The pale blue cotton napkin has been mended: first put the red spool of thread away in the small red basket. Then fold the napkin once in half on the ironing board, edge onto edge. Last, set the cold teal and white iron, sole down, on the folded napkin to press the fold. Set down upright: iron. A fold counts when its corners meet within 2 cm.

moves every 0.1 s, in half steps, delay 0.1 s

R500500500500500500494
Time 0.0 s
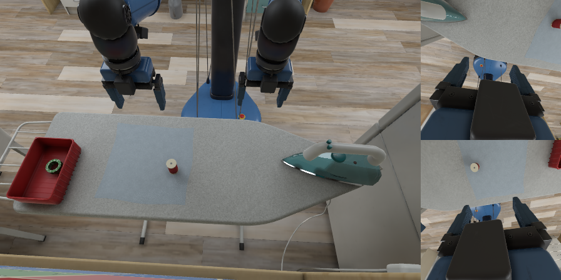C559 R455612344500600500400500504094e458575421 L530620354500600500400500504094e551585428

R507502494491500501500
R519504484480500501487
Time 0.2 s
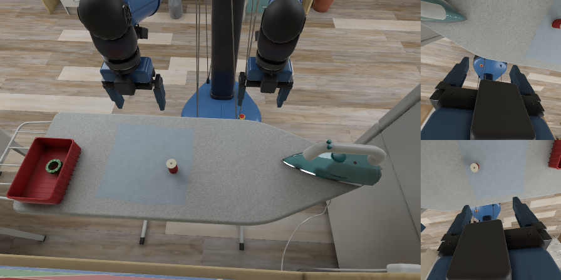C559 R455613343500600497400500504094e458576422 L530620354500600500400500504094e551585428

R529504475471498502500
R532504472465498501486
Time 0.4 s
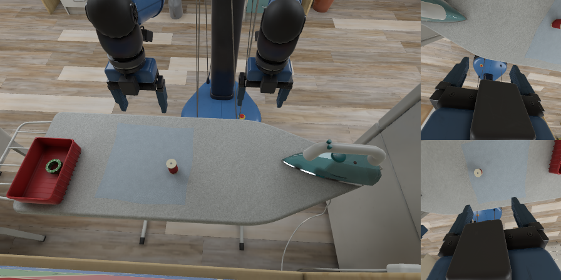C559 R458613340499599487400500503081e460580424 L530621354500600500400500504094e551585428

R533506470463500501500
R531506469463500501496
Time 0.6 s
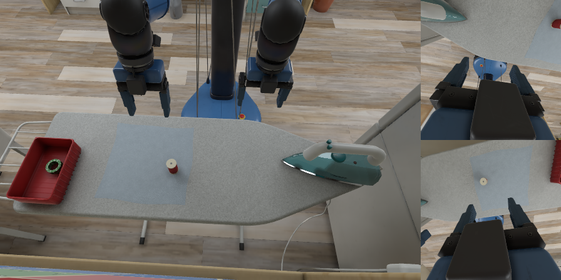C559 R462614337499596473400500503075e462584428 L530620354500600500400500504094e551585427

R528504472466498500500
R526502476472498500500
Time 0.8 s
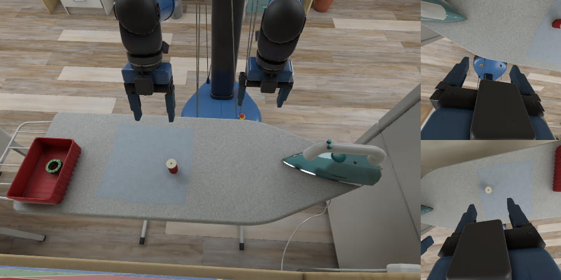C559 R465614334499592461400500502071e463588432 L530620354500600500400500504094e551585428

R517502485480500501500
R507500494
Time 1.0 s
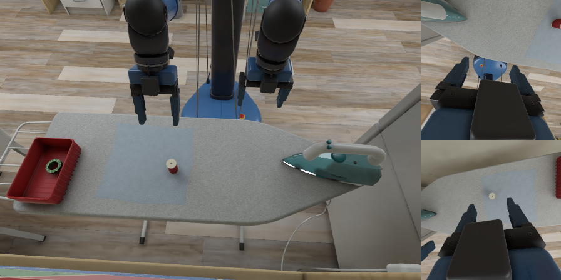C559 R468615332499588453400500502071e464590434 L530620354500600500400500504094e551585428

hold
hold
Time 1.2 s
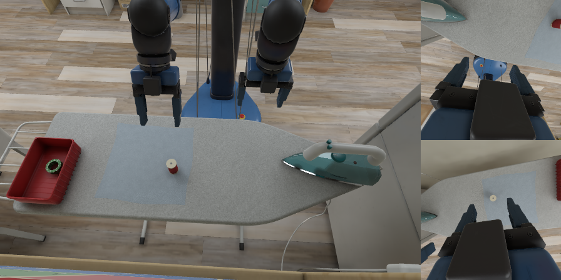C559 R468615332499588453400500502071e464590434 L530620354500600500400500504094e551585428

hold
R500504500 L499502502
R500512500e500514500 L499512502e500514500
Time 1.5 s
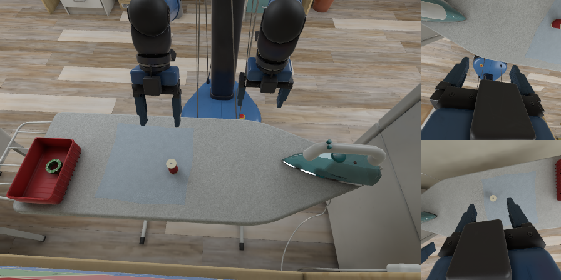C559 R468615332499588453400500502071e464590435 L530621354500600500400500504094e551585428

R501524503e500528500 L500524500e500528500
R499536502e500538500 L500536500e500538500
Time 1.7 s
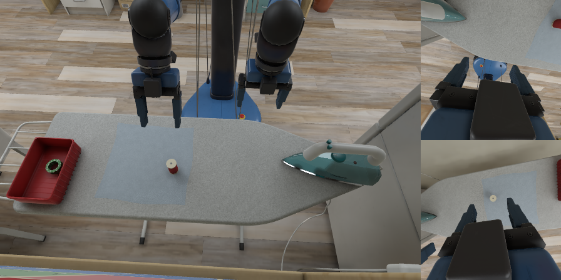C559 R468618332499588453400500502071e464593435 L530624354500600500400500504094e551588428

R500546500e499542502 L500546500e501542503
R500554500e499544502 L500554500e501544503
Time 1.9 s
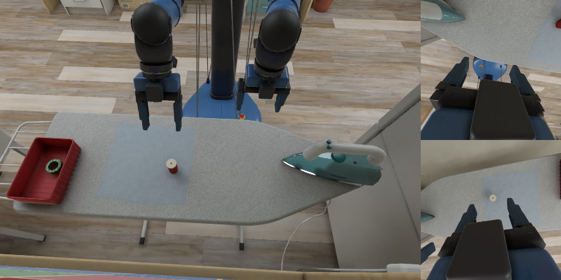C559 R468623332499588453400500502071e464598435 L530629354500600500400500504094e551593428

R500546500e499542502 L500546500e502542501
R500538500e500540500 L502538501e500540500
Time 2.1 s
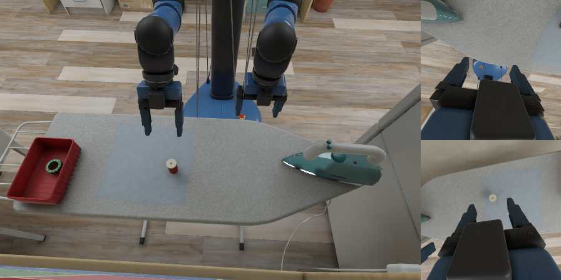C559 R468629332499588453400500502071e464603435 L530634354500600500400500504094e551597428

R500536500e500540500 L501538503e500540500
R499540502e500540500 L499538502e500540500
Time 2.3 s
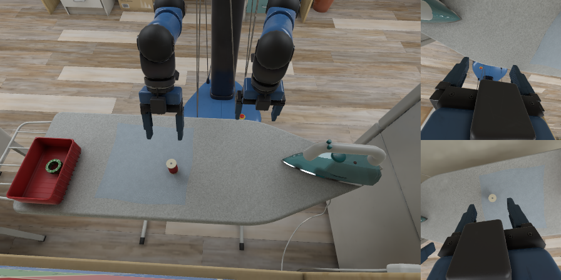C559 R468634332499588453400500502071e464607435 L530640354500600500400500504094e551602428

R499540502e500540500 L500540500e500540500
R500538500e500540500 L500538500e500540500
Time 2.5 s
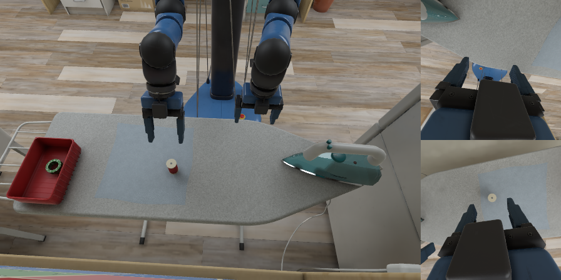C559 R468638332499588453400500502071e464612435 L530643354500600500400500504094e551606428

R500538500e501540498 L500538500e500540500
R502538501e500540500 L500538500e500540500
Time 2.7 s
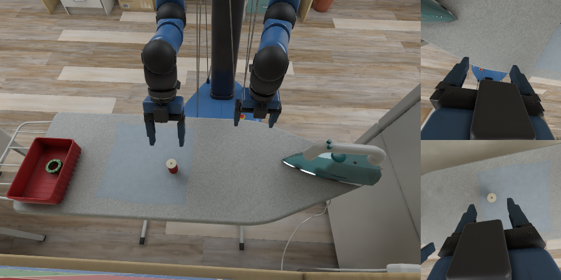C559 R468643332499588453400500502071e464616435 L530649354500600500400500504094e551611428

R502538501e500540500 L500538500e500540500
R500538500e500540500 L499538502e500540500
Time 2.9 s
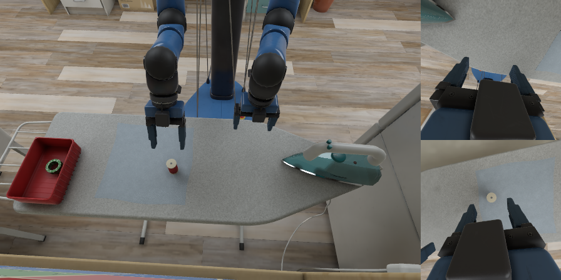C559 R468648332499588453400500502071e464621435 L530653354500600500400500504094e551615428

R500536500e500540500 L499536502e500540500
R499530502e499538497 L500530500e501540498
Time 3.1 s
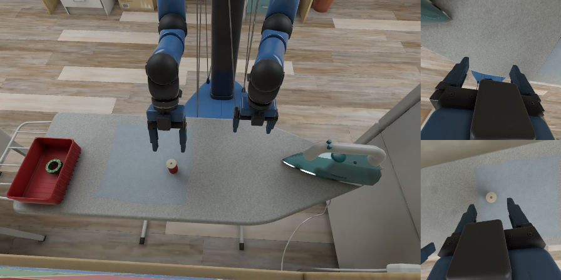C559 R468652332499588453400500502071e464625435 L530657354500600500400500504094e551620428

R499518502e499528497 L500518500e499528497
hold
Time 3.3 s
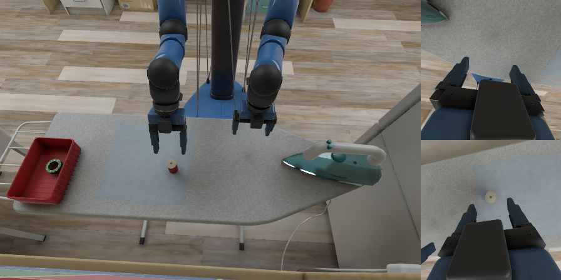C559 R468653332499588453400500502071e464629435 L530659354500600500400500504094e551623428

hold
hold
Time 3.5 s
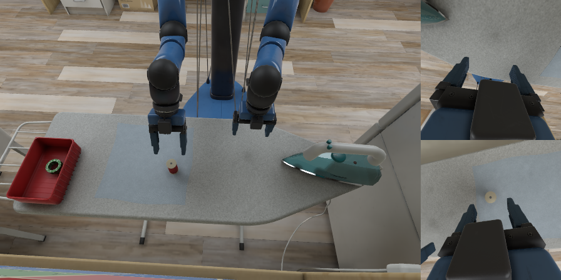C559 R468653332499588453400500502071e464629434 L530658354500600500400500504094e551623427

hold
hold
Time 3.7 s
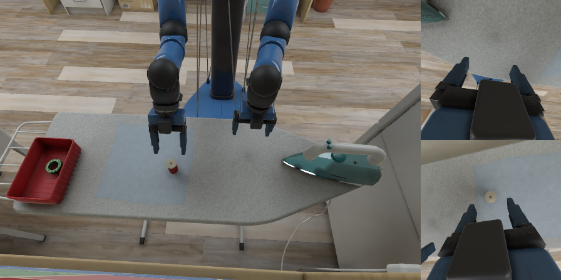C559 R468653332499588453400500502071e464629435 L530658354500600500400500504094e551623428

R501516492500500500497
R499534485
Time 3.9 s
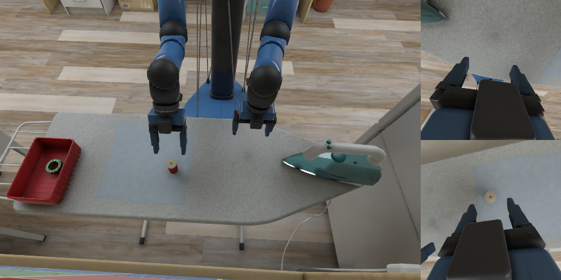C559 R468655331499588453400500502071e464628434 L530659354500600500400500504094e551623428

R499542480
R500544478500500500488
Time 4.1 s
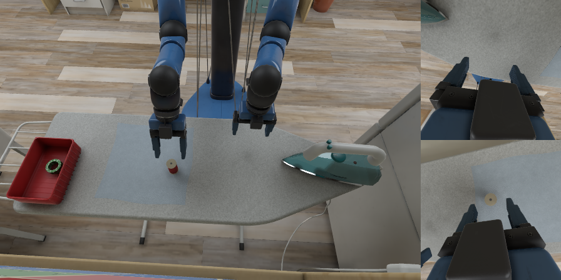C559 R468659329499588453400500502068e464628434 L530659354500600500400500504094e551623428

R500544478
R499540480498500499495
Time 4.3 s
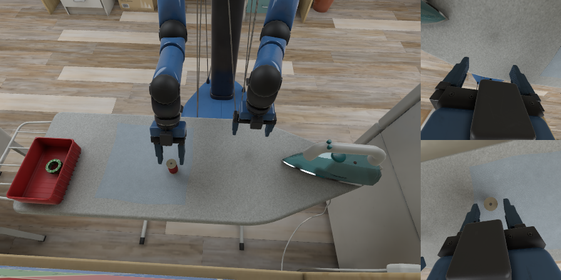C559 R468664326499589454400500502055e464627432 L530659354500600500400500504094e551623428

R500532483
R501526487
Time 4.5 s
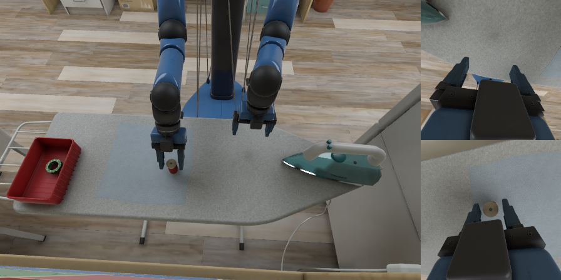C559 R467669324499588453400500502050e464626431 L530659354500600500400500504094e551623428

R500514494
hold
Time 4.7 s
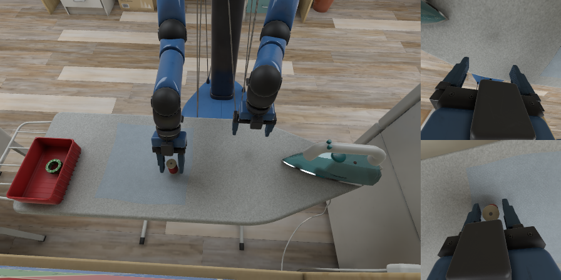C559 R467670323499588453400500502050e464625431 L530659354500600500400500504094e551623428

R500498500
R500498500500500500472
hold
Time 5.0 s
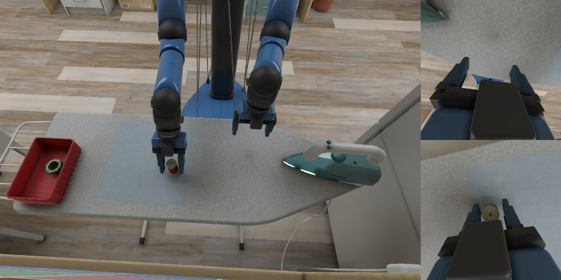C559 R467670323499588453400500502050e464625431 L530659354500600500400500504094e551623428

hold
hold
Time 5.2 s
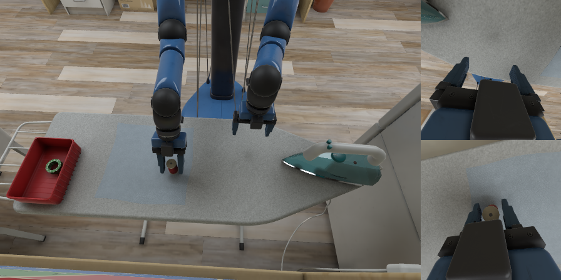C559 R467670323499588453400500502033e464625431 L530659354500600500400500504094e551623428

hold
hold
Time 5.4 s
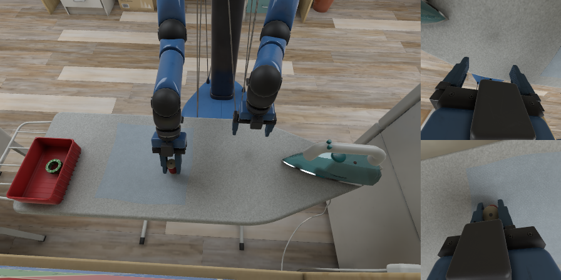C559 R467670323499588453400500502031e464625431 L530659354500600500400500504094e551623428

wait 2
R499474502
R495448502
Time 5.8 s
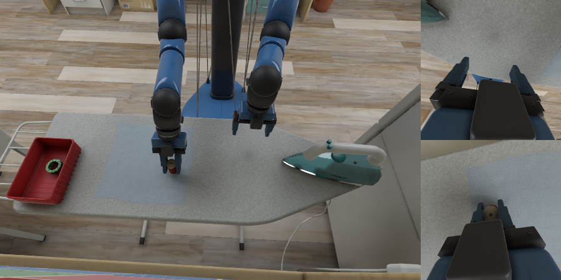C559 R467666323499588453400500502031e464625431 L530659354500600500400500504094e551623428

R480428503
R466422504
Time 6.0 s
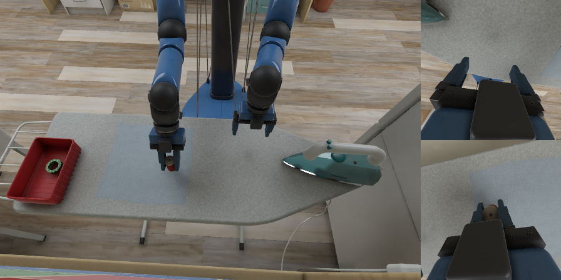C559 R466660324499588453400500502031e463624430 L530659354500600500400500504094e551623428

R462438504
R466462504
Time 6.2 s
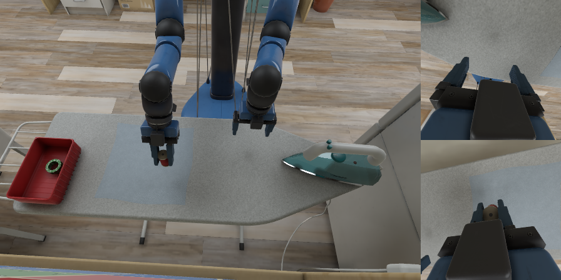C559 R461653324499588453400500502031e461623429 L530659354500600500400500504094e551623428

R480482503
hold
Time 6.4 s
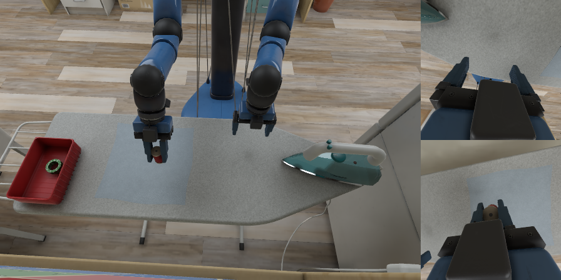C559 R459651325499588453400500502031e460623429 L530659354500600500400500504094e551623428

L502500501
hold
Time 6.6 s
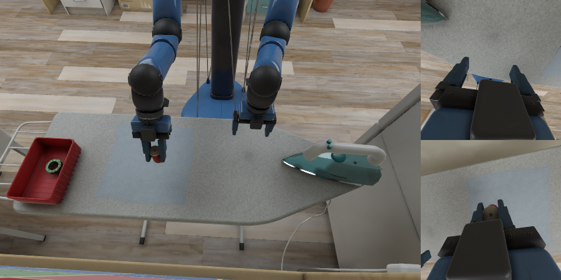C559 R459651324499588453400500502031e460623429 L530659354500600500400500504094e551623428

hold
hold
R475498503500502500500
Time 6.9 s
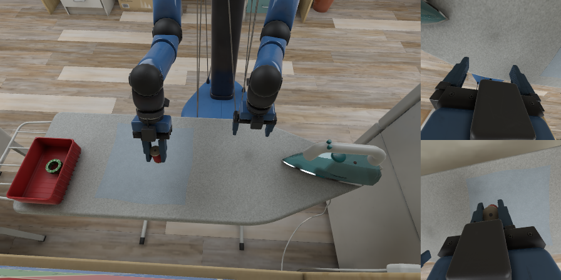C559 R459651324499588453400500502031e460623429 L530659354500600500400500504094e551623428

R448498508
R423498511
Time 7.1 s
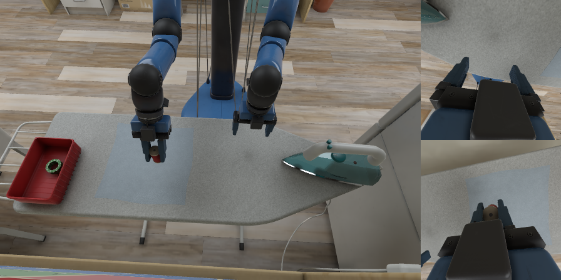C559 R455650325498588453400500503031e457623429 L530659354500600500400500504094e551623428

R407498513500502500500
R398498514500504500500
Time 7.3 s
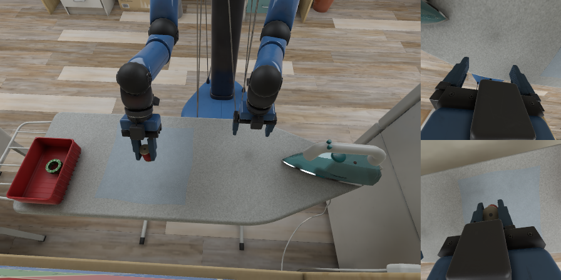C559 R443650327498588453400500504031e453624430 L530659354500600500400500504094e551623428

R396498513500504500500
R396498513
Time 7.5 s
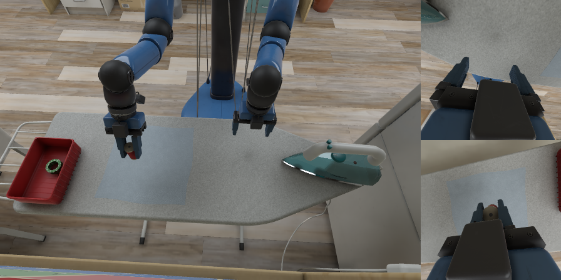C559 R431650328498588453400500505031e448623430 L530659354500600500400500504094e551623428

R398498514500504500500
R396498513
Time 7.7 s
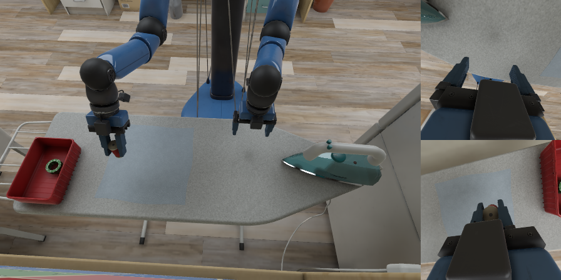C559 R423650329498588453400500506031e442622430 L530659354500600500400500504094e551623428

R396498513
R395496515500504500500
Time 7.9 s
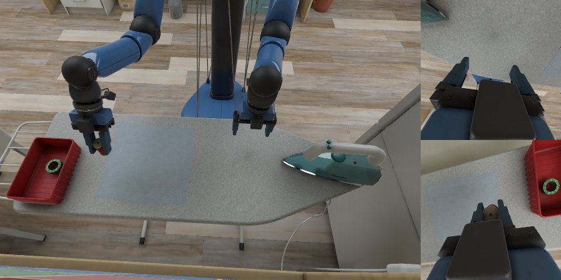C559 R408650331497588453400501507031e437620430 L530659354500600500400500504094e551623428

R395496515
R398498514499502502500
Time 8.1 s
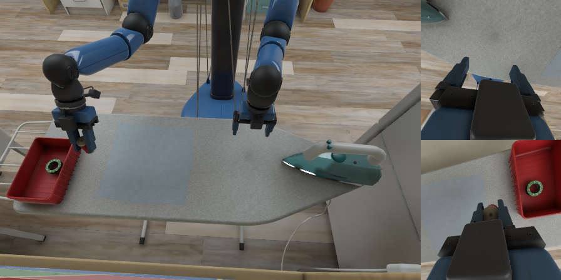C559 R400650332497588453400501508031e431618430 L530659354500600500400500504094e551623428

R398500514499504502500
R401508513
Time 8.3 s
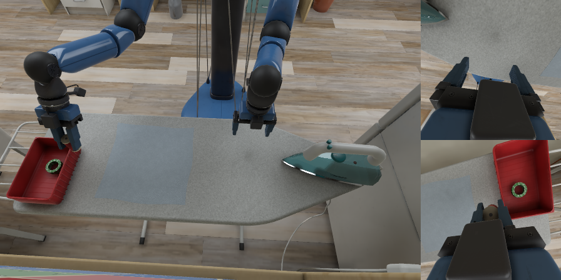C559 R385650334496588453400500510031e425614430 L530659354500600500400500504094e551623428

R410524512500502500500
R441552509
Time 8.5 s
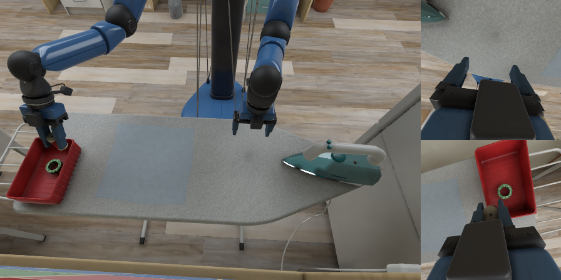C559 R377651335496588453401500510031e420610430 L530659354500600500400500504094e551623428

R473572504
R493566502
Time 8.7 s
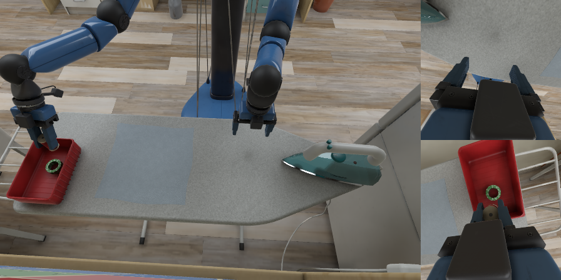C559 R372658336496588453401501510031e418608430 L530659354500600500400500504094e551623428

R502546501
R504532501
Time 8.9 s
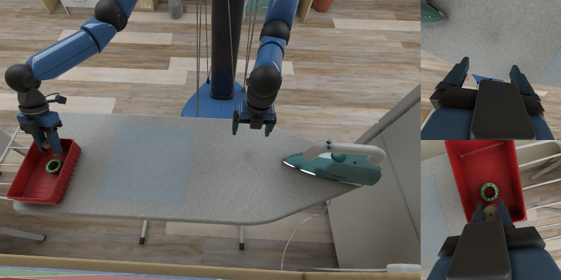C559 R371665336496588453401500510031e418608430 L530659354500600500400500504094e551623428

R502524501
R502514501
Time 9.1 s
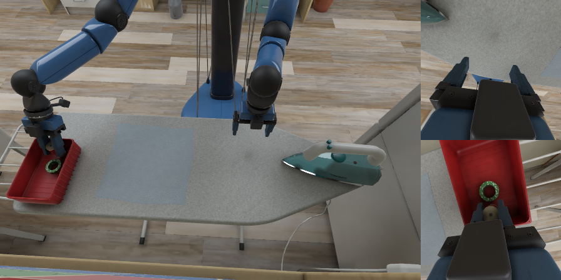C559 R371668336495588453401500511031e418608430 L530659354500600500400500504094e551623428

hold
hold
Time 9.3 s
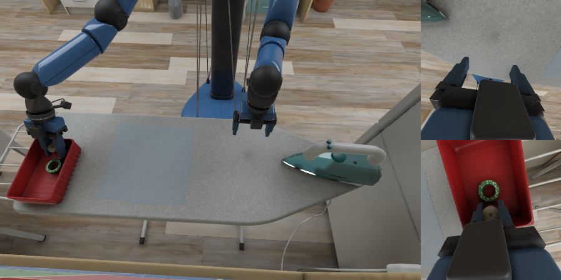C559 R371669336495588453401500511031e418608430 L530659354500600500400500504094e551623428

R500502500500500500514
hold
hold
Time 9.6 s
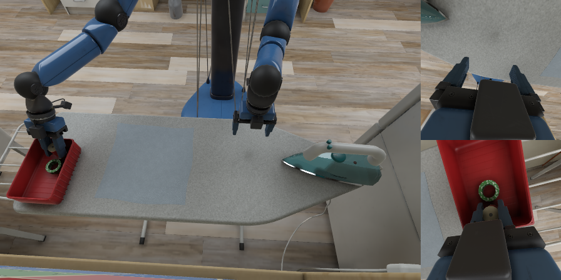C559 R371669336495588453401500511031e418608430 L530659354500600500400500504094e551623428

hold
hold
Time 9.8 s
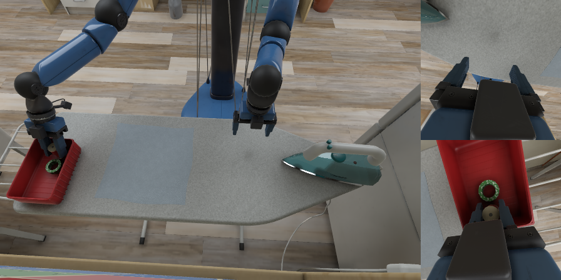C559 R371670336495588453401500511045e418608430 L530659354500600500400500504094e551623428

hold
hold
hold
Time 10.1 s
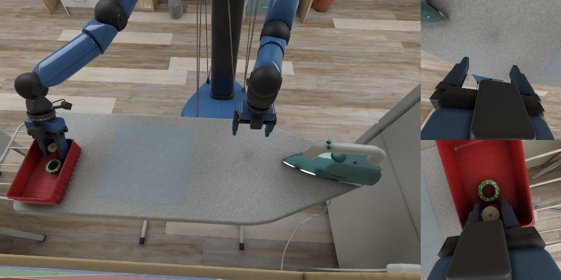C559 R371670336495588453401500511045e418608430 L530659354500600500400500504094e551623428

hold
R502478507502496501500
R502454516503492503500
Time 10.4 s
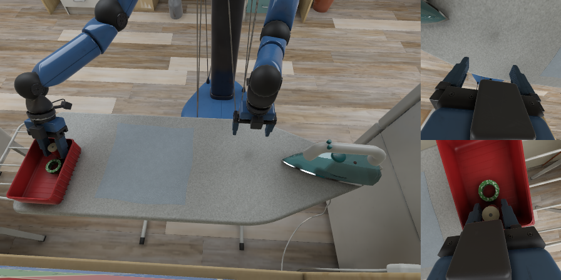C559 R371668336495588453400500509045e418609430 L530659354500600500400500504094e551623428

R505436526503486503500
R510428530504482506500 L499498502497502501500
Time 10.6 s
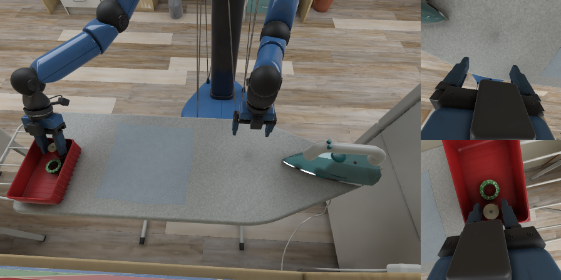C559 R372663338496589454400498506045e419612432 L530659354500600500400500504094e551623428

R517444528505478508500 L489500502492510503500
R525472525507472509503 L478502502485518505495
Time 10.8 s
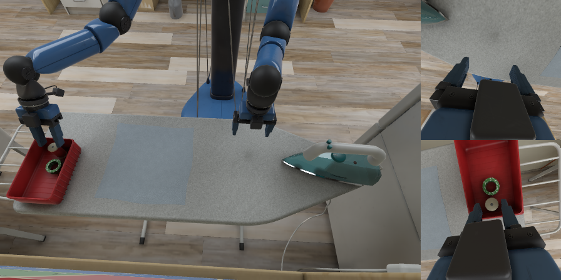C559 R373655341496589455400495499045e420614434 L530659354499600498400499505094e551625429

R530492522508468507500 L468504505485528505500
R533500521507468509500 L461504506488534504492
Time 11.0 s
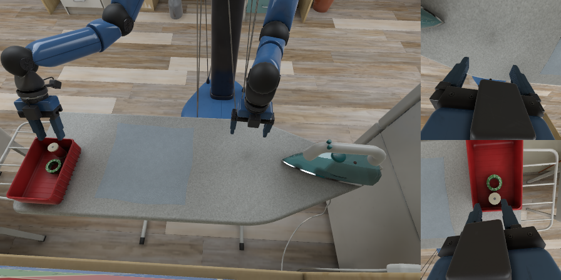C559 R376653344498590457401492487045e421616434 L527659354497600493401498514094e550627432

R536504523509468510500 L460504510490536503500
R536506523509468510505 L460504510492536503496
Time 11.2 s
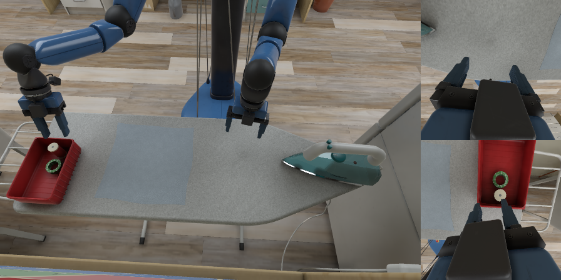C559 R380653346500591460404489475048e423618435 L522660355494599489404498527086e549628433

R536506523506468511500 L460504510495536502500
R536506523506468511500 L460502510492536503497
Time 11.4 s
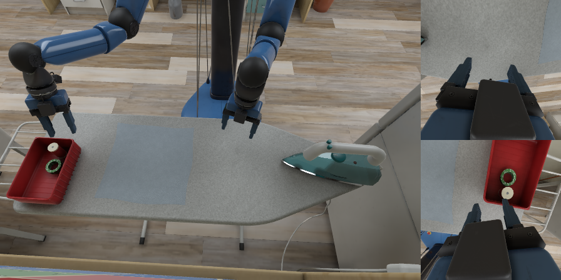C559 R384654349501593463408486463050e425621437 L518660356492599488409498541083e548629435

R538508523509468510500 L459504512492536503500
R540508524509468510500 L459504512492536503497
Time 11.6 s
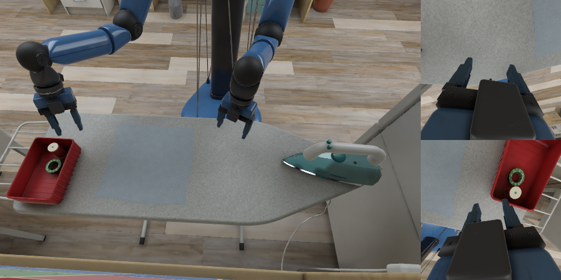C559 R388655351502594465414483451050e427623438 L513661357489598486415498553080e547630436

R540510524507468509500 L458504509494536504500
R538510523507466509504 L460504510494536504497
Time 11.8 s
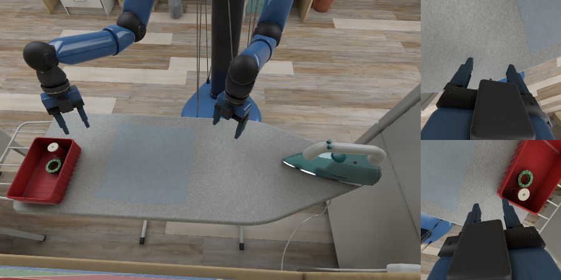C559 R392656354502595468422482441050e429625439 L508661358486598485424499565077e546630437

R534510522507466509500 L460502510492536503500
R533512521509468510505 L457504511492536503497
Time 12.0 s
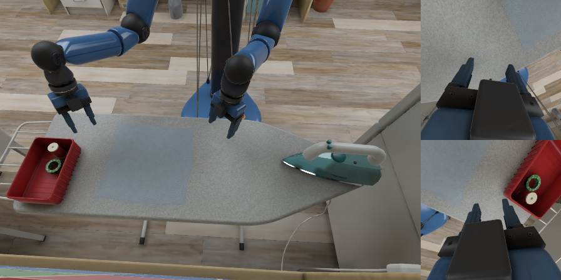C559 R396657356502596471431481430050e431627440 L504662359482597485434499575074e544630438

R533512521508468512500 L459504512492534505500
R534512522506468511500 L459502512492534505497
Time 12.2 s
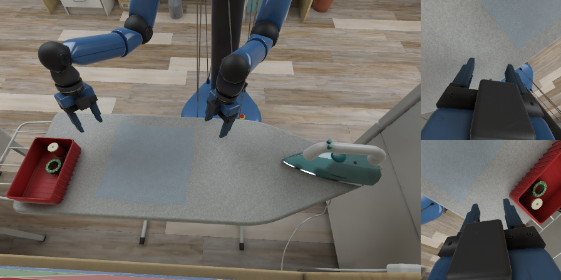C559 R400658359502597474441480422055e434629441 L499662361479597485444501583071e544631439

R534512522507468509500 L459502512490536505500
R533512521507468509500 L460502510490536505497
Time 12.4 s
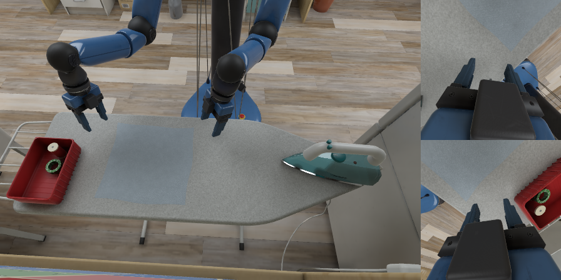C559 R404660361501597477452480415055e436631443 L494662362475596484456503590068e543631440

R534512522509468510500 L459504512492536505500
R534514522508468512504 L459504512492536505497
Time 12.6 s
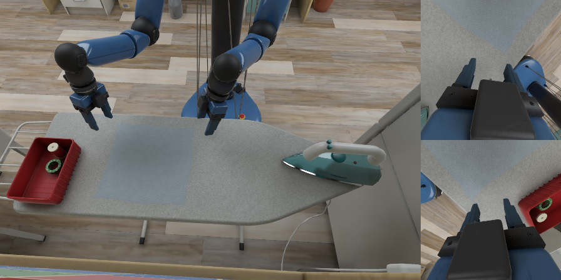C559 R407661364500598480464481409055e439633444 L490663363471595485469506595065e542631440

R534514522506468511500 L460504510492536505500
R534514522507470509505 L461502511492534505500
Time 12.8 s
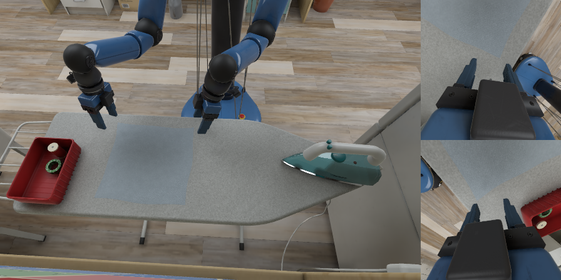C559 R412663367497599483480483404055e441635446 L484664364467593486486509599062e541631440

R530512518507474509500 L465502512492530503500
R522510515506478507500 L471502508494524504500
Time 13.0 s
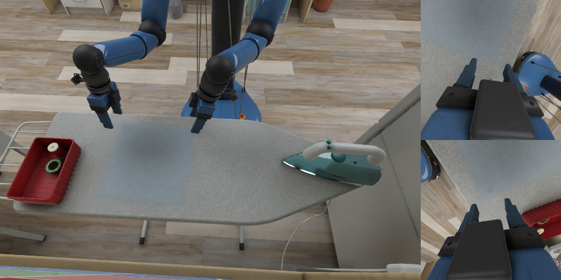C559 R415664368496599485488484402060e444636447 L481664365464592487495512599062e540630440

R512504509503488503500 L483500504497514503500
L496500500498504499497
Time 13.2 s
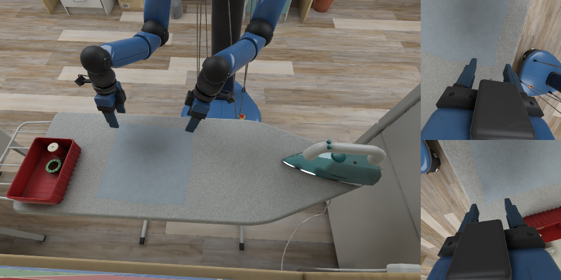C559 R417665370494599486496486401060e445637448 L478664366462592489503514599062e539630440

hold
R500500500
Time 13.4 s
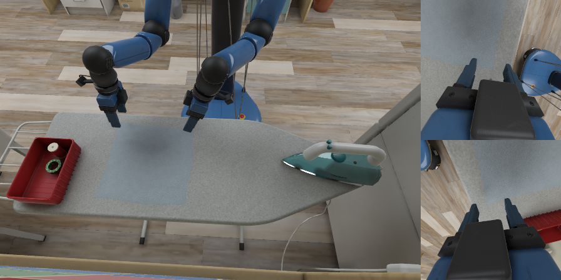C559 R417665370494599486496486401060e445637448 L478664366462592488504514599062e539630440

hold
hold
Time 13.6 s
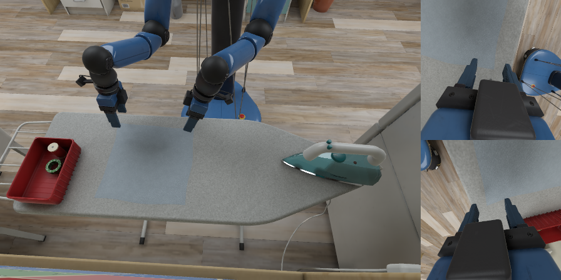C559 R417665370494599486496486401060e445637448 L478664366462592488504514599059e539630440

hold
R496520505509500499500 L497520503508500501500
R490542509515500499500 L492540505517500500500
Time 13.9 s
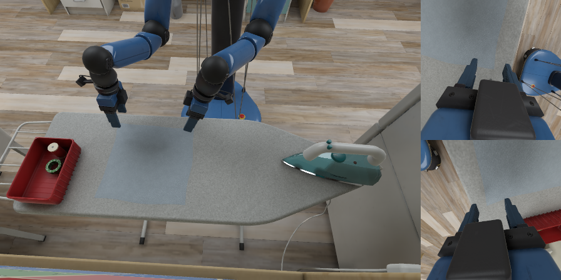C559 R417669371495599491496491401060e444636448 L478667367462592492504510599059e539630440

R489542506515500499500 L492540503517500500500
R493532502513500499500 L496532500511500500500
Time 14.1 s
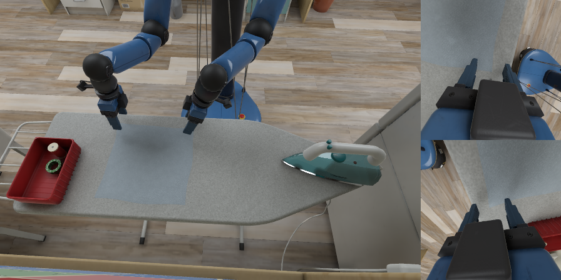C559 R416672371495600495496495400060e444636447 L477671367462593497504505600059e538628437

R497524501509500499500 L499526502509500499500
R501518503504498500500 L501518503
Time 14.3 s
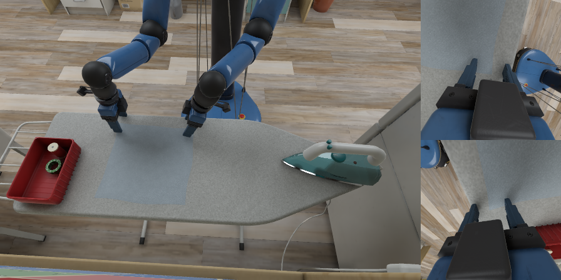C559 R415675371495600499496499400060e443635445 L477674367463593500504501600059e538627436

R501510503502498501500 L501508503502500501500
hold
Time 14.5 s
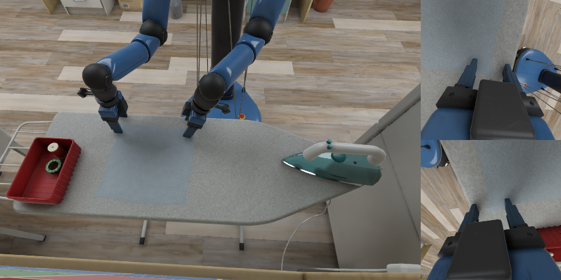C559 R415675371495600499497499400061e443635445 L477674367462593500504501600059e538626436

L500510500
hold
hold
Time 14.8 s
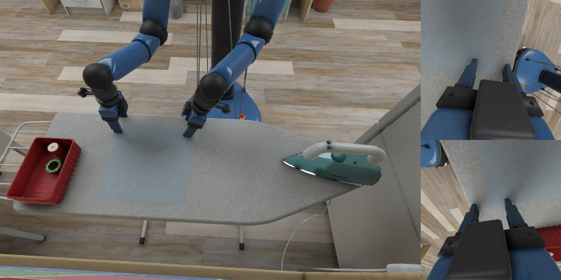C559 R415675371495600498496498400061e443635445 L477674367462592500504501600059e538626436

R501508509 L501508509
R502508516504500500500 L502506518
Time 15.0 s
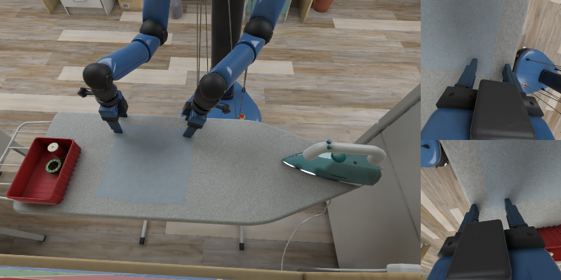C559 R415675371495600498497498400061e443635446 L477674367462592500504502600059e538627437

R501508524 L500506528
R501508530 L501506535
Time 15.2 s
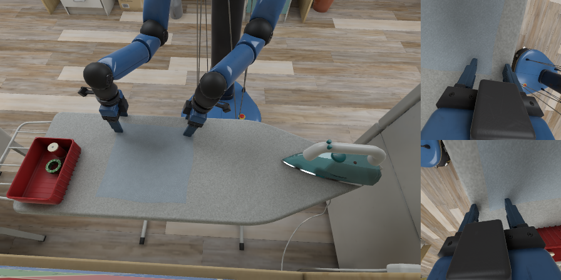C559 R415675374495600499496498400061e444636447 L477674370462592500504502600059e538629439

R501508535 L502506539
R501508535502500501500 L501506541501500498500
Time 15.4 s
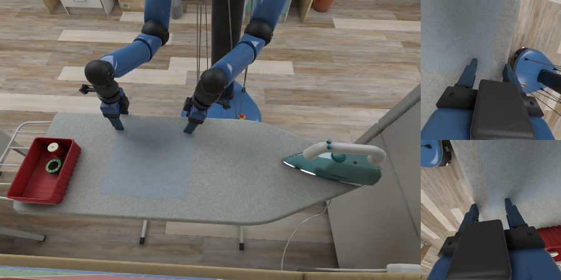C559 R416675376495600499496498400061e444638450 L477674373462592500504502600059e539631441

R500510532493500502500 L501510537492500499500
R500514528483500500500 L499512530483500500500
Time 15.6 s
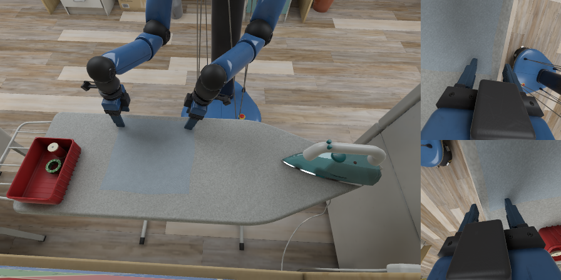C559 R416676379495600495496495400061e445640454 L477674377462592496504505600060e540634446

R501516526474500501500 L500514528474500501500
R501516524471500502500 L499516523470500501500
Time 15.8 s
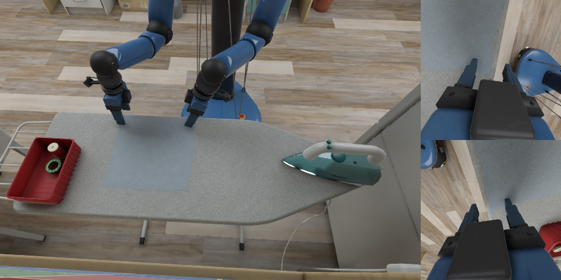C559 R416677382494598481496481402061e447644461 L477675380462591484503519598060e543639452

R501516520470500501500 L500516522470500501500
R501518515468500500500 L499516519468500500500
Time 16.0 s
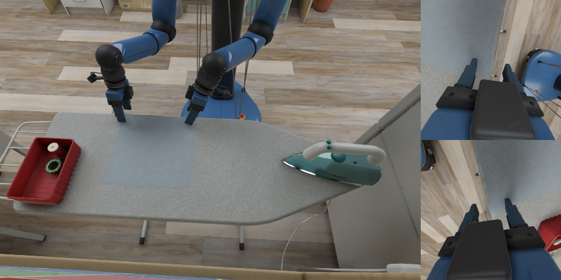C559 R416678383494595468496468405061e449647469 L477676382461588472503532595060e545642459

R501516513468500500500 L501516515468500500500
R501516513470500501500 L501516513468500500500
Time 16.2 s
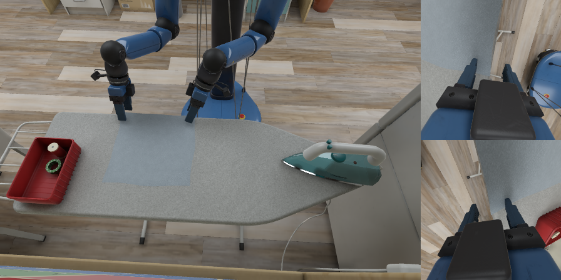C559 R416679384494590456496456410061e452649477 L477677383461583461503544590060e548645465

R499516513469500503500 L501516513468500500500
R500516511467500502500 L501516513468500500500
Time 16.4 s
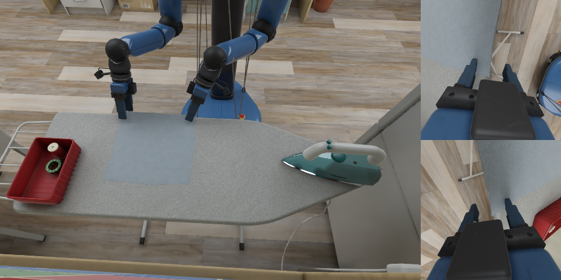C559 R416679385493585447497447415061e455650484 L477678383461579452503553585060e551647471

R500516511468500500500 L500516511468500500500
R501514509470500501500 L501516509468500500500
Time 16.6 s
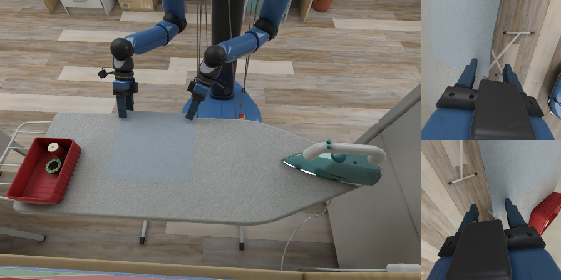C559 R416680386493577436497436423061e458651491 L477679384460571442503564577060e554649476

R502514507469500503500 L502514507467500502500
R501512503470500501493 L500512504470500501494
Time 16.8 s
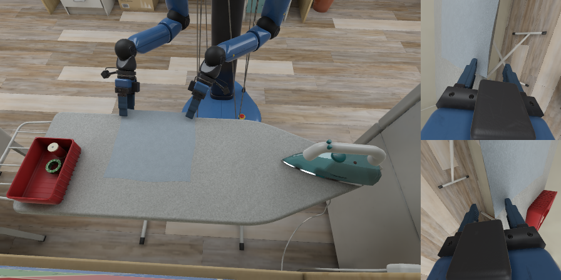C559 R416681386492565424497424435061e462651497 L477680385460560431502576565060e557650480

R500498489482500502500 L499498491483500500500
R498484478496500500479 L498484478496500500480
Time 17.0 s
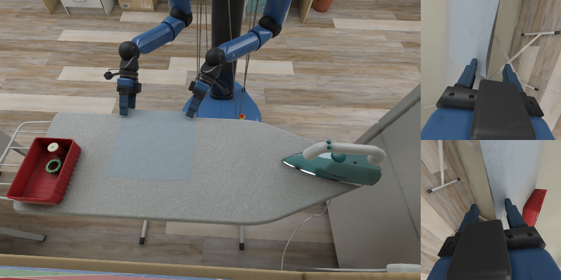C559 R416680385492561421497421439054e463651499 L477680384460557428502579562059e558650481

R498478482 L496474481
R500478496502500501486 L500474496500500500480
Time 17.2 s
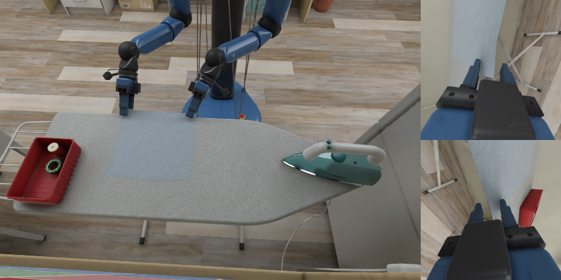C559 R416678383492561421497421439040e462651497 L477677382460557428502579561040e557650480

R500474504 L502476505
R501476509500500500490 L501476509500500500486
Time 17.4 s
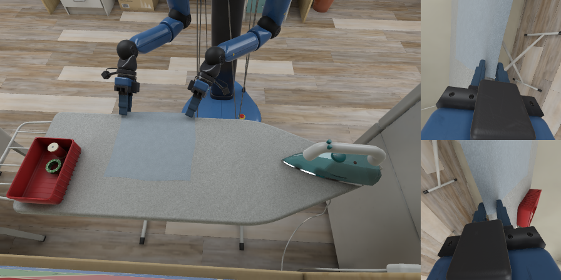C559 R416676383492561422497421439027e462651497 L477675382460557428502579561026e557650480

R501482509500500500486 L501484509
R502492507500500500492 L502492507500500500487
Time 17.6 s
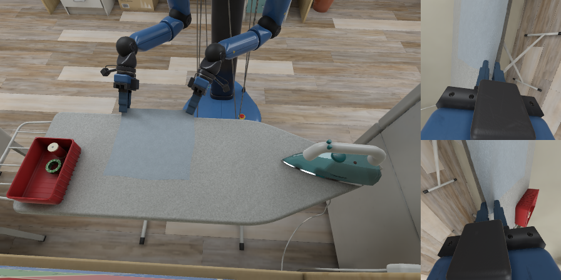C559 R416673385492561421498421439007e462651497 L477672383460557428502579561005e557650480

R500498506500500500494 L500498506
R500500506 L500500506
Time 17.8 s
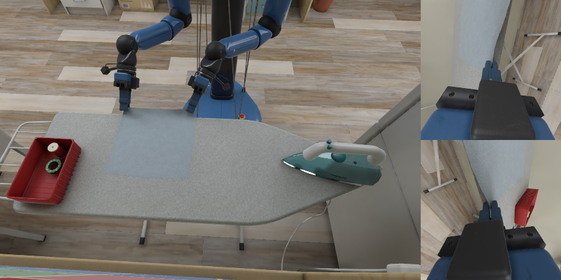C559 R416673385492561421497421439004e462651498 L477672384460557428502579561002e558650481

L500502506
hold
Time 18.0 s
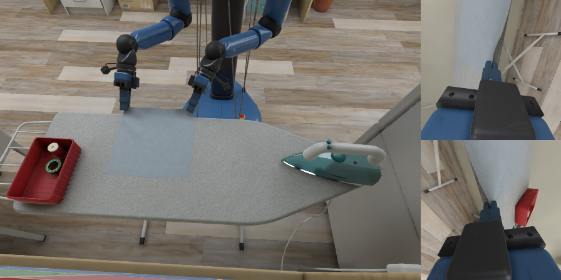C559 R416673385492561421497421439004e463651498 L477672384460557428502579561002e558650481

R499500502
hold
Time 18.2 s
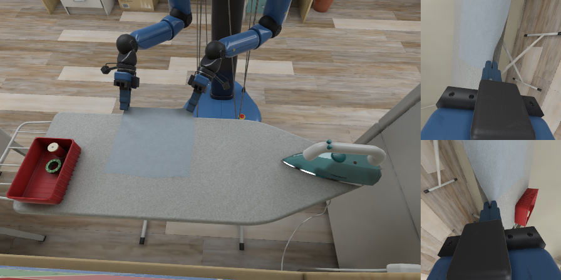C559 R416673386492561421497421439004e463651498 L477672384460557428502579561002e558650481

hold
R500490504506500500500 L500490504506500500500
R499474513515500499500 L500472511515500499500
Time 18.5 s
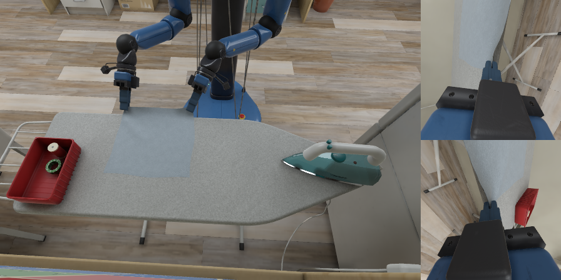C559 R416673386492562422497421438004e462651498 L477672384460557428502579562002e558650481

R500458517522500498495 L500458517522500498500
R500450522526500499500 L500450522527500497500
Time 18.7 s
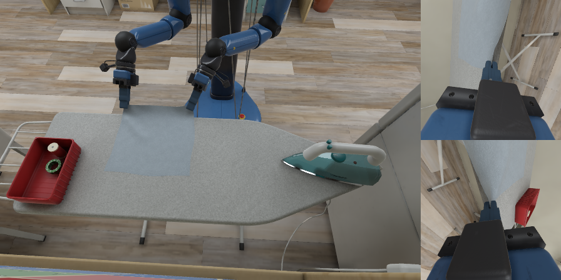C559 R416669387492567426497426433003e461651495 L477668386460562433502574567002e556650479

R500448522528500500500 L501448520529500498500
R502448516529500498500 L501448513529500498500
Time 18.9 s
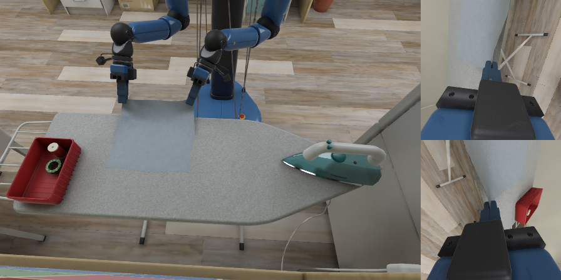C559 R416664390492574433497433426003e458651491 L477663389460569439503567574002e553649476

R502462490527500497500 L500460489522500500500
R498482456522500498500 L498480456
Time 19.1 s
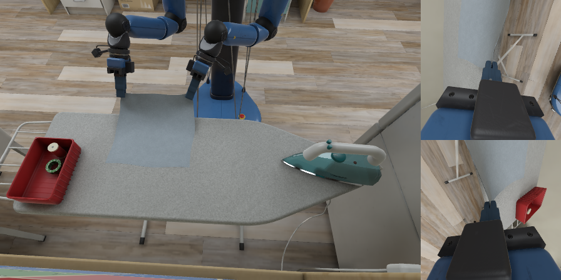C559 R416658391492580441497441419002e454650483 L477657390460575446503559580002e550647472

R496494432518498498500 L498494433
R497498424515500499500 L498498426498500499500
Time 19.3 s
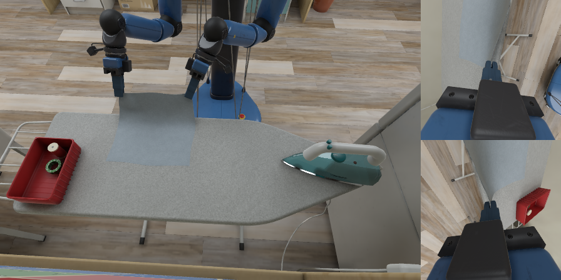C559 R416657383493586449497449414002e450648474 L477656381461576448503557582002e547645467

R498500426513500501500 L498498426
R499498431513500501500 L498498428497500501500
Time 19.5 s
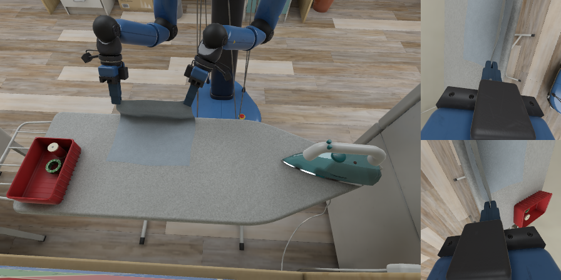C559 R415657376493588453496452412002e447645465 L477656375461576448503558581002e545643461

R499496442511500500500 L500498440
R498498456507500498500 L500498457
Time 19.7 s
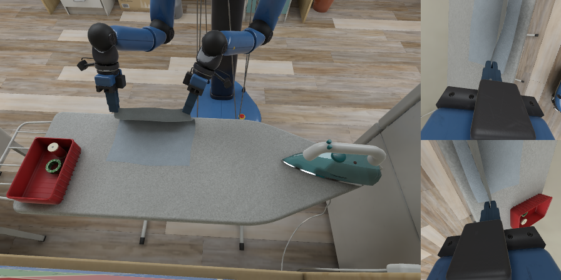C559 R415657368493590458496458409002e445642457 L477656366460575447503558581002e544641457

R499500474504500500500 L499498476
hold
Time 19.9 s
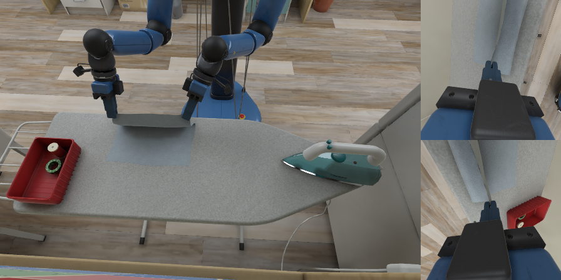C559 R415657365494591459496459409002e445640454 L476656363460575447503558581002e543640455

L500498500
hold
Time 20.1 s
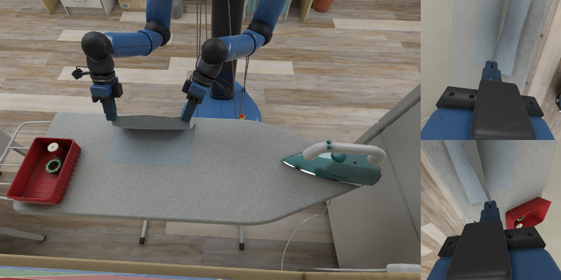C559 R415657364493591460496460409002e445640454 L476656363460575447503559581002e543640455

hold
hold
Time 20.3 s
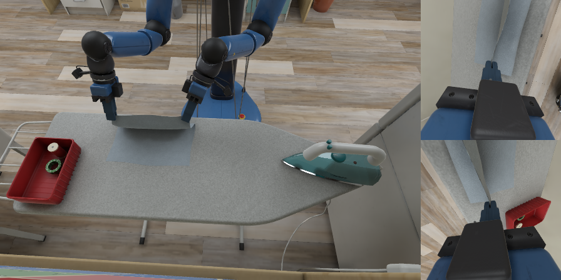C559 R415657364493591460496459409002e445640454 L476656363460575447503559581002e543640455

R502510484506500500500 L503510482506500500500
R503520469513500499500 L506520462513500499500
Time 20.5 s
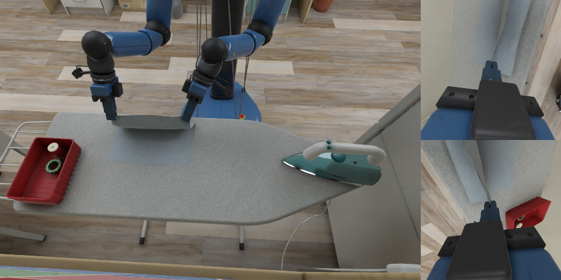C559 R415658363493592461496461408002e444639453 L477656361460576448503557582002e542639453

R503526458518500498500 L507528449518500498500
R505532455518500498500 L506532446520500499500
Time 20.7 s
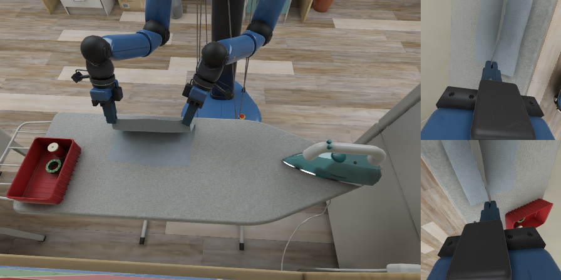C559 R415660360494594466496466406002e444636447 L477658357461578452503553584002e541636448

R503532458515500499500 L505532453517500500500
R500532466513500501500 L504530463513498501500
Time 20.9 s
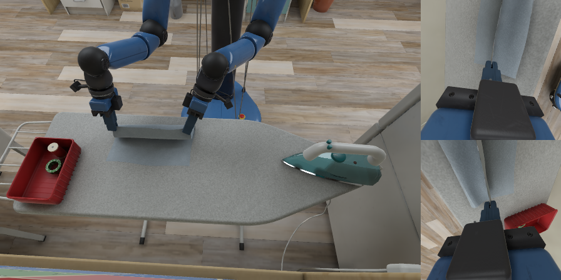C559 R416665353494596474496474404002e443632442 L478663350461583459504546589002e540632442

R501532470513500501500 L501532470511498500500
R500532472511500500500 L500532472511500498500
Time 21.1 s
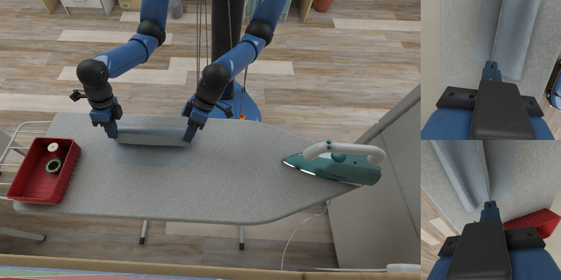C559 R416669350494598479496478402002e442629437 L478667346461584463503542591002e539628438

R499528474509500499500 L499530474511500500500
R499530476508500501515 L499524476508500501515
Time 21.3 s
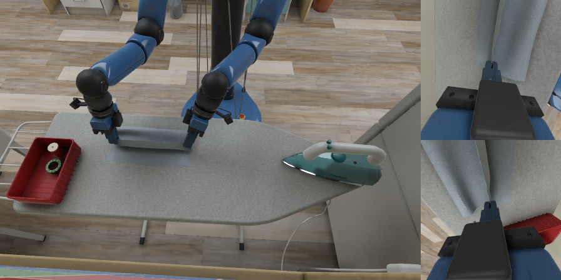C559 R416670348495598481496481402002e442624433 L478669344461585465503539592002e538624434

R499526476 L501516477
R497516475502500501532 L501508477503500497532
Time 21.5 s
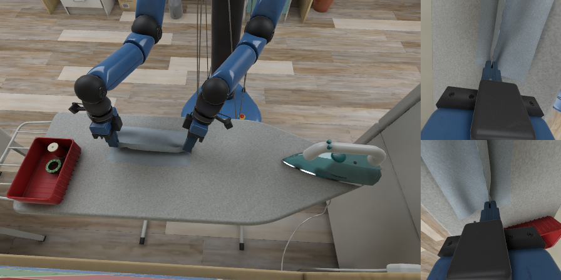C559 R416672346495599484496484401002e441621430 L478671342460586467503537593002e537622431

R495506474 L501500477
R495502474500500500540 L499494476501500498540
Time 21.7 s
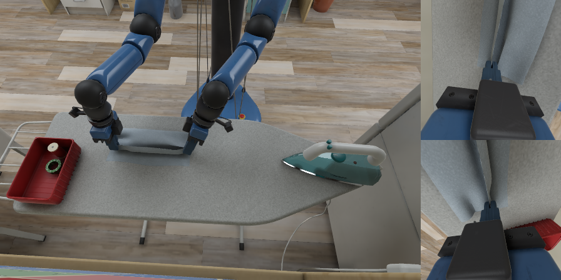C559 R416673343495599485496485401021e441619428 L478671339461586468503536593002e537619429

R499492476499500502529 L500490478500500500540
R501486481497500501516 L500486483498500499540
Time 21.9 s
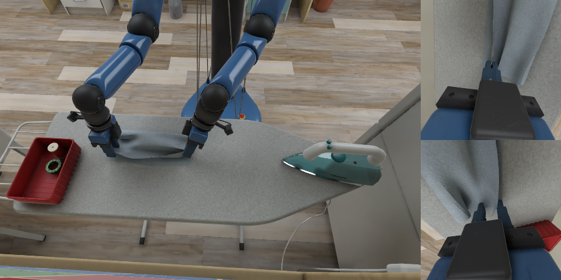C559 R415673340495599485496485401043e441616425 L477670337461587468503536593002e536617427

R501476492491500501500 L500474494494500500540
R499464502487500501500 L499462504487500501540
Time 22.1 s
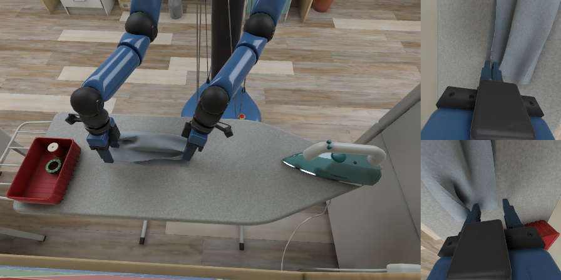C559 R415671338495599484496484401052e441616425 L478669335462586467503537593019e536616426

R499456508485500501500 L501456509483500500527
R499452508483500500503 L501452509482500502514
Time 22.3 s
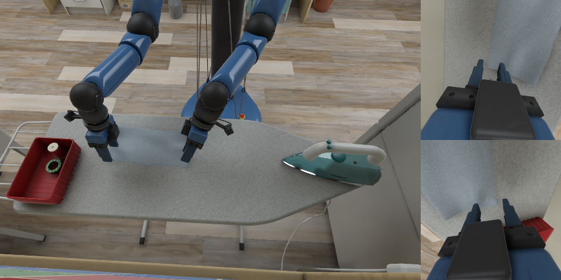C559 R415667339494597478496478403052e441620429 L478664336461584462503542591048e537620430

R502458507483500500500 L499458508485500501500
R500468504487500499500 L500470506489500500500
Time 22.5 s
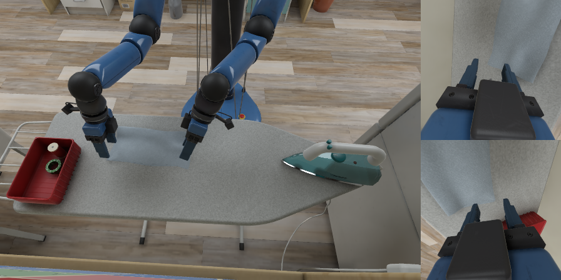C559 R415661340494596472496471404055e441623432 L478659337461581457503548588055e537623433

R501484503 L501484503494500500500
L500496500
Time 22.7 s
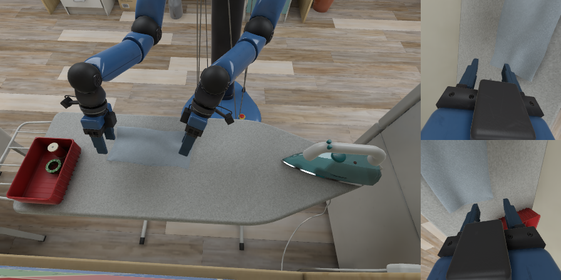C559 R415658340494594468496467406055e441624433 L478656337461580454503551586055e538624434

hold
hold
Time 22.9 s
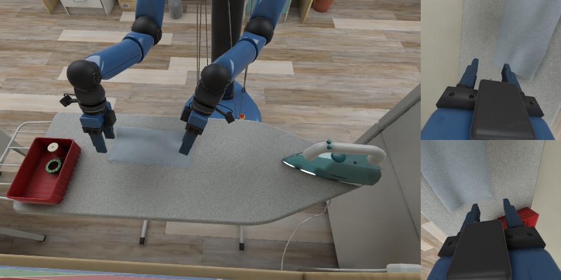C559 R415658340494595468496468405055e441624433 L478656337461580454503551586055e538624434

R482492508500498494503 L522490500502500501500
R464482516503496486504 L543478500504500500500
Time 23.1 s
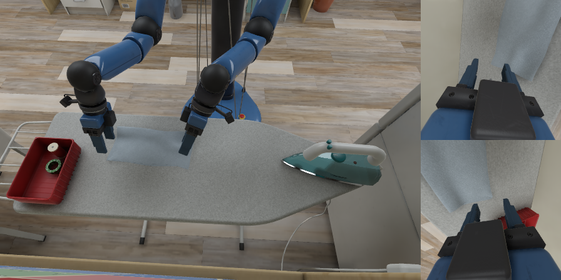C559 R415658340495595468496468405055e440624433 L478656337461580454503551586055e538625434

R452476524506494479500 L565466497509500499500
R449476525508492475500 L579460496511500500503
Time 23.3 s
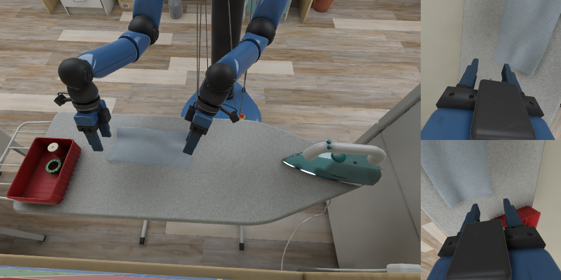C559 R409655343504595470496470405059e435621432 L486652337461581457503548588055e541625432

R453480521506494479500 L588456495511500500500
R466484515503496486500 L589456496511502498504
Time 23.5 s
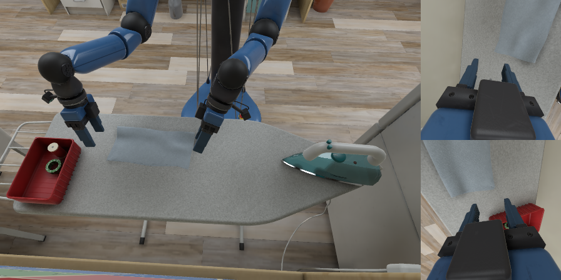C559 R404654345512595472496473404059e430618431 L493648337461583459503546589055e545625431

R483490511503498493500 L592454495511502498500
L592454495511500498500
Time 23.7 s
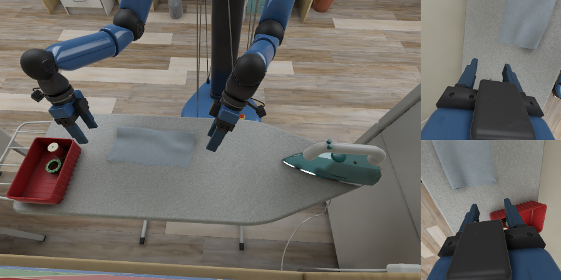C559 R401652346516595474496474404059e427616431 L503643336462584463504542591059e549623428

L591456497511500498500
L592456495511500498503
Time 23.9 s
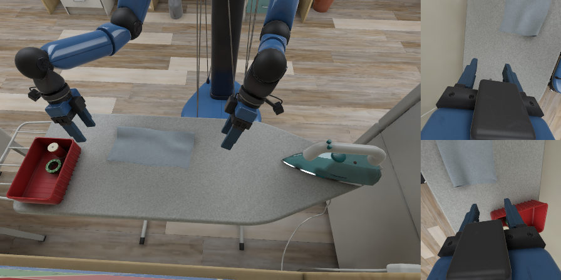C559 R401652347517595474496474403059e427616431 L516637336462586467504537593059e554621425

L592458495511500498500
L592460495509502499500
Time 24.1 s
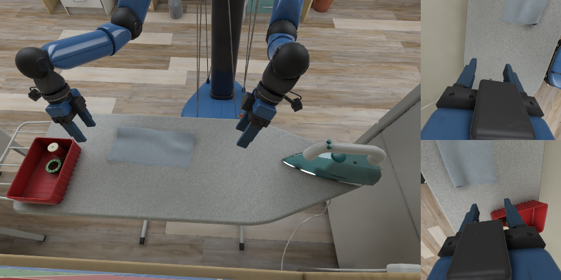C559 R401652347517595474496474403059e427616431 L524633335463588470504534594062e558619422

L594468496507500498500
L598476495507500498500
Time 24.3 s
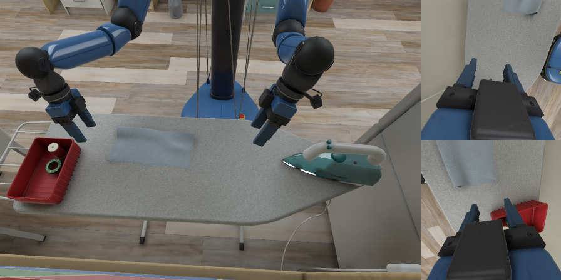C559 R401652347517595474496474403059e427616431 L534629335463589473505531595062e563616419

L598486495507500498500
L599494493505500498504
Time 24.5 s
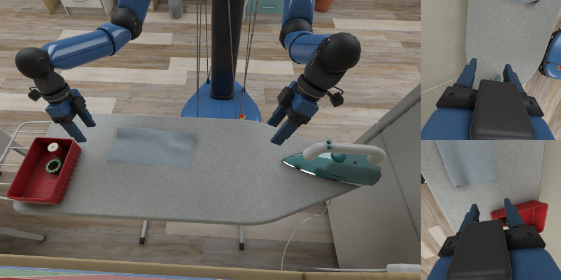C559 R401652347517595474496474403059e427616431 L545627334463589475505529596062e569614417

L601502494503500497500
L601508494505500498505
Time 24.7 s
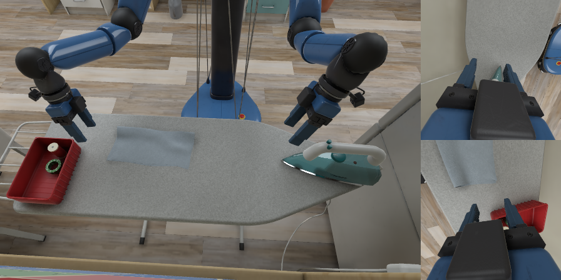C559 R401652347517595474496474403059e427616431 L559627333464590477506527596062e574613416

L600512496508500497500
L600510496510500495506
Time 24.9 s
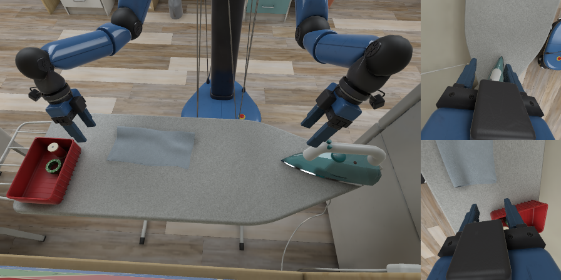C559 R401652347517595474496474403059e427616431 L567628333464591479506525597066e580610415

L602510497512500496500
L600510496512500496500
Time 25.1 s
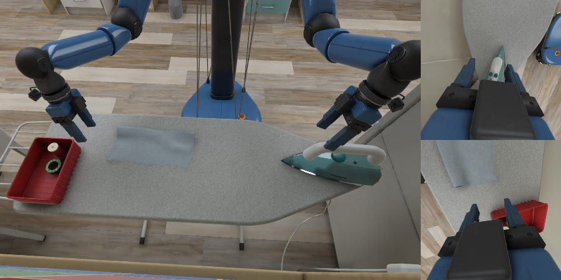C559 R401652347517595474496474403059e427616431 L578629332466592483506520598068e585606414

L595510498515500495500
L587508497519500496500
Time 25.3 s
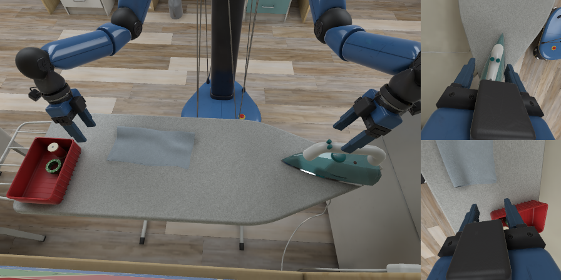C559 R401652347517595474496474403059e427616431 L590631332467594488507515599068e591599411

L563506499520500499500
L538502502519500501503
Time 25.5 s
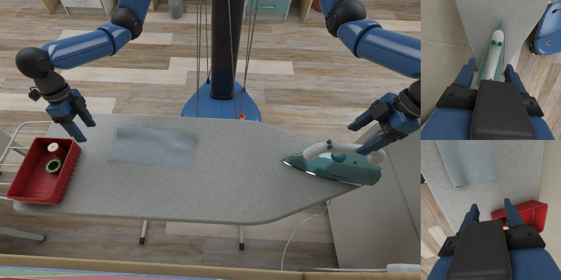C559 R401652347517595474496474403059e427616431 L599632332467594495507507600068e595589408

L520500504513500501500
hold
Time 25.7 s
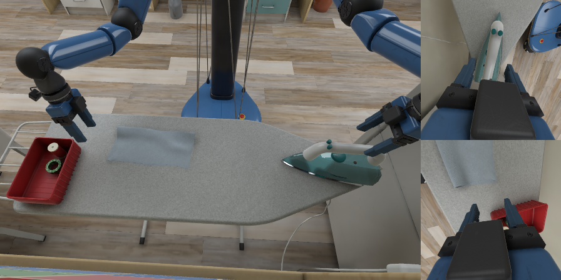C559 R401652347517595474496474403059e427616431 L602632332466594502507501600068e596579406

hold
hold
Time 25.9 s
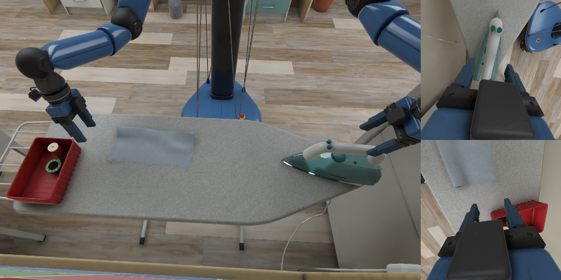C559 R401652347517595474496474403059e427616431 L602632332467594503507500600071e596579406

hold
hold
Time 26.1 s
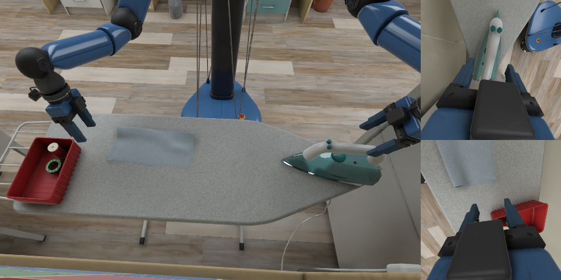C559 R401652347517595474496474403059e427616431 L602632332467594502507500600071e596579406

L493516502500504500497
L486532503500510500500
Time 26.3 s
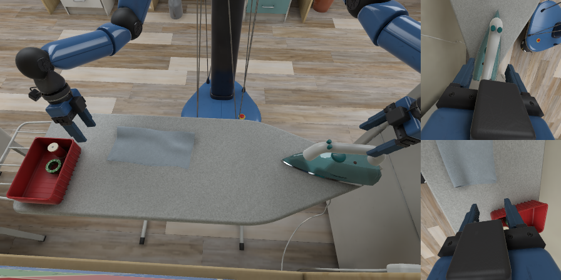C559 R401652347517595474496474403059e427616431 L602632332467594503507500600071e596580406

L483542504
L484542502
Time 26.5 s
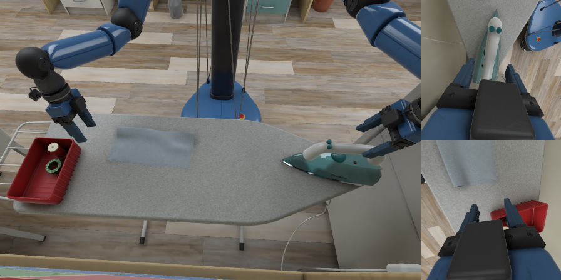C559 R401652347517595474496474403059e427616431 L600637332467594504511500599069e595581406

L484546502500502500490
L484544502500502500487
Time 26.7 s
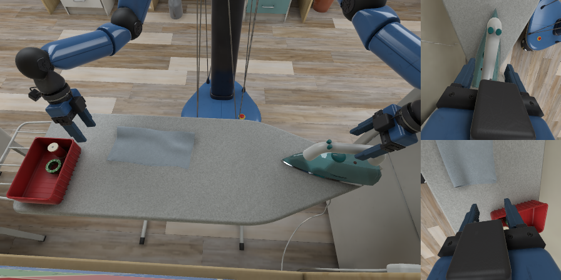C559 R401652347517595474496475403059e427616431 L599642333467594504512500599061e594583406

L487536501
L491528501
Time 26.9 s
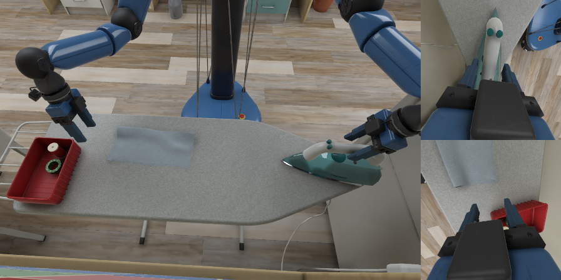C559 R401652347517595474496474403059e427616431 L597647333467594505512499599055e593584406

L496514500
L498504499
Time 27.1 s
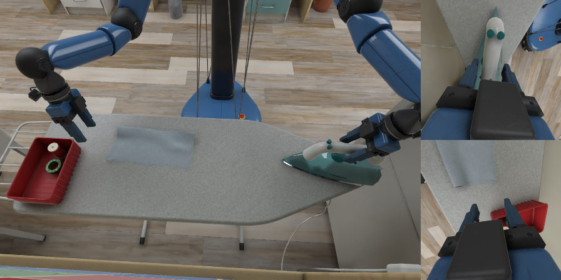C559 R401652347517595474496474403059e427616431 L596650333467594505512499599055e593584406

hold
L500498500498500499460
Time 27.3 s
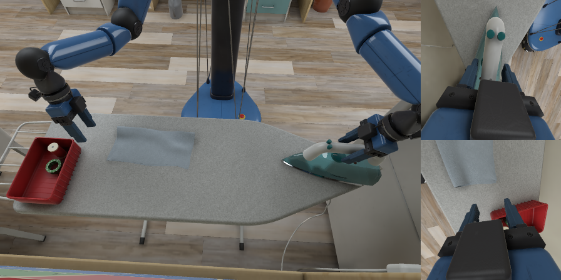C559 R401652347517595474496474403059e427616431 L596650333467594505512500599055e593583406

L499498502498500499460
L499500502500500500460
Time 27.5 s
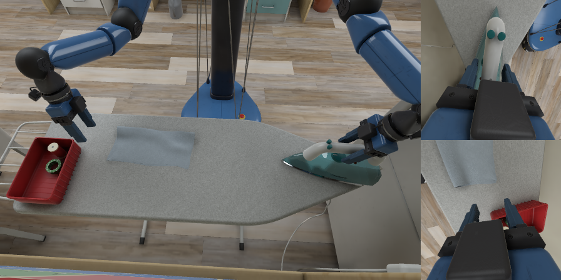C559 R401652347517595474496474403059e427616431 L596650333467594504512500599055e593587407

hold
hold
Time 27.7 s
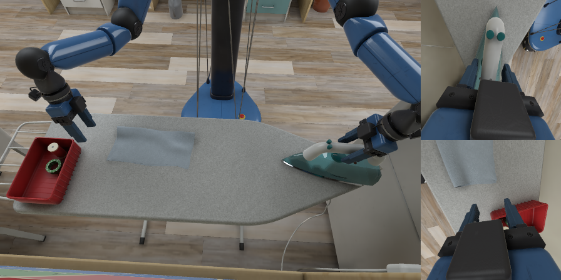C559 R401652347517595474496475403059e427616431 L596650333467594504512500599048e593586407

L500500500500500500460
hold
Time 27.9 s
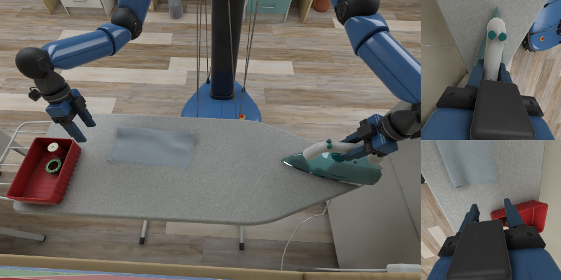C559 R401652347517595474496475403059e427616431 L596650332467594504512500599034e593585407

hold
hold
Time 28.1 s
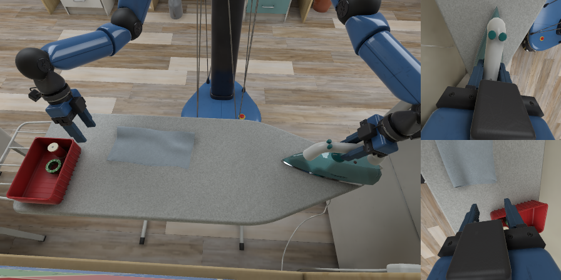C559 R401652346517595474496475403059e427616431 L596650332467594504512500599034e593585406

hold
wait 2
L499486504
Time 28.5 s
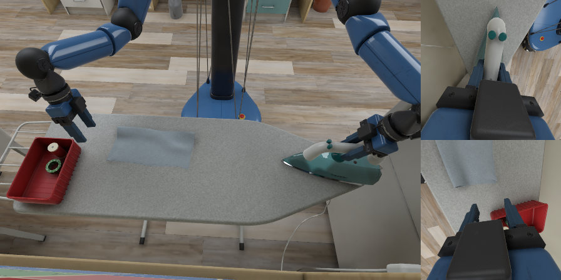C559 R401652346517595474496475403059e427616431 L596650332467594504512500599034e593585406

L496470505
L493452502
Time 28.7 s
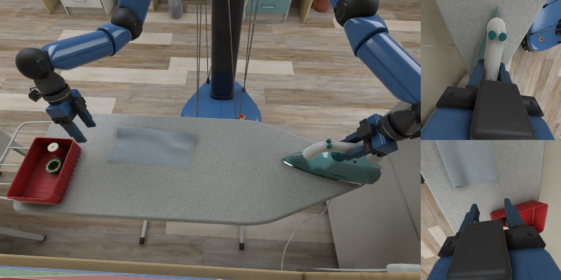C559 R401652346516595474496475403059e427616431 L595648333467594505512499599034e592588408

L491444501
L495442502
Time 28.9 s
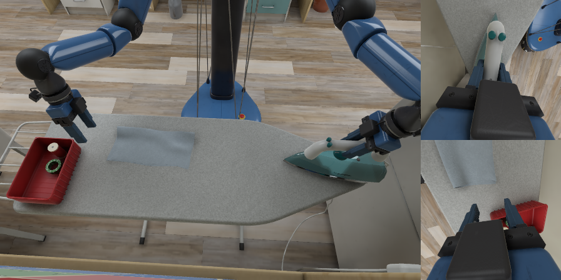C559 R402652346516595474496475403059e427616431 L595644333467594505512499599034e592589408

L497454503
L497472501
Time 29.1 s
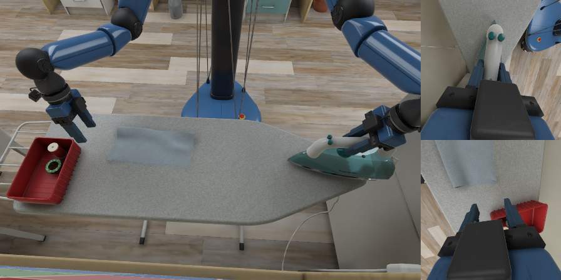C559 R401652346517595474496475403059e427616431 L594639333467594504512500599034e592589408

L499486502
hold
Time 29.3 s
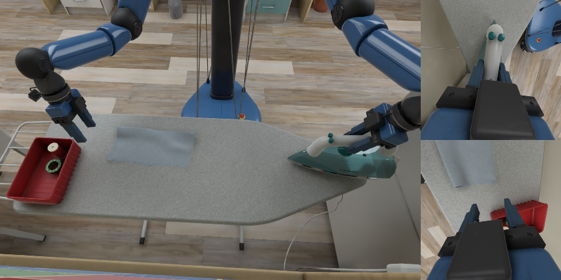C559 R401652346516595474496475403059e427616431 L594639333467594504512500599034e592589408

hold
hold
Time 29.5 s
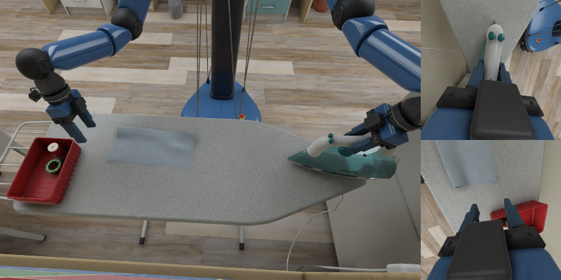C559 R401652346516595474496475403059e427616431 L594639333467594504512500599034e592589408

hold
L500488504
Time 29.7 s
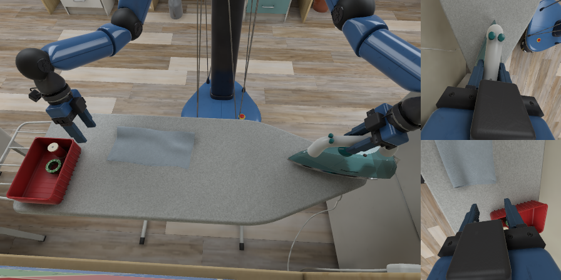C559 R401652346516595474496475403059e427616431 L594639333467594504512500599034e592589408

L500486506
hold
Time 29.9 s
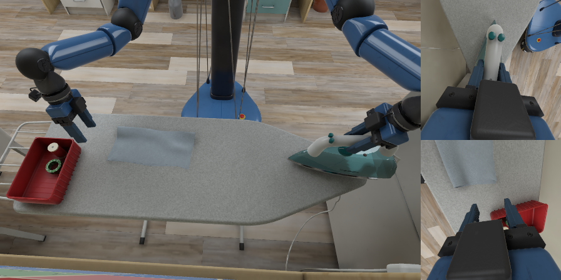C559 R401652346516595474496475403059e427616431 L594638333467594504512500599034e592590408

hold
hold
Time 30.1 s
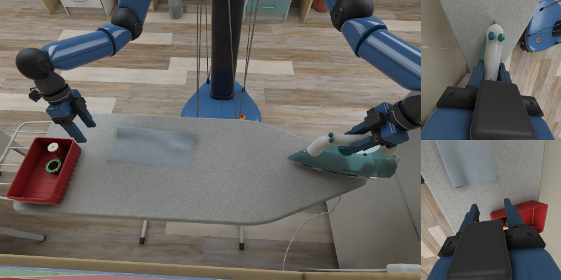C559 R401652346516595474496475403059e427616431 L594638333467594504512500599034e592590408

hold
hold
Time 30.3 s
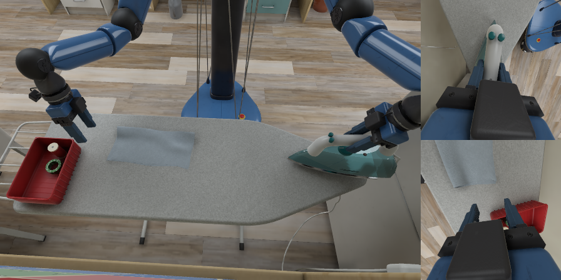C559 R401652346516595474496475403059e427616431 L594638333467594504512500599034e592590408

hold
hold
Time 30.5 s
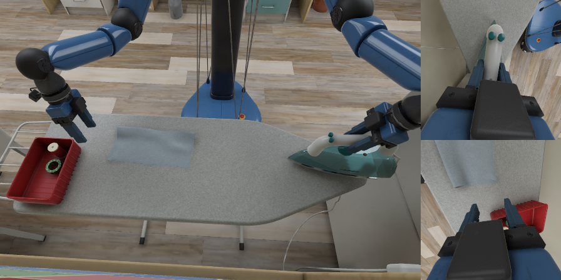C559 R401652346516595474496475403059e427616431 L594638333467594504512500599034e592590408

hold
hold
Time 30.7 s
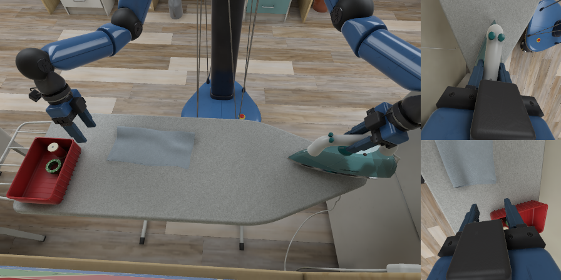C559 R401652346516595474496475403059e427616431 L594638333467594504512500599034e592590408

hold
L479486505500498500500
L455486506
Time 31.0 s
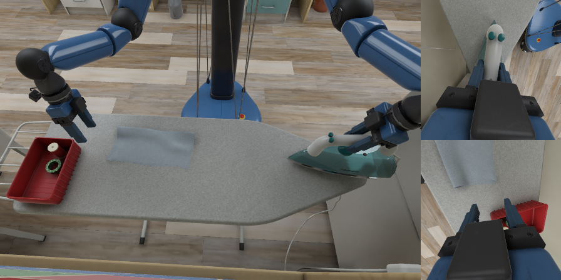C559 R401652346516595474496475403059e427616431 L594638333467594504512500599034e591591408

L429486507499498502500
L411486508499496504500
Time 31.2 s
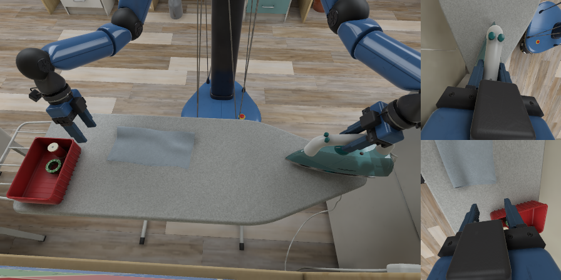C559 R402652346516595474496475403059e427616431 L587638334466594504511500599034e587595409

L399486510499496504500
L399486510500496504500
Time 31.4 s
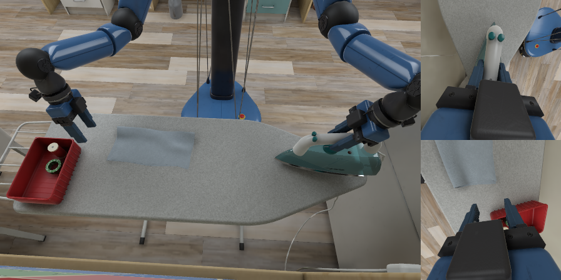C559 R401652346516595474496475403059e427616431 L577638334465593503509500600034e582600410

L398484510500496504500
L398484510499496504500
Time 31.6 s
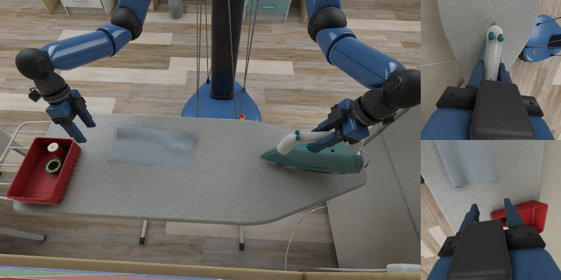C559 R401652346517595474496475403059e427616431 L566637335463593503507500600034e577603411

L395482511499496504500
L394484513499496504500
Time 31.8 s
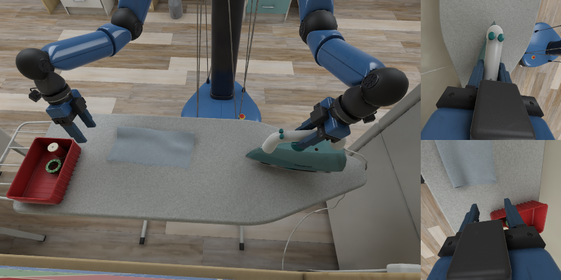C559 R402652346516595474496475403059e427616431 L551636336461592501505500600034e571606412

L396484513500496504500
L396486513500496504500
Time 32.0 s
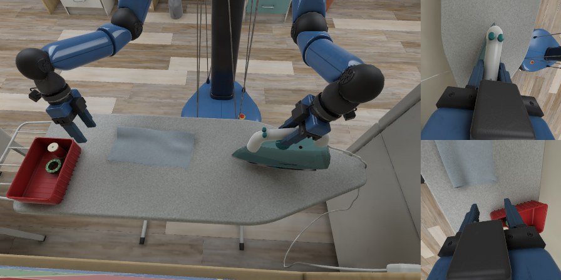C559 R401652346517595474496475403059e427616431 L539636337460592501503500600034e565607413

L396484513
L397486516499498504500
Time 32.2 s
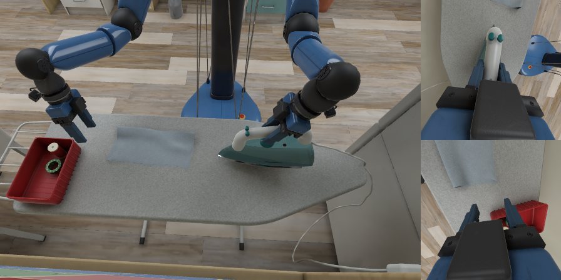C559 R401652346516595474496475403059e427616431 L530635338459591500502500600034e560608413

L397486516500498504500
L398486519500496504500
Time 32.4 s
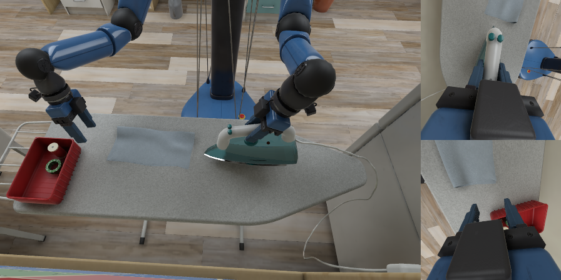C559 R401652346517595474496475403059e427616431 L519635339458591500501500600034e554608414

L398486519
L400486519499498502500
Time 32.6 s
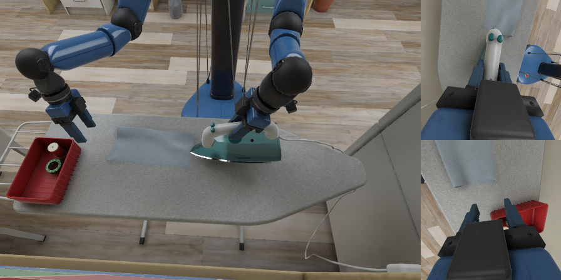C559 R401652346517595474496475403059e427616431 L507635341456590499499500600034e549608415

L401486517499498502500
L399484517499498504500
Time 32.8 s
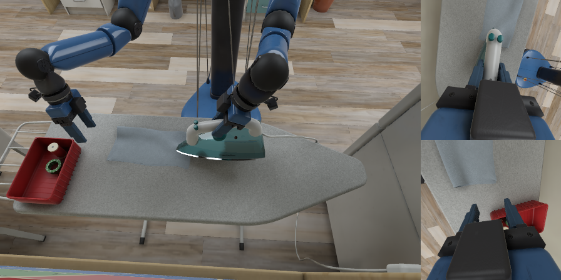C559 R401652346517595474496475403059e427616431 L493634343456590499498500600034e543606416

L398484519499498504500
L400486519499496504500
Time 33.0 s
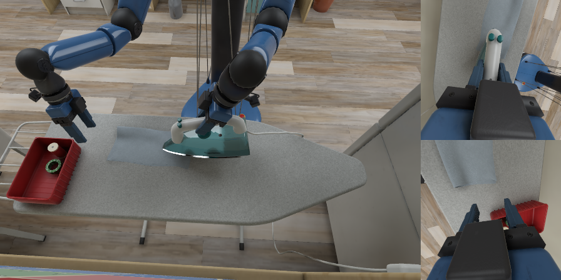C559 R401652346517595474496475403059e427616431 L481634345454589498497500600034e538604417

L400486519
R501496503 L401486517501498503500
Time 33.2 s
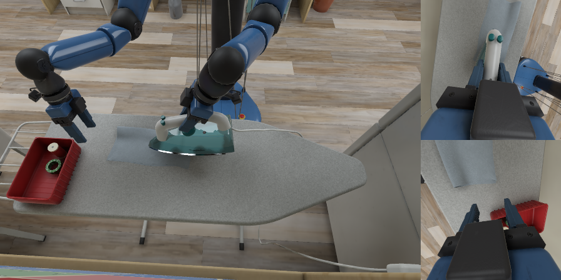C559 R401652346517595474496475403059e427616431 L473634346454589497495501600034e532601418

L410484517501498503500
L421484515499498504500
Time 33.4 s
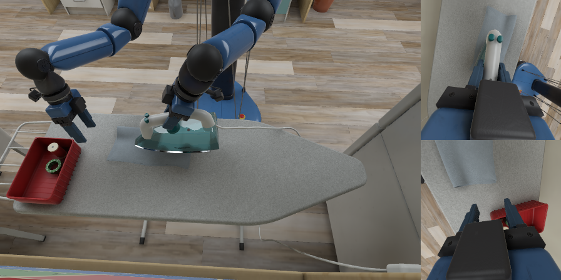C559 R401652346517595474496475403059e427616431 L462633347453588498495500600034e526596418

L442486512499498502500
L464486510
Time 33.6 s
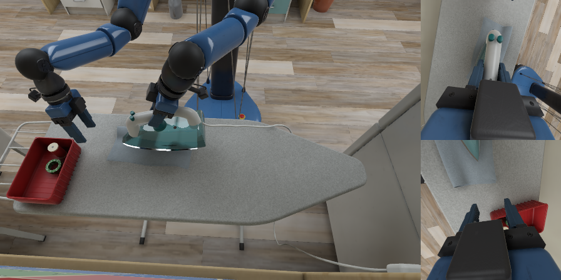C559 R401652346517595474496475403059e427616431 L453633349452587497494500600034e523592418

L485488505
L499488502
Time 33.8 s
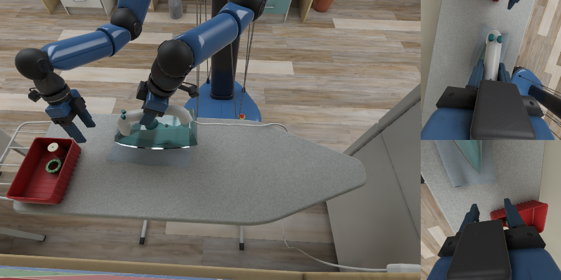C559 R401652346517595474496475403059e427616431 L449633349452588497493500600033e521589418

hold
hold
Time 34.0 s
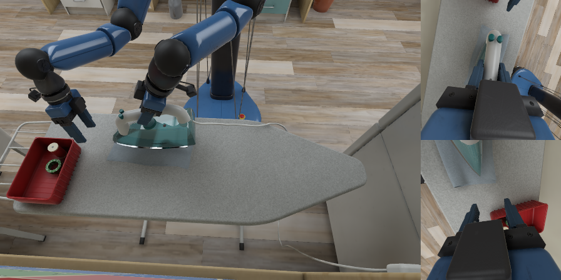C559 R401652346517595474496475403059e427616431 L449633349452588497494499600034e521589418

hold
hold
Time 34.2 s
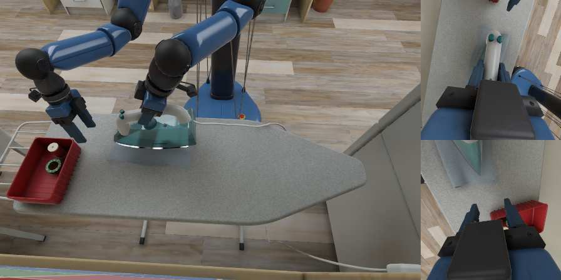C559 R401652346517595474496475403059e427616431 L450633349452588497494500600034e521589418

hold
hold
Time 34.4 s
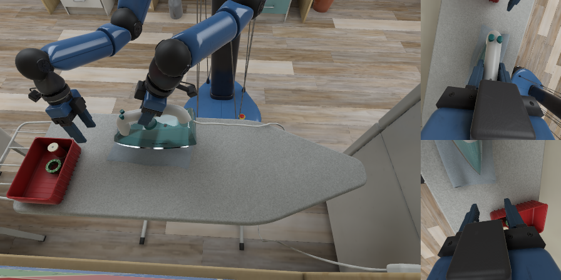C559 R401652346517595474496475403059e427616431 L450633349452588497494500600033e521589418

L504490501
hold
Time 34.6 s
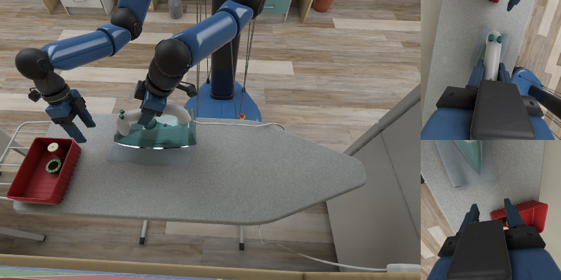C559 R401652346517595474496475403059e427616431 L450633349452588497494500600033e521589418

hold
hold
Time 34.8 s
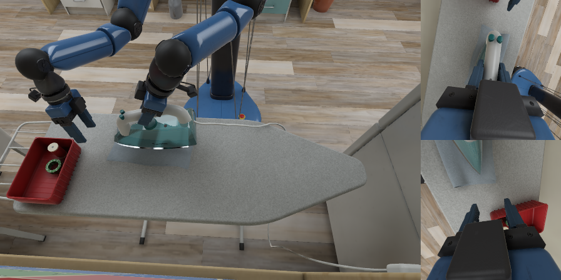C559 R401652346517595474496475403059e427616431 L450633349452588497494500600033e521589418

L493508506
L486526508
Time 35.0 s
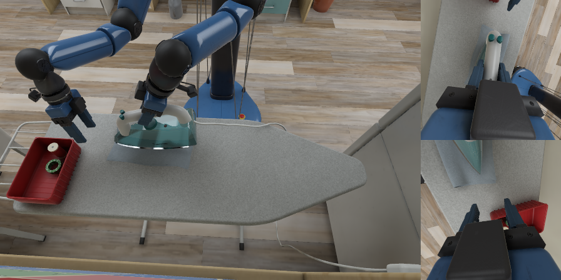C559 R401652346517595474496475403059e427616431 L450633349452588497493500600034e521589418

L488528508500498500500
L496518505
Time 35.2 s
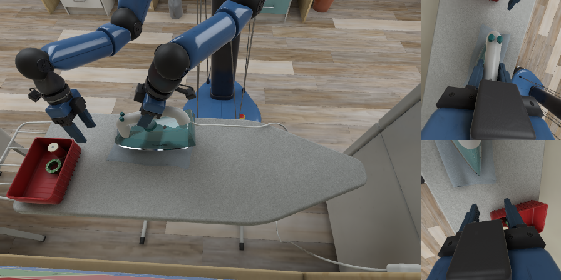C559 R401652346517595474496475403059e427616431 L448638350452588497493500600034e520589419

L507514505
L518512505
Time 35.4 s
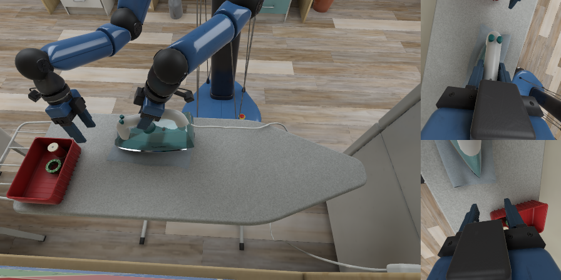C559 R401652346517595474496475403059e427616431 L447641350451587496493500600034e520590419

L521512506
L521512506
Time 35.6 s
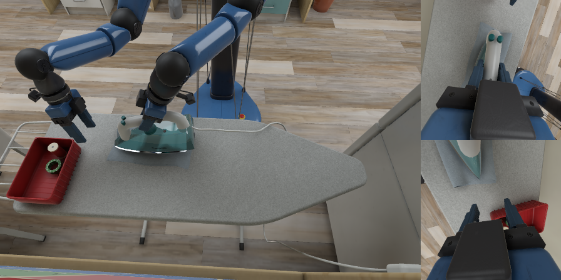C559 R401652346517595474496475403059e427616431 L449643350451587496493500600034e522593420

L521512508
L519512507
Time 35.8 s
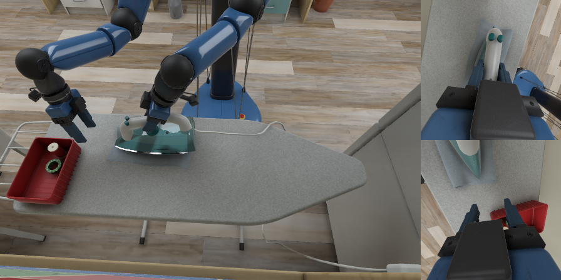C559 R401652346517595474496475403059e427616431 L451645350451587496493500600034e523597420

L517512507500498500500
L514510508
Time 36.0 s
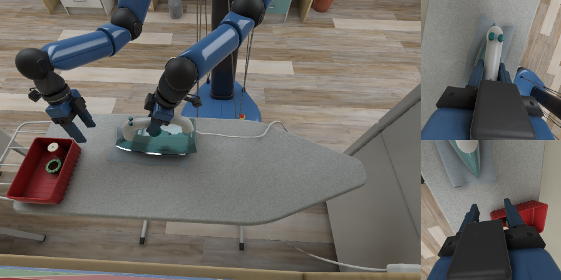C559 R401652346517595474496475403059e427616431 L453647351451587496492500600034e525600421

L509502505501498498500
hold
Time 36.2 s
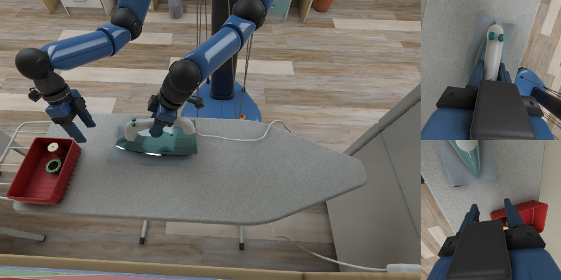C559 R401652346517595474496475403059e427616431 L454648351451587496492500600034e525601422

hold
hold
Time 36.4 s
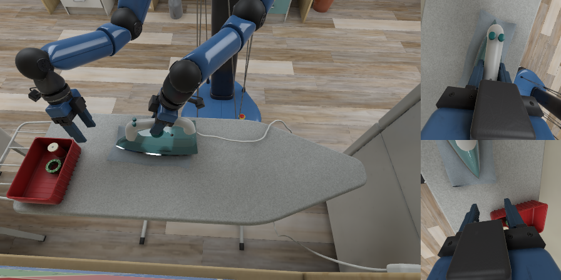C559 R401652346517595474496475403059e427616431 L454648351451587496491500600034e525601422

L503498503
L503504503500500500531
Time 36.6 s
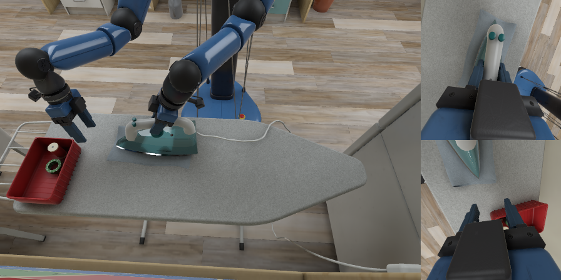C559 R401652346517595474496475403059e427616431 L454648351451587496491500600033e525601422

hold
hold
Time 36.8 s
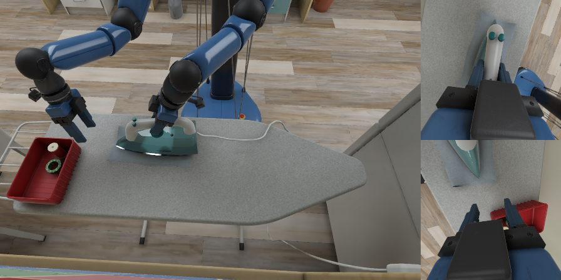C559 R401652347517595474496474403059e427616431 L454648351451587496492500600036e525601422

hold
L500502500
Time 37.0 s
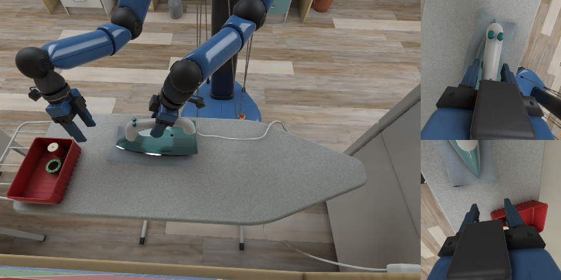C559 R401652347517595474496474403059e427616431 L454649352451587496491500600064e525602422

hold
L502496501
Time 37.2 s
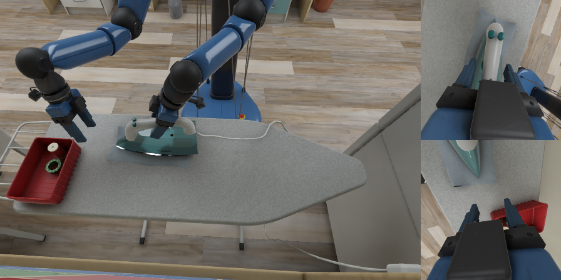C559 R401652346517595474496475403059e427616431 L454649352451587496491500600064e525602422

L512480502
L522460504
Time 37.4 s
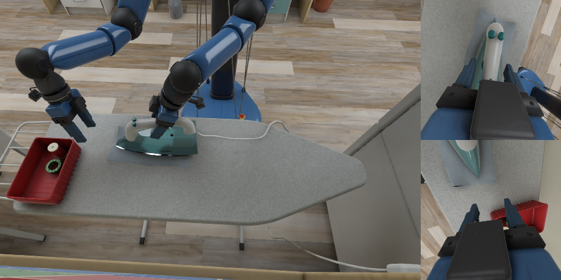C559 R401652346517595474496475403059e427616431 L455648352451587496491500600064e526602422

L532440506
L541428510
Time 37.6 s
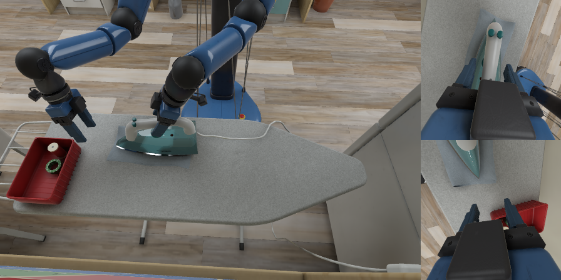C559 R401652347517595474496475403059e427616431 L457643352451587496491500600064e527605422

L544424519
L539428526
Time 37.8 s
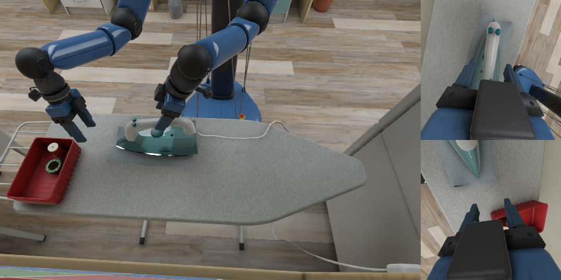C559 R401652347517595474496475403059e427616431 L462634353451587495491500600064e530607423

L530446522
L521464517
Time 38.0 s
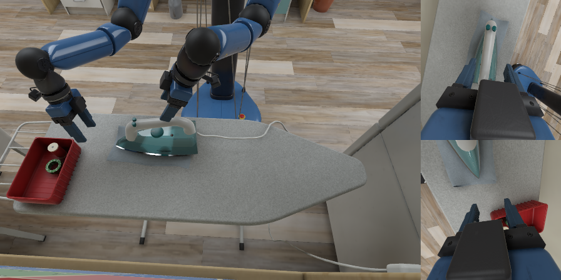C559 R401652347517595474496475403059e427616431 L466627356451587495491501600064e531608423

L511482511
hold
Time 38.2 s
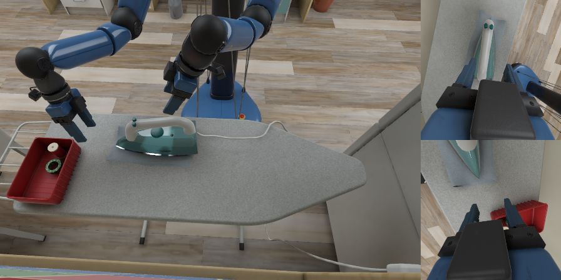C559 R401652347517595474496474403059e427616431 L468624358451587495491500600064e531609423

hold
hold
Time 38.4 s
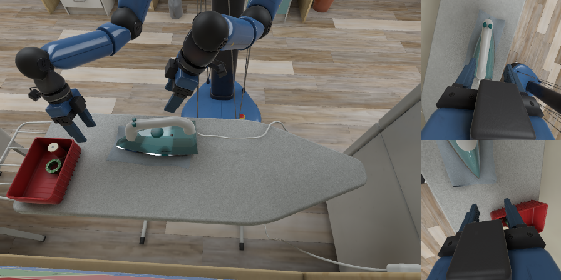C559 R401652347517595474496474403059e427616431 L468624358451587496491500600064e531609423

hold
L500500500
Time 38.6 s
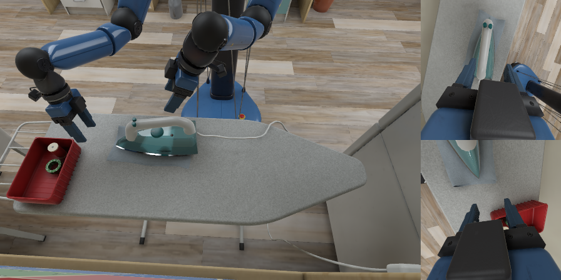C559 R401652346517595474496474403059e427616431 L468624358451587496491500600064e531609423

L499502497
hold
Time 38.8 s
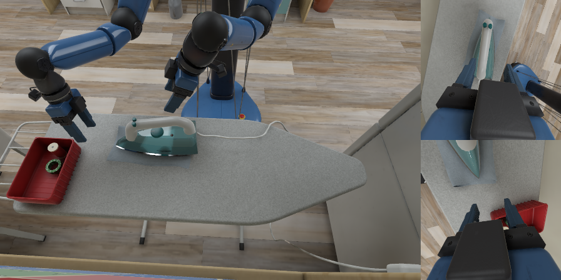C559 R401652347517595474496474403059e427616431 L468624358451587496491500600064e531608423

hold
hold
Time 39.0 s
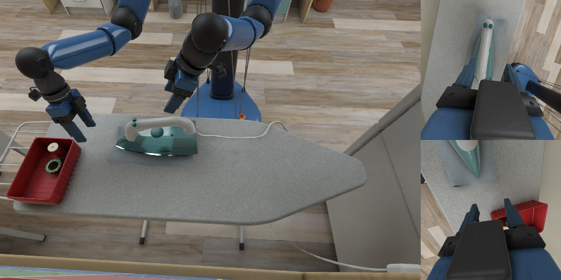C559 R401652347517595474496474403059e427616431 L468624358451587496491500600064e531608423

hold
hold
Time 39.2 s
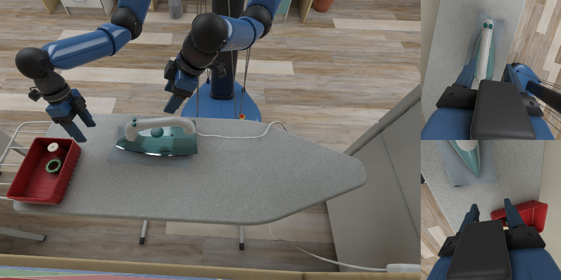C559 R401652347517595474496475403059e427616431 L468624358451587496491500600064e531608423

hold
hold
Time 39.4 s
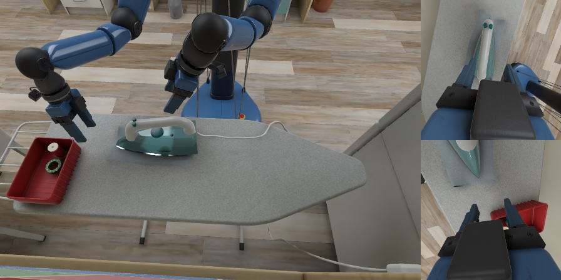C559 R401652347517595474496474403059e427616431 L468624358451587496491500600064e531608423

hold
hold
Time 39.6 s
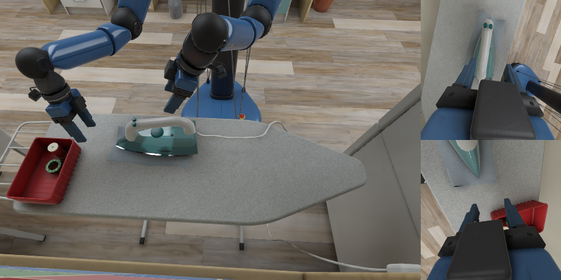C559 R401652347517595474496474403059e427616431 L468624358451587496491500600064e531608423

hold
hold
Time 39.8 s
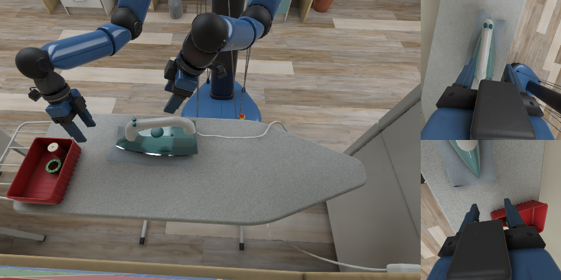C559 R401652347517595474496474403059e427616431 L468624358451587496491500600064e531608423

hold
hold
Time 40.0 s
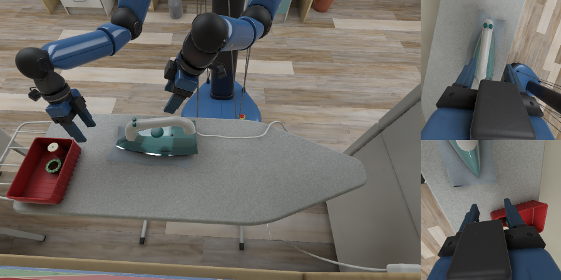C559 R401652347517595474496474403059e427616431 L468624358451587496491500600064e531608423

hold
hold
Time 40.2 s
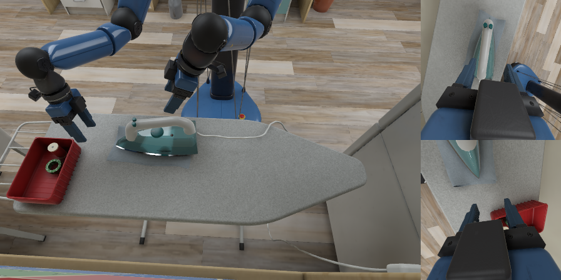C559 R401652347517595474496474403059e427616431 L468624358451587496491500600064e531608423

done
